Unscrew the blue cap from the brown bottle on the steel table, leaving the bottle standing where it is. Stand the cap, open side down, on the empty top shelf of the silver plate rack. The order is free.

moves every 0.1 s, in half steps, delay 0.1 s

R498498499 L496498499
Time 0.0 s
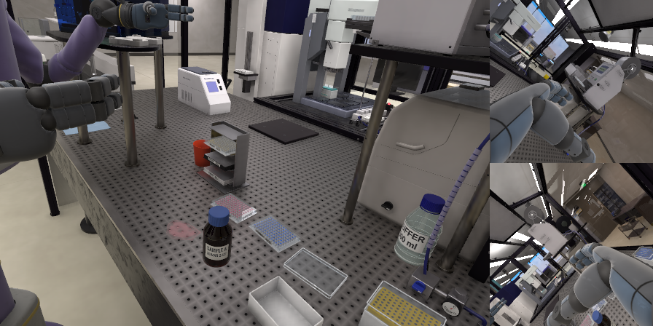C526 R459524326504499600600494496082t517489604i526592607m507592607e368560268 L457505457569501428428501431083t517511604i526408607m507408607e356559477

R499500502 L501502490500502500500
R504504508497500501500 L508510473497506501500
R508506513496502501500 L519518452495512503500
R510508514496502501500 L525528433495518503500
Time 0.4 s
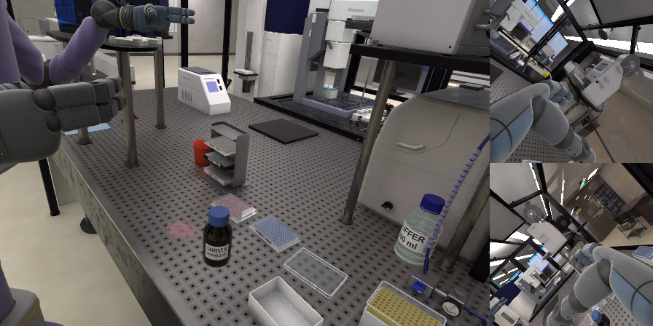C526 R460525328505501600600494496082t517489604i526592607m507592607e369560269 L459507453567501426426500433083t517511604i526408607m507408607e357559476

R512510516494502500500 L532534418494522505500
R515512519493502502500 L536540406494524506500
R516514522493502502500 L539542403492526506500
R518518524491502501500 L539544401492526506500
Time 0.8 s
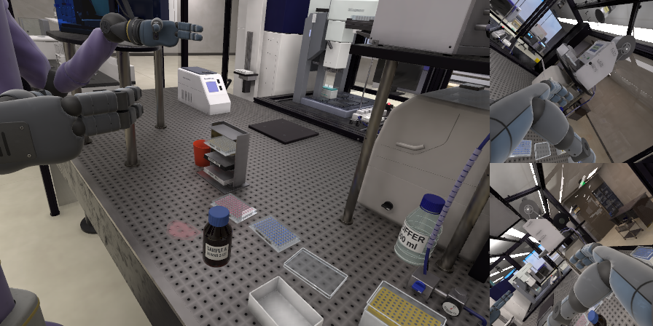C526 R464528332506505600600495494082t517489604i526592607m507592607e371559270 L466515435554499416416494446083t517511604i526408607m507408607e364561471

R521518527489502501500 L539542403494526505500
R522520530489504503500 L539544401497530501500
R524518531491504503500 L539542410504534495500
R522520530491502503500 L539538424512536489500
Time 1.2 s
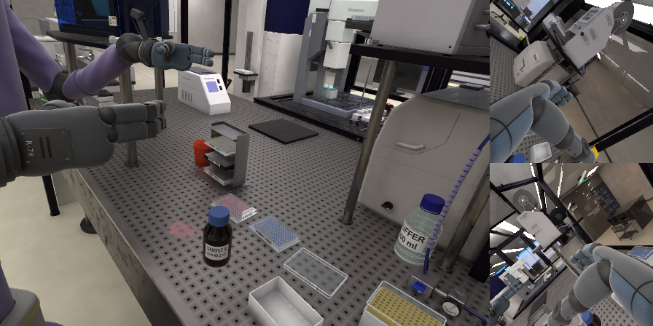C526 R469533337508513599600496492082t517489604i526592607m507592607e376559273 L475525413534497406406491466083t517511604i526408607m507408607e374562466

R522518530489502501500 L535532442520536483500
R522520530489504501500 L527522467524532478500
R522518530491504501500 L522512484525530474500
R520520529491502503500 L517508493528530471500
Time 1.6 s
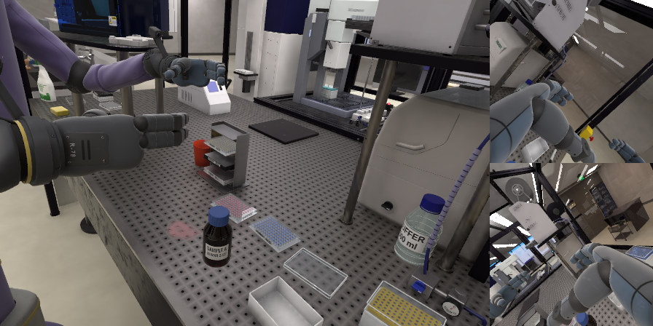C526 R475538344510520597600497491082t517489604i526592607m507592607e381558278 L482532403510509401401506490083t517511604i526408607m507408607e387553470

R524520531489502503500 L515506492532532466500
R525524533487504502500 L514506494534534465500
R527522534489504503500 L516506495534534465500
R527522534489504503500 L516506495532532464500
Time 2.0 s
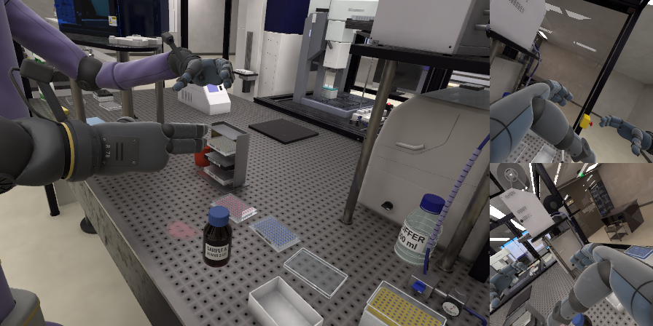C526 R480544351511528595599498489082t517489604i526592607m507592607e386557283 L486535401491531405406529519083t517511604i526408607m507408607e397549465

R525520533489504503500 L513506493532532466500
R523524534489504503500e529482520 L513506493534532467500
R521524534489502503500e532476512 L513506492534532465500
R520526531491502501500e530478511 L513506492534532465500
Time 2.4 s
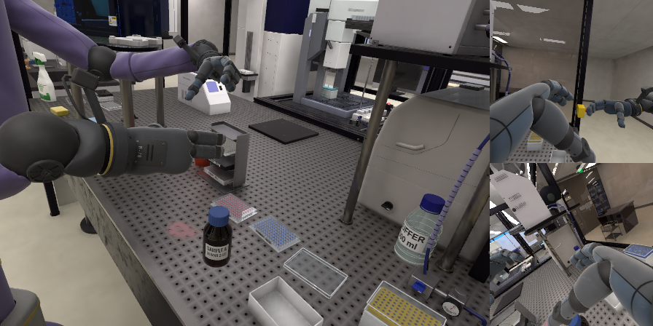C526 R487549358513536592599500486082t517489604i526592607m507592607e391554289 L489538401480556419423542548083t517511604i526408607m507408607e409540459

R517526533494502500500e524484522 L512506489534534467500
R515528532494502500500 L510508488535532467500
R513526533496502501500 L509508484537530468500
R508526528496502501500 L508510482539530470500
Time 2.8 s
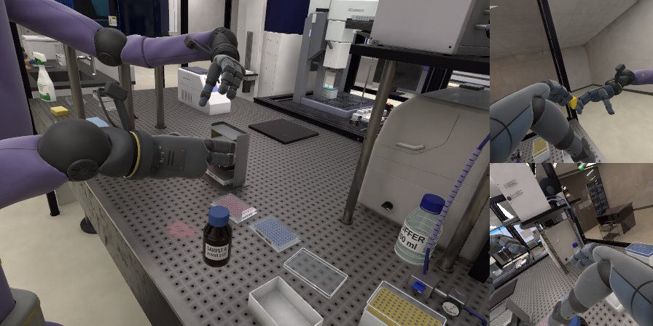C526 R491556365513541590599500485082t517489604i526592607m507592607e396551293 L492541399480579442449542575083t517511604i526408607m507408607e419528453

R502522526 L505510477542528473500
R501522523 L503512471544526474500
R500522521 L501514469544526474500
R499516516 L501512471541522477500
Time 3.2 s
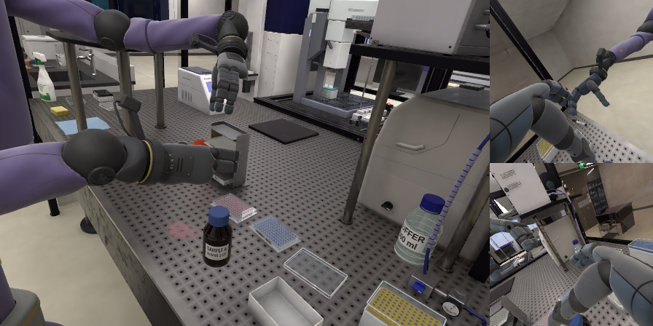C526 R493562371514542590599500485082t517489604i526592607m507592607e397550299 L495544395488596473474524594083t517511604i526408607m507408607e425517444

R498512512 L500510475535518482500
R499508510 L499508483528514486500
R499508510 L497504489520510490500
R498504508 L495500494
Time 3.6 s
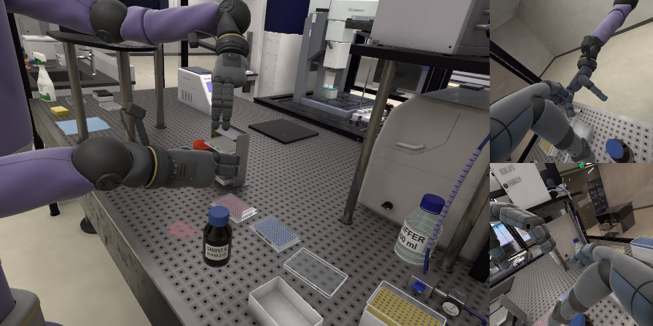C526 R493565374514542590599500485082t517489604i526592607m507592607e398550302 L496547391498600497488502599083t517511604i526408607m507408607e427512437

L495498496503502499500
hold
hold
hold
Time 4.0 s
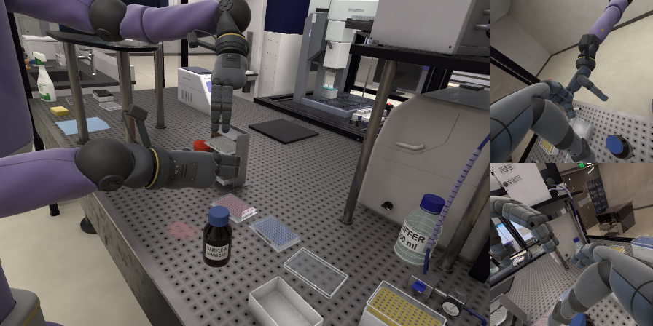C526 R493566375514542590599500485082t517489604i526592607m507592607e398550302 L496548391500600500490500599083t517511604i526408607m507408607e428511435

hold
R494496498 L494496500
R492494498 L490496499
R494494498
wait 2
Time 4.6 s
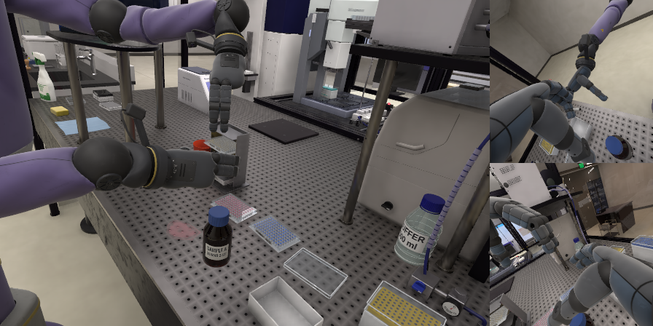C526 R493565374514542590599500485082t517489604i526592607m507592607e398550302 L495547391500600500490500599083t517511604i526408607m507408607e427512436

R496498501
R496506501e508502496 L494504498e502510494
R496518501e510512488 L494518498e500526492
R497530497e512522487 L496532499e501538490
R498536499e512528489 L498538499e501544490
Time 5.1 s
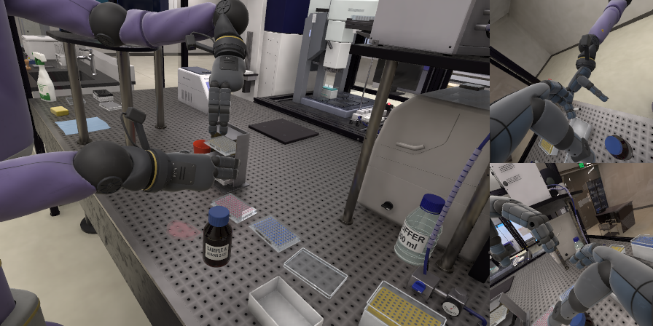C526 R493568375514542590599500485082t517489604i526592607m507592607e399552301 L495550391500600500490500599083t517511604i526408607m507408607e427515436

R498546499e511532491 L496546501e500552492
R496548499e509534492 L496550501e500552494
R496542499e508534494 L496544501e502548494
R496536501500500500500e508534494 L496536499e504544495
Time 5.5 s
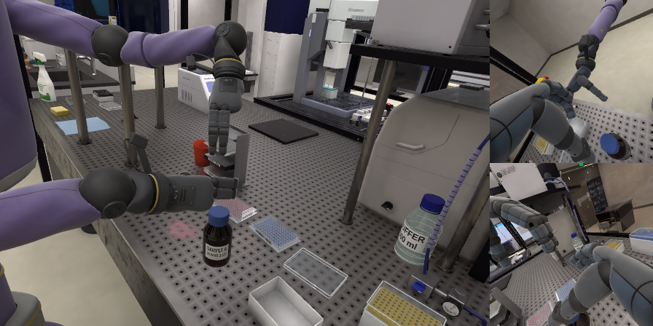C526 R493578374514542590599500485082t517489604i526592607m507592607e400559298 L495560391500600500490500599083t517511604i526408607m507408607e427526435

R496538501e508538496 L496538499e504546495
R496544499e508540496 L496544499e504548495
R496540499e508540496 L496540501e503548497
R496538499e508540496 L496538501e503546497
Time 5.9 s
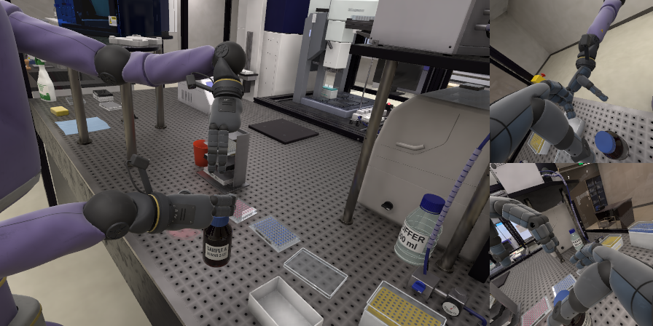C526 R493587374514542590599500485082t517489604i526592607m507592607e401568297 L495569391500600500490500599083t517511604i526408607m507408607e428537435

R496538501e507540498 L496538501e503546497
R497540501e507538498 L496540499e503546497
R497538501e508538496 L496540499e505546497
R496538499e508540496 L496538499e504546499
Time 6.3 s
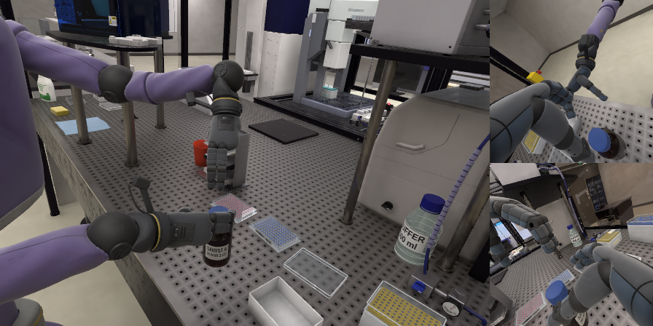C526 R493596374514542589599500485082t517489604i526592607m507592607e402577296 L495579391500600500490500599083t517511604i526408607m507408607e428548435

R496534499e506540495 L496536501e504546499
R496536499e508540496 L496536501e505546497
R498536499e508540496 L496538501e505546497
R498536499e508540496 L496538499e505546497
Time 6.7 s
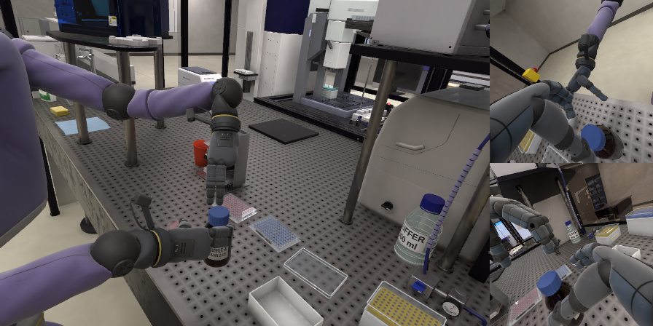C526 R493605374514542589599500485082t517489604i526592607m507592607e403587295 L495587391500600500490500599083t517511604i526408607m507408607e429559436

R496534501e508540494 L498534499e507546498
R496528501e509542492 L497526501e507544498
R496516501e508532494 L496514501e507534498
Re508512496
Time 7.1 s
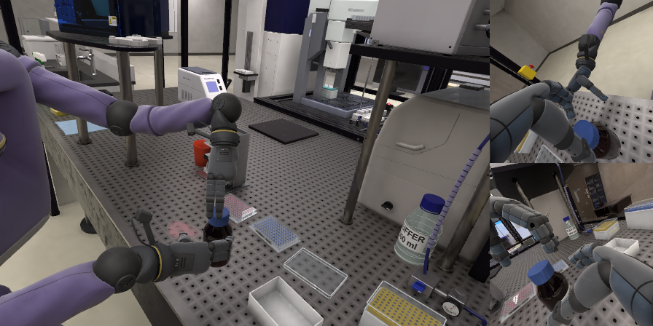C526 R493613374514542589599500485082t517489604i526592607m507592607e404596294 L495595391500600500490500599083t517511604i526408607m507408607e430570436

hold
hold
hold
R498500499
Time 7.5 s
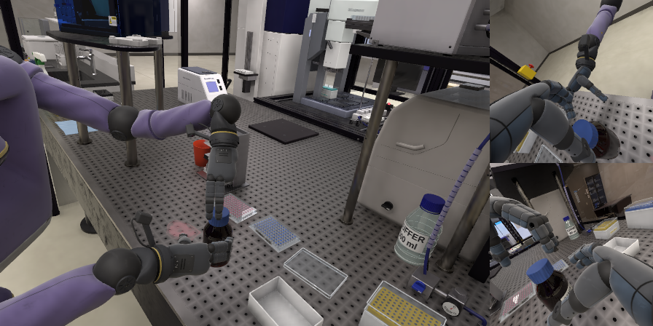C526 R493613374514542590599500485082t517489604i526592607m507592607e404598293 L495596391500600500490500599083t517511604i526408607m507408607e430572436

L498500499
R508500509 L503502503
R517504518 L510506509
R520510529 L512510510t500495502i500504501m500502501
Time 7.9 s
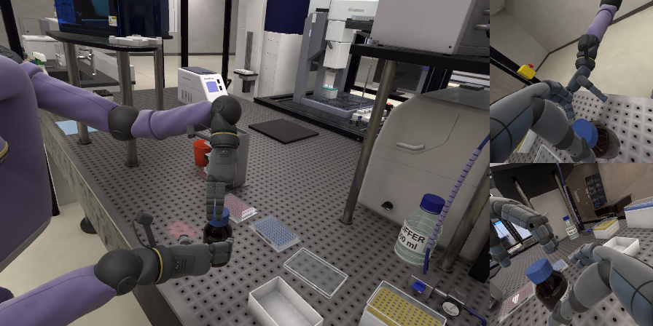C526 R493614375514542590599500485082t517489604i526592607m507592607e405598294 L496596391500600500490500599083t517511604i526408607m507408607e430572436

R516516535 L508514507t500497501i500503500m500503500
R511522537 L503522503t500491502i500507501m500503500
R505526537 L499526502t500497500i500502499
R503528539 L497528501t500498501m500499500
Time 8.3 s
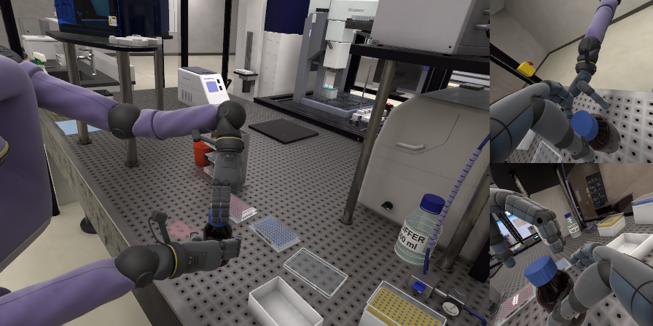C526 R498618382514542590599500485082t517489604i526592607m507592607e409594302 L498600393500600500490500599080t517507605i526411607m507411607e431571435

R501528538 L496524501t500490501i500507500m500503500
R499522531500500500500 L496520499t500499500i500503500m500503500
R499514523 L496516499t500498500m500501500
R499506510 L496510499t500485500i500512500m500506500
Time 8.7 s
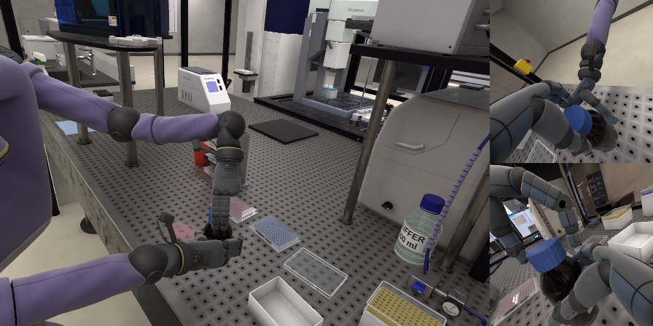C526 R499624390514542590599500485082t517489604i526592607m507592607e411591311 L498606393500600500490500599068t517499607i526415607m507415607e430573435

Lt500497500i500504500m500502500
Lt500486500i500512500m500506500
Ri500495500m500495500 Lt500504499i500503500m500503500
Lt500502499i500504500m500504500
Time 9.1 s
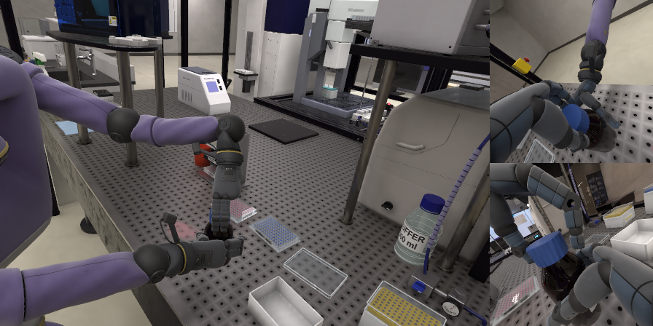C526 R500626391514542590599500485082t517489604i526592607m507592607e412588314 L498607393500600500490500599056t517493607i526420607m507420607e430573435

Ri500495500m500495500 Lt500508499i500505500m500505500
Ri500495500m500495500
Ri500495500m500495500 Li500505500m500505500
Ri500495500m500495500 Li500505500m500505500
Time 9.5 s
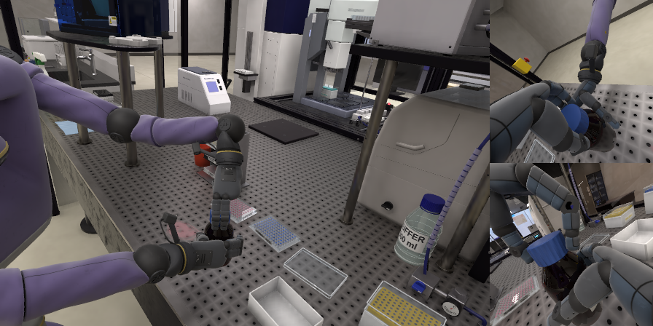C526 R500626391514542590599500485081t517489604i526586607m507586607e412588314 L498607393500600500490500599054t517497606i526427607m507427607e430573435

Ri500495500m500495500 Li500505500m500505500
Ri500495500m500495500 Li500505500m500505500
Ri500495500m500495500 Li500506500m500506500
Ri500495500m500495500 Li500506500m500501500
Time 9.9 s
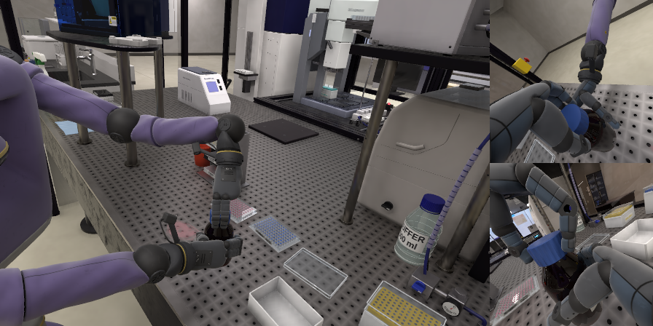C526 R500626391514542590599500485075t517489604i526580607m507580607e412588314 L498607393500600500490500599050t517498606i526432607m507432607e430573435

Ri500495500m500495500 Li500506500
Ri500495500m500501500 Li500506500
Ri500495500m500501500
Ri500495500 Li500506499
Li500506499m500497499
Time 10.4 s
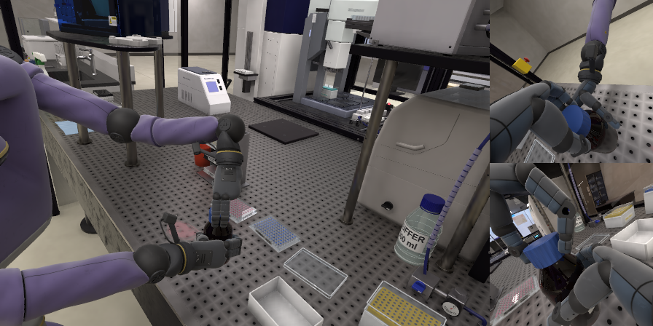C526 R500626391514542590599500485072t517488604i526576607m507576607e412588314 L498607393500600500490500599047t517498606i526436607m507436607e430573435

hold
hold
Lt500496500i500503499m500502499
Rt500505502i500499500m500500499 Lt500485500i500510497m500505499
Rt500518504i500491499m500495500 Lt501472497i500518494m500510497
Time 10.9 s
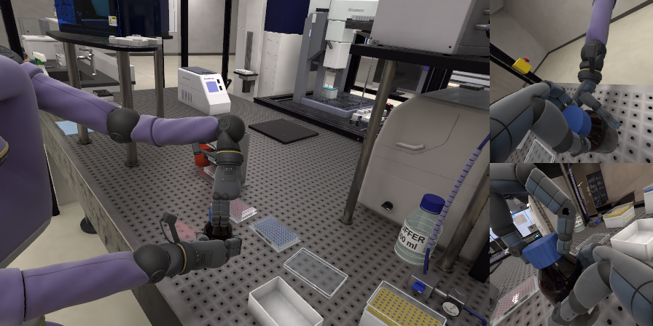C526 R500626391514542590599500485071t517488604i526575607m507575607e412588314 L498607393500600500490500599043t517497606i526438606m507438606e430573435

Rt500533504i500481497m500490499 Lt503463493i500524490m500513496
R494496498t502544501i500472493m500484498
Rm500483497 Lt503462491i500526489m500515496
Rt502538499i500471492m500482497
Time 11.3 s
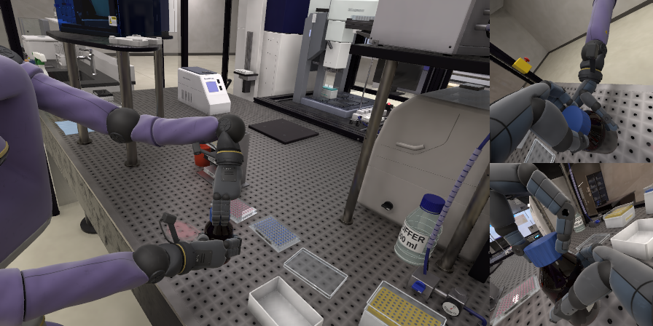C526 R500626392514542590599500485063t517497606i526576607m507576607e412588314 L498607393500600500490500599038t517493606i526440606m507440606e430573435

Rt501536499i500470492 Lm500515495
hold
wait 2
L496496499500490500500
L496496499500480500500
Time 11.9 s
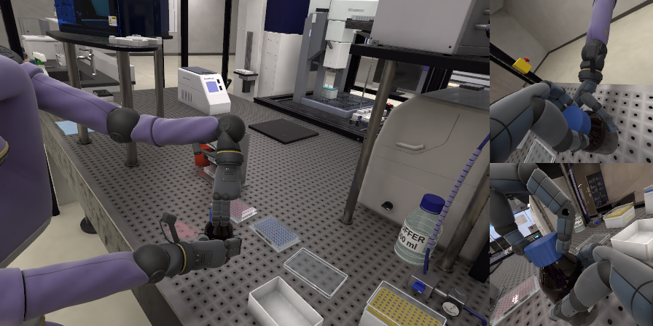C526 R500626392514542590599499485062t517497606i526575607m507575607e412588314 L498607393500600500490500599038t517493606i526440607m507440607e430573435

L498496499500470500500
L499496502500460500500
L501496503500444500500
L501496503500428500500t508462491i500526488
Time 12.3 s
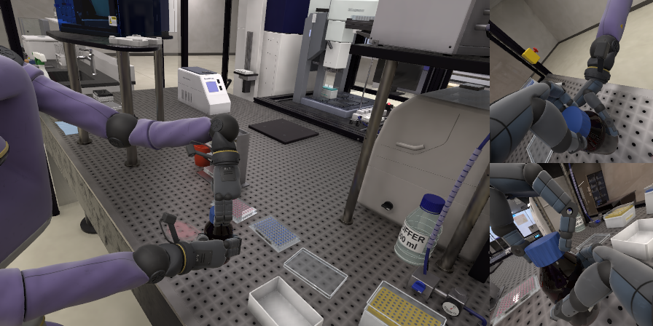C526 R499626392513542590599500485062t516498606i526575607m507575607e413588313 L499607393500600500470500595038t513493606i526440607m507440607e427579438

L503496505500412500500
L503496505502402501500
L501498503502398501500t506463492i500525489
L499498502500394500500t504464492
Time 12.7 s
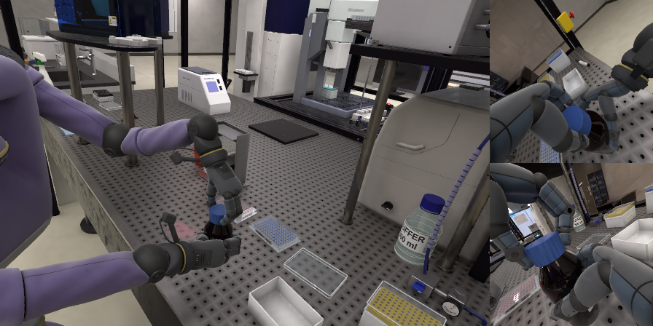C526 R499626392513542590599500485062t517498606i526575607m507575607e413588314 L500607394500600500421500561038t517493606i526440607m507440607e421588441

L499498504500392500500t503462491i500526488
L498498506502390501500
L496498505502390501500
Rt502534500 L494498505502392501500
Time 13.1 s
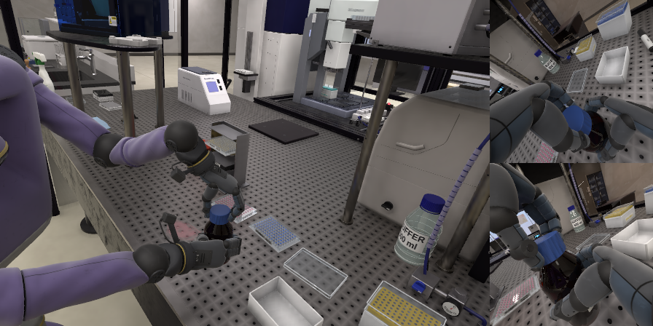C526 R500626392514542590599500485062t517498606i526575607m507575607e413588314 L500607395500600500401500487038t518493606i526440607m507440607e419592432

L492498504502392501500e525452434
L492498504502394501500e538428451
L494498506500410500500e537426461
L492498506500432500500e525438466
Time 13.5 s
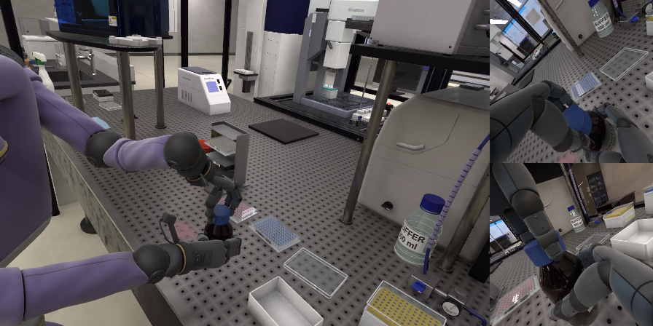C526 R500626391514542590599500485062t517497606i526575607m507575607e413588314 L499607396500600500440500420038t518493606i526440607m507440607e424583419

L492498504500460500500e514458477
L495498503500484500500t501467493i500522490m500513495
Lt500486499i500509497m500505498
Lt500501500i500499500m500499500
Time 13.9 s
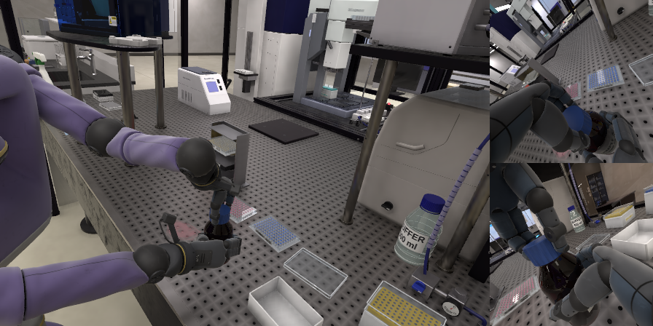C526 R500626392514542590599499485062t517497606i526575607m507575607e413588314 L499607396500600500470500405038t519494606i526440607m507440607e427574414

Lt500502500i500497500m500497500
Lt500504500i500495500m500495500
Lt499510499i500482500m500483500
Lt498512499i500480500m500481500
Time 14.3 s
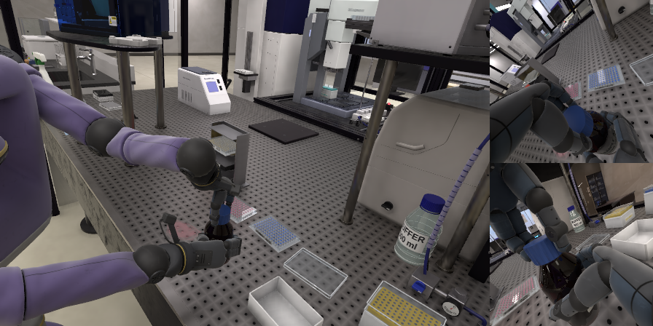C526 R500626391514542590599500485062t518497606i526575607m507575607e413588314 L498607397500600500470500404047t519499606i526436607m507436607e427574414

Lt498507500i500485500m500486500
Rt500534500 Lt499497500i500494499
Lt499493501i500499500
hold
hold
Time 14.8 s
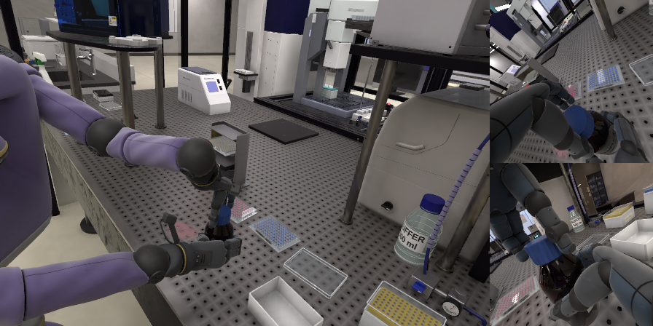C526 R500626391514542590599500485062t518497606i526575607m507575607e413587314 L499607396500600500470500405068t517502606i526419607m507419607e427574414

L498496499500502500500
L498496499500520500500e503506524
Rt499534500 L498496499501544498500
L497498501500572500500
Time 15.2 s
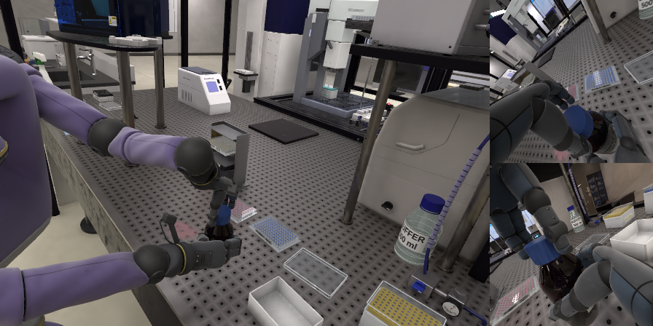C526 R500626391514542590599500485062t518497606i526575607m507575607e413588314 L499607396500600500460500408067t517501606i526419607m507419607e428575416

L496496499498594499500e491534589
L496496499498604499500
L496496499500606500500
L497496497500608500500
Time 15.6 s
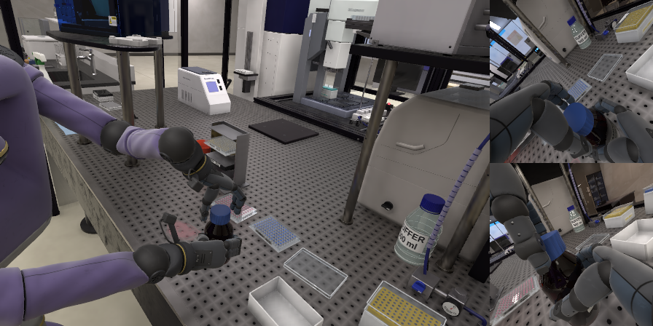C526 R500626391514542590599500485062t517497606i526575607m507575607e413588314 L499607396500600500411500455067t517501606i526419607m507419607e425582435

L497496497498608499500
L496494499498602499500
L498494499498596499500
L499494497498592499500
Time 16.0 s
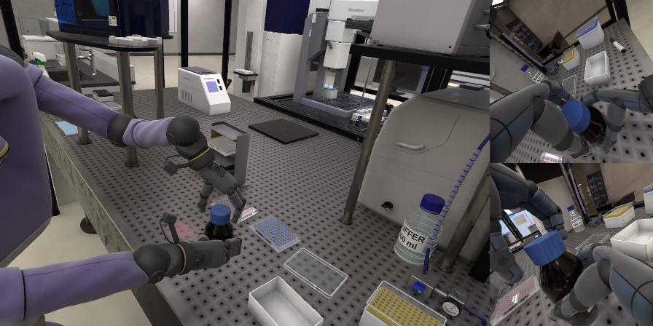C526 R500626391514542590599500485062t517497606i526575607m507575607e413588314 L498607396500600501405500531067t517501606i526419607m507419607e422583450

L499494497498588499500
Rt499533500i500471493 L499496497498586499500
L499496497498586499500
L497496497500588500500
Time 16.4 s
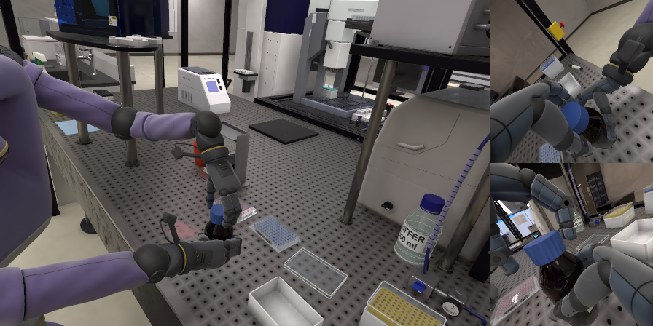C526 R500626391514542590599500485062t517497606i526575607m507575607e413588314 L498606395500600500443500582067t517501606i526419607m507419607e424578452

L497494495501578498500
L497494495501566498500
L496496499501546498500t500497500i500504500m500504500
hold
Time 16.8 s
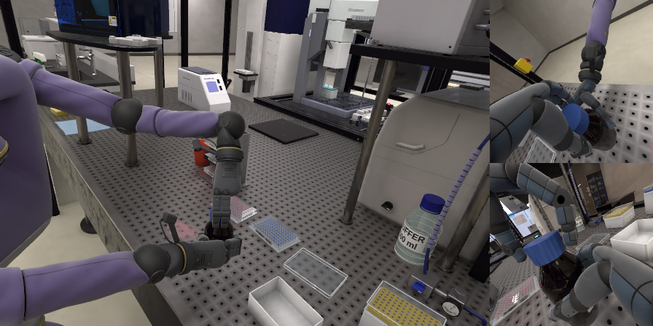C526 R500626391514542590599500485062t517497606i526575607m507575607e413588314 L498606395500600500494500600066t517501606i526419607m507419607e431569441

L496498501500504500500i500504500m500504500
Lt500498500i500505500m500505500
Lt500498500i500505500m500505500
Lt500498500i500505500m500505500
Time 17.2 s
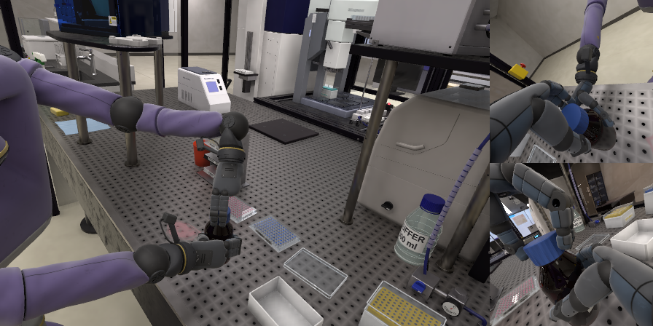C526 R500626391514542590599500485062t517497606i526575607m507575607e413588314 L498606395500600500498500600057t517498606i526425607m507425607e432567439

Lt500498500i500505500m500505500
Lt500498500i500505500m500505500
Lt500498500i500505500m500505500
Lt500498500i500506500m500500499
Lt500498500i500500499
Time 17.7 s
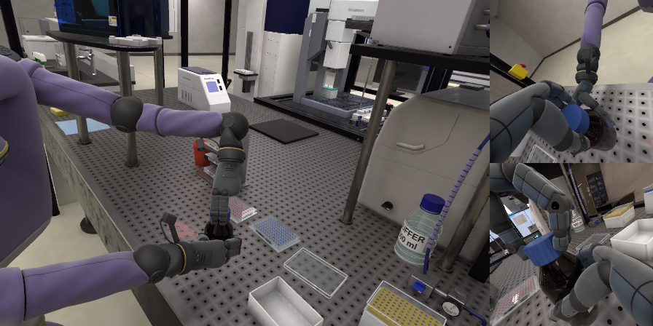C526 R500626391514542590599500485062t517497606i526575607m507575607e413588314 L498606395500600500498500600049t517495606i526431607m507431607e432567438

Lt500497500m500498500
Lm500498500
Rt499532500i500472493m500484498 Lt500497499
Lt500497499i500501500
Lt500496500i500501500
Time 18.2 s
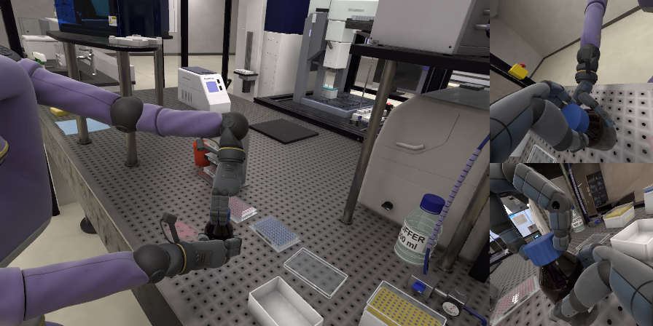C526 R500626391514542590599500485062t517497606i526574607m507574607e413588314 L498606395500600500498500600046t517491605i526429606m507429606e432567439

Lt500495500i500501500
Lt500495500i500501500
Lt500496500
Lt500495499i500505499m500503499
Lt501481497i500515497m500509499
Lt503469491i500524493m500514497
Lt503465488i500526492m500514497
Lt504464487i500526491m500515496
hold
Li500527491
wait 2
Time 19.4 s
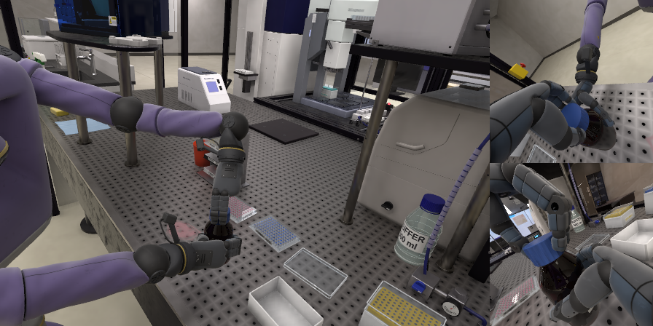C526 R500626391514542590599500485062t517497606i526574607m507574607e413588314 L498606395500600500498500600038t517485606i526431606m507431606e432567439

hold
L496496499500488500500
L496496499500464500500
L496496501500442500500
L496496501500428500500
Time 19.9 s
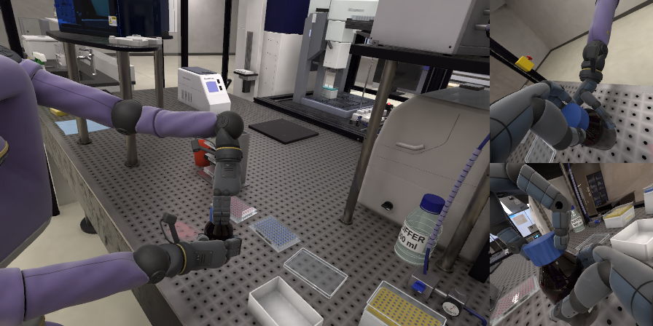C526 R500626391514542590599500485062t517497606i526574607m507574607e413588314 L498606395500600500481500598038t517485606i526431606m507431606e430570442

L496496499500418500500
L498496499500416500500
L498496499500416500500
L498496499500414500500
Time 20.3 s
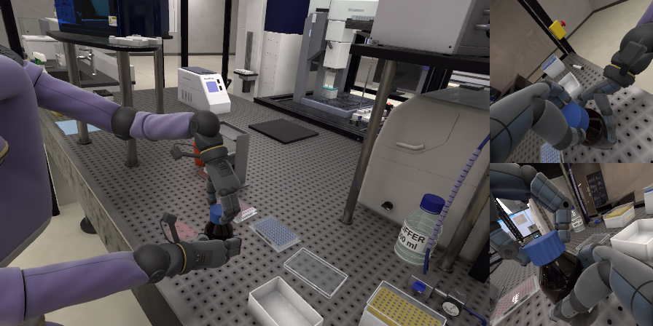C526 R500626391514542590599500485062t517497606i526574607m507575607e413588314 L498606395500600501429500571038t517485606i526431606m507431606e424578452

L498498499499412502500
L498498499500406500500
L498498499500400500500
L498498499500396500500
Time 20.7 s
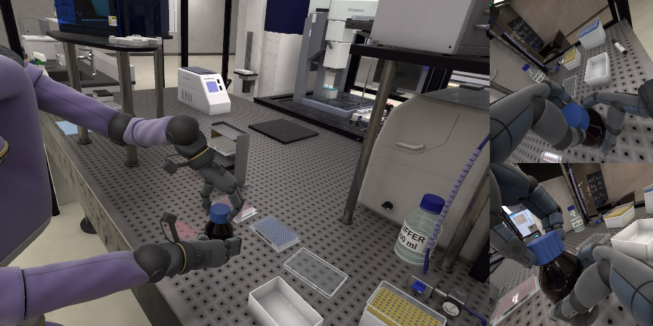C526 R500626392514542590599500485062t517497606i526574607m507575607e413588314 L498606395500600500401500511038t517485606i526431606m507431606e423582450

L500498500502392501500
L500498500502392501500
L497498501502392501500
L497498501502396501500e517456405
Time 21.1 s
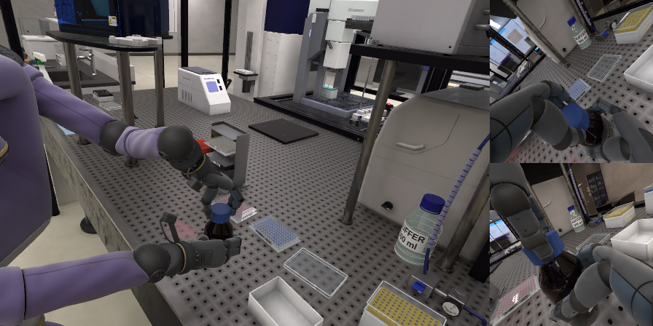C526 R500626392514542590599500485062t517497606i526574607m507575607e413588314 L498606394500600499422499437038t517485606i526431606m507431606e425582433

L496498501503414499500e520444424
L497498501503438499500
L497498503500466500500e507466471
Lt503472492i500520494m500511498
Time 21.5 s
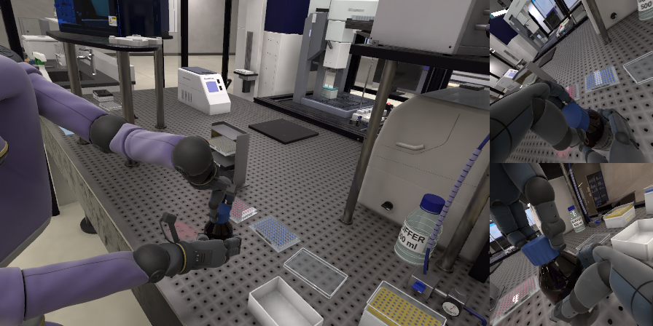C526 R500626392514542590599500485062t516496606i526574607m507574607e413588314 L498605394500600500468500405038t517485606i526432606m507432606e429573417

Lt501490499i500507499m500504500
Lt500501500i500499500m500499500
Rt501532501 Lt500503500i500497500m500497500
Lt500504500i500495500m500495500
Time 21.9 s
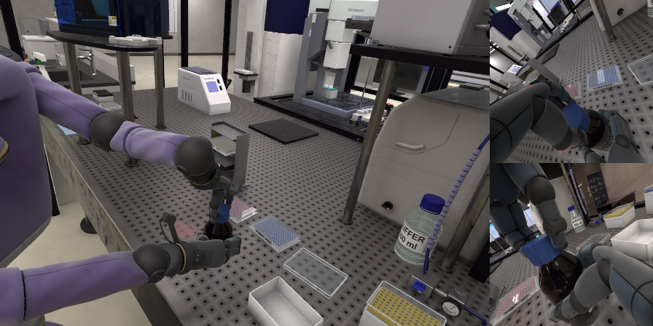C526 R500626392514542590599500485062t516496606i526574607m507574607e412588314 L498605394500600500470500404042t517488606i526431607m507431607e429571416

L497498501t500516499i500484500m500485500
Lt499516499i500489500m500490500
Lt500511499i500494500
L498496499500504500500t500502500
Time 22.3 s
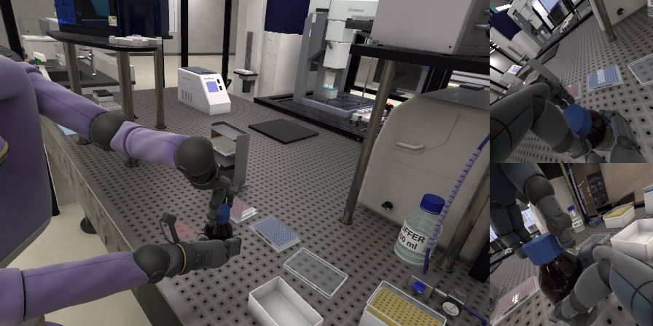C526 R500626391514542590599500485062t517496606i526574607m507574607e412588314 L498606395500600500470500405068t517502605i526419607m507419607e429571416

L498496499500524500500t500498501e501504530
L496498501500550500500t500497501
L497498503500578500500t500498500
L498498499498596499500e490528598
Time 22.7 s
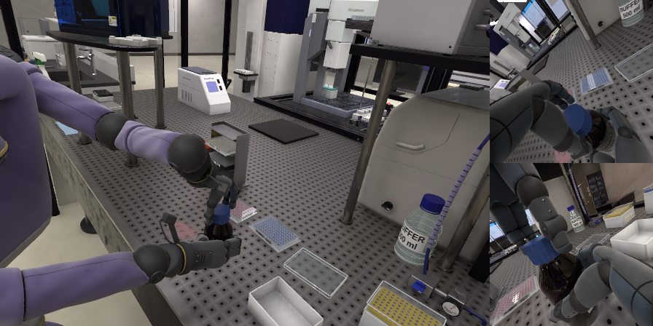C526 R500626391514542590599500485062t517496606i526574607m507574607e413588314 L498605395500600500447500415067t517502606i526419607m507419607e429573423

L498498499498606499500
L496498499498608499500
L496496499498608499500
L498496499498606499500
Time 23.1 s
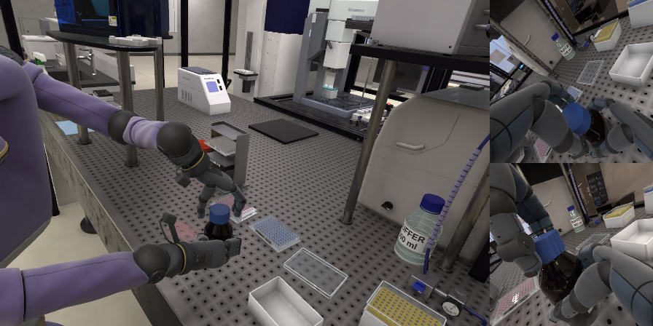C526 R500626391514542590599500485062t517496606i526574607m507574607e413588314 L498606395500600500402500478066t517501605i526419607m507419607e427578443

L500496500498598499500
L500496500498592499500
L500496500498588499500
L498496499498584499500
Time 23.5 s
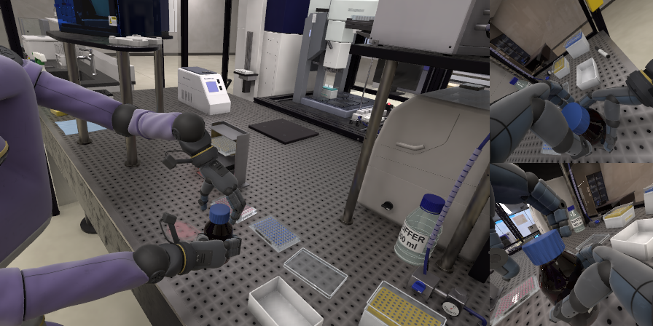C526 R500626391514542590599500485062t517496606i526574607m507574607e413588314 L498606395500600500412499548066t517501605i526419607m507419607e424577455

L500496500499580497500
L498496499501580498500
L496496499500580500500
L497496497500576500500
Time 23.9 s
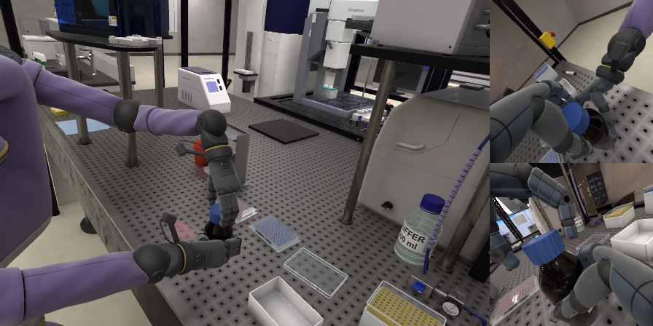C526 R500626391514542590599500485062t517496606i526574607m507574607e413588314 L498606395500600500455500589066t517501605i526419607m507419607e426573453

L499496497501566498500
L498496499501552498500t500494500i500505500m500505500
L496496499501528498500
L496498499500510500500t500494500i500505500m500505500
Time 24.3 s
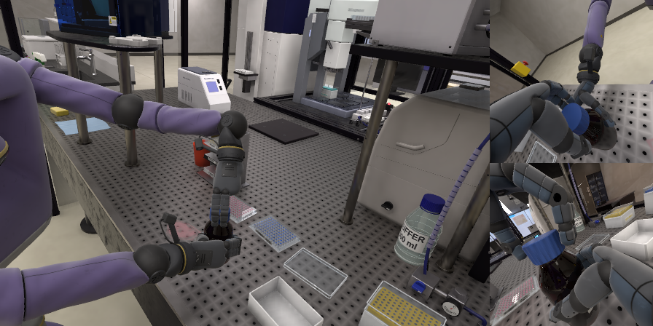C526 R500626391514542590599500485062t517496606i526574607m507574607e413588314 L498605395500600500497500600062t517498605i526421607m507421607e432566441

L496498501t500495500i500505500m500505500
Lt500495500i500505500m500505500
Lt500495500i500505500m500505500
Lt500495500i500505500m500505500
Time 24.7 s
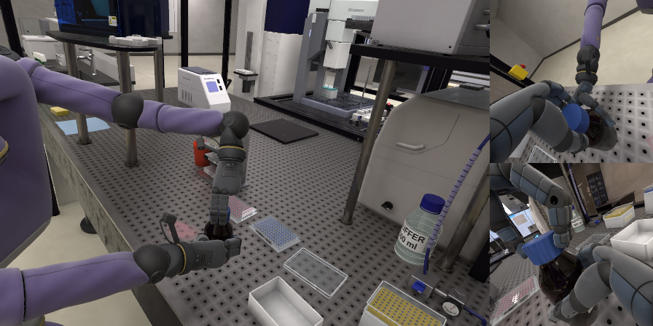C526 R500626391514542590599500485062t517496606i526574607m507574607e412588314 L498605395500600500499500600049t517492605i526427607m507427607e432565440

Lt500496500i500505500m500505500
Lt500496500i500505500m500499500
Lt500496500i500505500m500499500
Lt500501500i500505500
Rt501533501i500474494m500486499
L496498499501492498500
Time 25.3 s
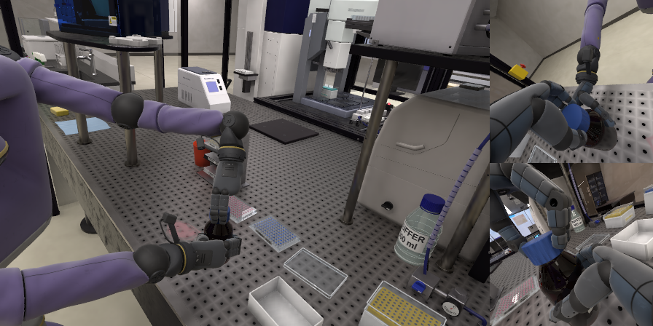C526 R500626391514542590599500485062t517496606i526574607m507574607e412588314 L498605395500600500499500600042t517488606i526430607m507430607e432565440

L496498499500470500500
L496498501500448500500i500506500
L496498501500432500500t500497500i500502499m500501499
L496498501500424500500t501482498i500512497m500507499
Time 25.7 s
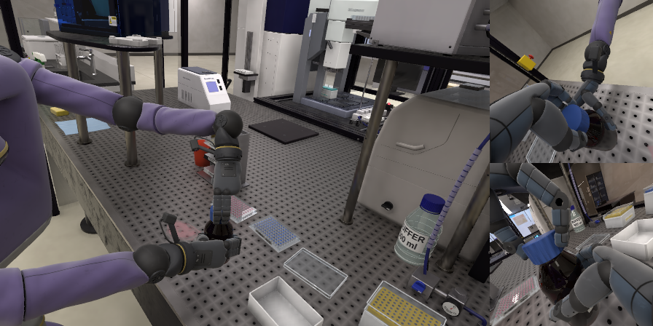C526 R500626391514542590599500485062t517496606i526574608m507574608e412588314 L498605395500600500478500598043t517490605i526431607m507431607e430570446

L498496499500420500500t502469492i500521493m500512497
L498496499499420502500t503464488i500526491m500515496
L498496499499420502500t502469490i500524492m500514497
L496496499500416500500t501475493i500521494m500513497
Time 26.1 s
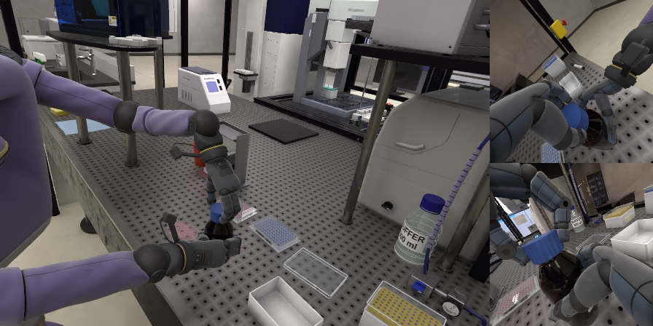C526 R500626392514542590599500485062t517497606i526574608m507575608e413588314 L498605395500600501429500570038t518485605i526432606m507432606e425575455

L496496499500412500500t500476494m500512498
L498496499500408500500t500474493m500513497
L499496497500400500500t500470491i500524492m500514497
L498496499500394500500t501467489i500526491m500516496
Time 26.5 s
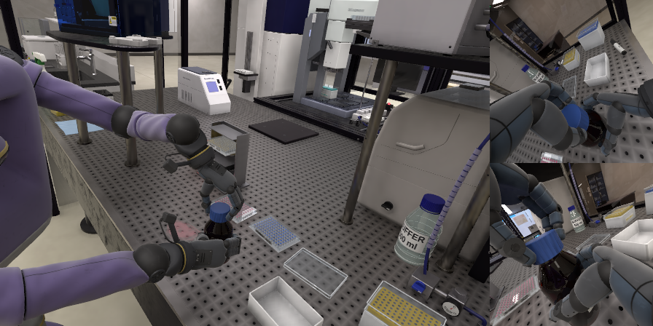C526 R500626392514542590599499485062t517496606i526574608m507574608e413588314 L498605395500600500401500513038t518485605i526432606m507432606e425578452

L498496499500390500500t500470491i500524492m500514497
L498496499502392501500t501467489i500526491m500515496
L498496499502392501500t501465488i500527490m500516496
L496496501503402499500
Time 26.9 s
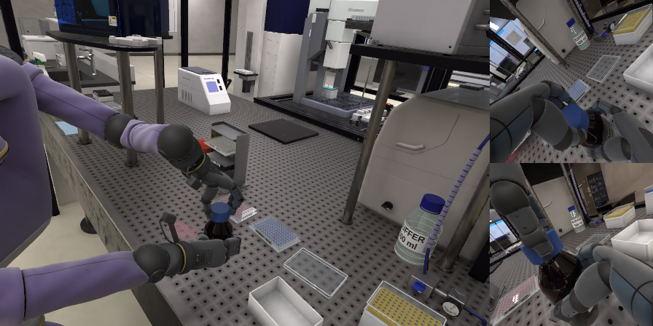C526 R500626392514542590599499485062t517496606i526574608m507574608e412588314 L498605395500600499421499439037t518485605i526433606m507432606e428578434

L496496501503424499500t500465488
L496494501502450501500m500515496e507456450
L496488501500478500500
L497486503
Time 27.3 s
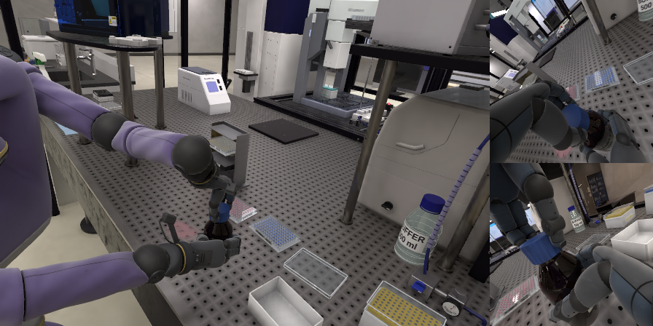C526 R500626392514542590599499485062t517496606i526574608m507574608e412588314 L498605394500600500468500405037t519486606i526433606m507433606e430570417

hold
hold
hold
L497478501e508478507
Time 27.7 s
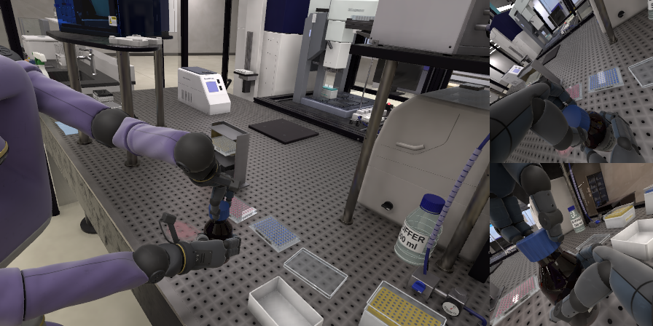C526 R500626392514542590599499485062t517496606i526574608m507574608e412588314 L498603395500600500470500404037t519486606i526433606m507433606e430569417

L497458503t498464487i500525490e517454520
L498444514500498500500e523428534
Rt501528501i500477494m500487498 L497438529500492500500t498467489i500523492m500513497e520420542
Rt500512502i500490499m500495500 L495444555499484502500t499464487i500525490m500514496e515426551
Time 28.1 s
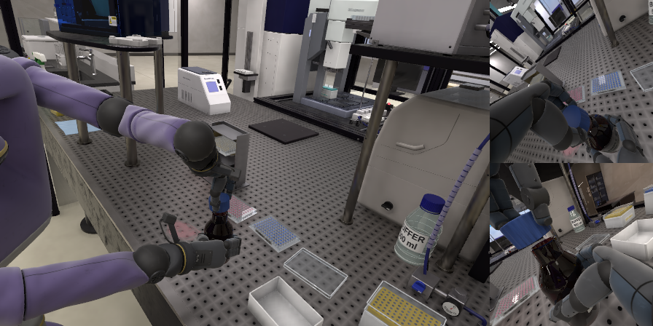C526 R500626391514542590599500485062t517496606i526574608m507574608e413588314 L498596396501600501471501404037t518486606i526433606m507433606e433561422

Rt500499500i500501500m500501500 L494458578499478502500e508438561
Rt500497500i500503500m500503500e504494499 L496468593499476502500e503450564
Rt500496499i500504500m500504500 L496470593498474499500t498465488i500524491e498458558
Rt500496499i500517499m500516499 L496470593500474500500t497472492i500520494m500511498e494462553
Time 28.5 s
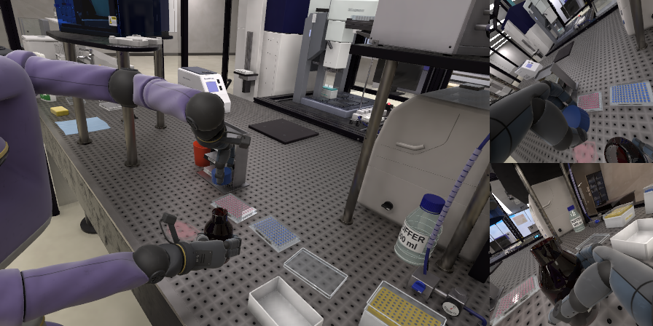C526 R500626391514542590599500485068t517493605i526577608m507577608e413588314 L498587411500600501486501401037t518486606i526433606m507433606e435547435

Ri500517499m500518498 L495472595500474500500t497474493i500518495m500510498e493468548
Ri500511498m500512498 L496474593500474500500t497474493e491474543
Ri500503499m500503499 L494476592500476500500e492480539
R491488489 L493480594500476500500e491476537
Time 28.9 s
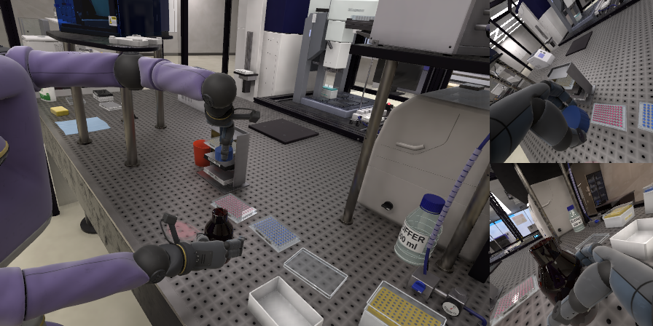C526 R500626391514542590599500485082t517489604i526593607m507593607e413588314 L497582431501600500505500400038t516487606i526433607m507433607e434539447

R489480474 L495482595500476500500e489470530
R488472458 L495484595500476500500e488470524
R488466452 L495486595502478501500e493482517
R489462448 L495488595502480501500e493494515
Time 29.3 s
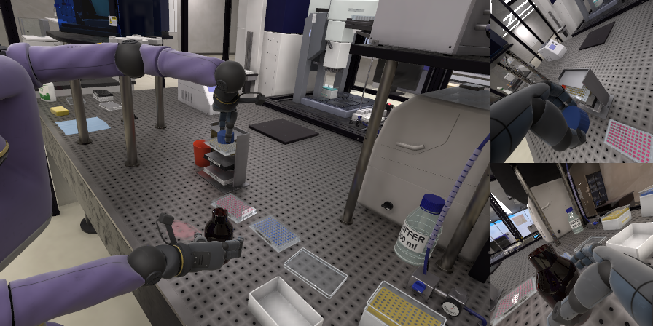C526 R499623387514542590599500485082t517489604i526592606m507592606e411592308 L497579452500600500523500403038t516487605i526433607m507433607e431533455

R489458448 L495490595500482500500
R488450446 L495494597500486500500
R486440443 L493500594500492500500
R488438446 L494504586
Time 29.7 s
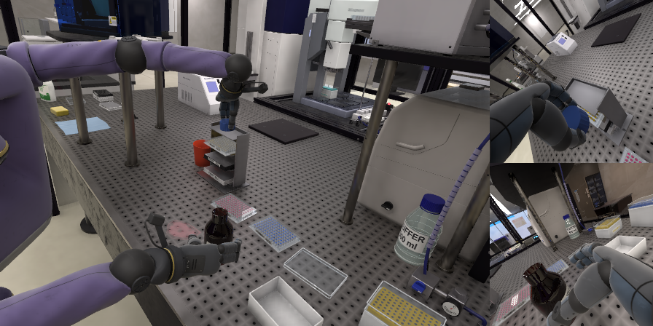C526 R497614375514542589599500485082t517489604i526592606m507592606e408594295 L496577473500600500536500407038t516487605i526433607m507433607e429533460

R488442450e503480442 L494504580
R491456462e504480455 L495504561t500474493
R494470473 L496502541
R497480484 L496498520
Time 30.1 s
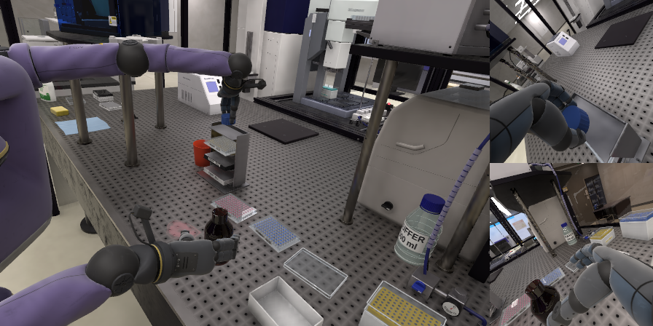C526 R495603365514542589599500485082t517489604i526592606m507592606e408591282 L496579491500600499537500407038t516487605i526433607m507433607e428535463

hold
L494498498
R496498499
R496498499
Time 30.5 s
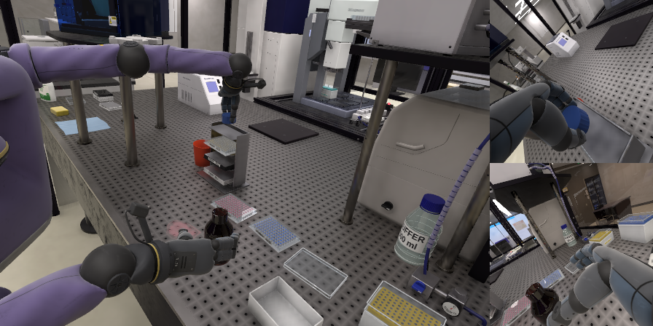C526 R495601363514542590599500485082t517489604i526592606m507592606e408590281 L496579494500600500537500407038t516487605i526433607m507433607e428536462

L495508494
L499524489
L499530489
L497528495
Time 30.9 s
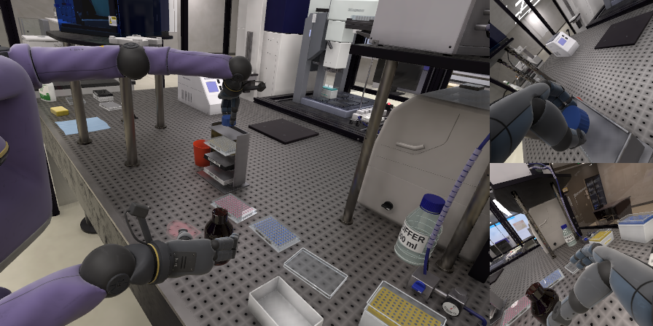C526 R495601363514542590599500485082t517489604i526592606m507592606e408590280 L496582493500600500537500407038t516487605i526433607m507433607e429537462

L494524498
L494522498
L494514498
Lt501471493i500520494
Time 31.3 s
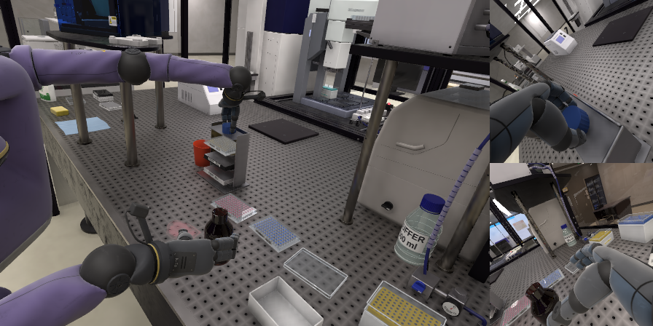C526 R495601363514542590599500485082t517489604i526592606m507592606e408590281 L497588493500600500537500407038t516487605i526433607m507433607e429541461

Lt502468491i500522493m500512498
Lt502465488i500524491m500513497
Lt502468490i500522492m500512497
L494502498t500486498i500509498m500505499
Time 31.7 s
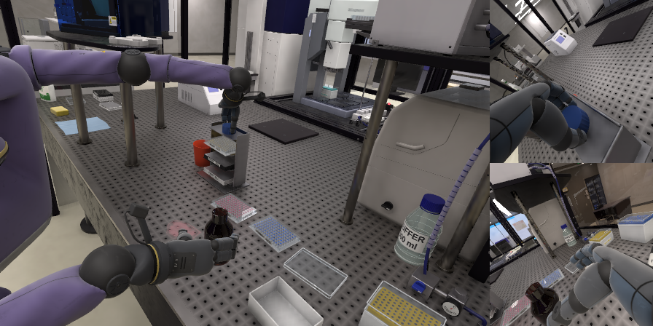C526 R495601363514542590599500485082t517489604i526592606m507592606e408590281 L497588492500600500537500407038t516487605i526433606m507433606e429541461

L494498498t500501500i500499500m500499500
Lt499503500i500497500m500497500
L494498498t499504500i500495500m500495500
L494486498t500510499i500492500m500489500
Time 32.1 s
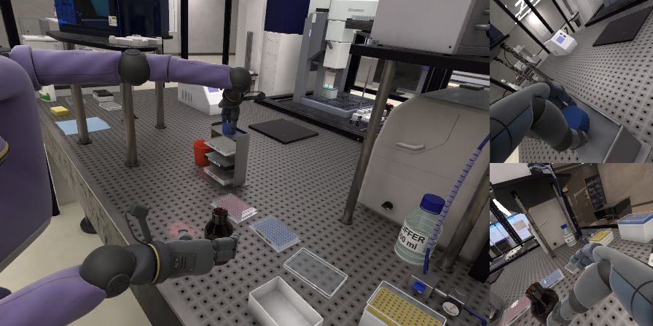C526 R495601363514542590599500485082t517489604i526592606m507592606e408590281 L497588493500600500537500407042t517489606i526432606m507432606e429541461

L494468498t500509500
L495450496t500505500m500496500
L494442492t500503500i500497500m500497500
L494440479
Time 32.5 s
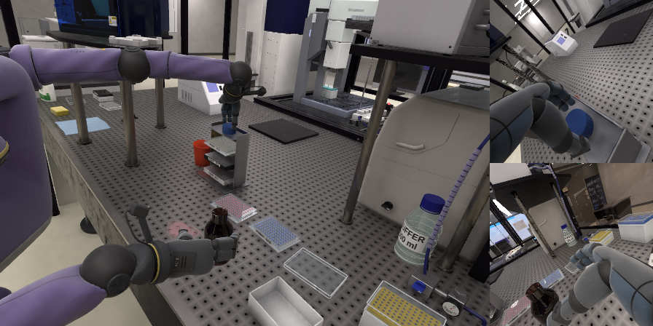C526 R495601363514542590599500485082t517489604i526592606m507592606e408590281 L497583493500600500537500407059t516498605i526423606m507423606e429538461

L494440467t500502500i500496500m500496500
L495446456t500503500i500496500m500496500e505468478
L495454450
L495464456t500503500i500497500m500497500
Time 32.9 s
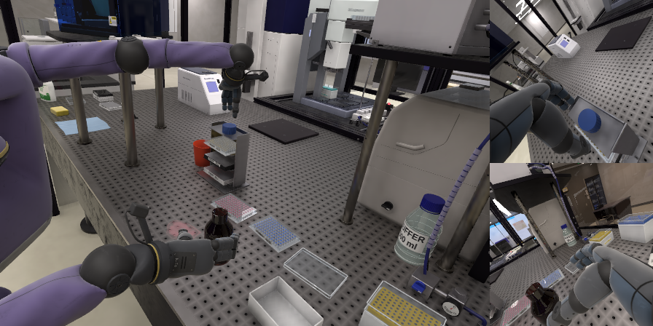C526 R495601363514542590599500485082t517489604i526592606m507592606e407590281 L497571487500600500537500407064t516500605i526420606m507420606e429532459

L495476469
L495484484
hold
L494498498
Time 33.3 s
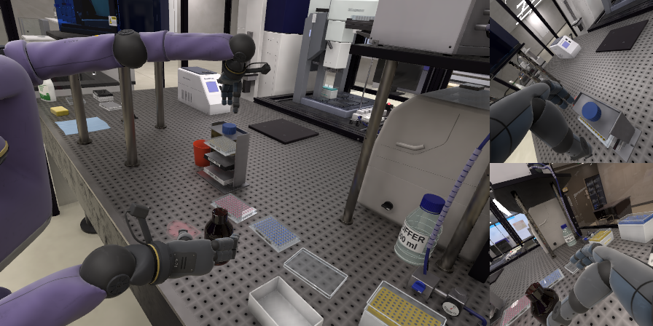C526 R495601363514542590599500485082t517489604i526592606m507592606e407590281 L497566480500600500537500407070t516503605i526417606m507417606e429528457

hold
hold
hold
hold
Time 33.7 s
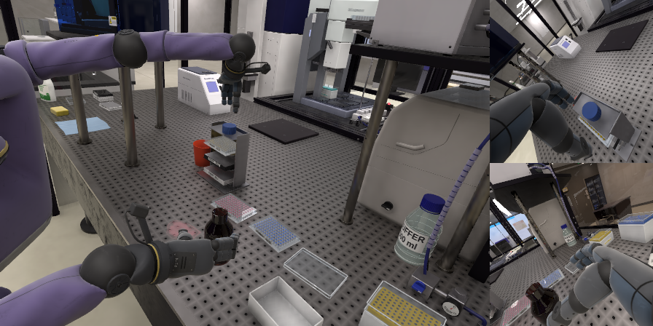C526 R495601363514542590599500485082t517489604i526592606m507592606e407590281 L497566480500600500537500407070t516503605i526417606m507417606e429528457

hold
hold
hold
hold
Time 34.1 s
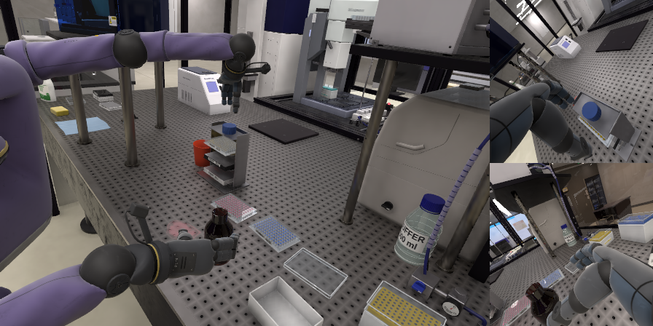C526 R495601363514542590599500485082t517489604i526592606m507592606e407590281 L497566480500600500537500407070t516503605i526417606m507417606e429528457

hold
hold
hold
hold
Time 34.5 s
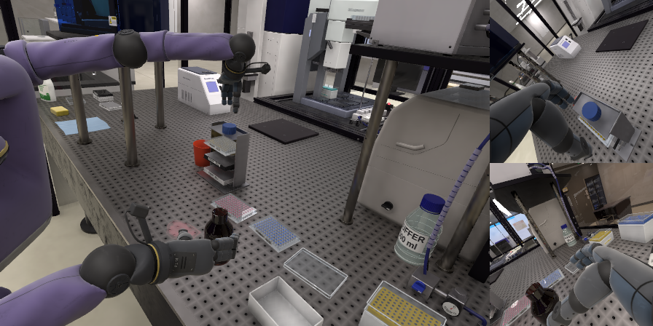C526 R495601363514542590599500485082t517489604i526592606m507592606e407590281 L497566480500600500537500407070t516503605i526417606m507417606e429528457

done
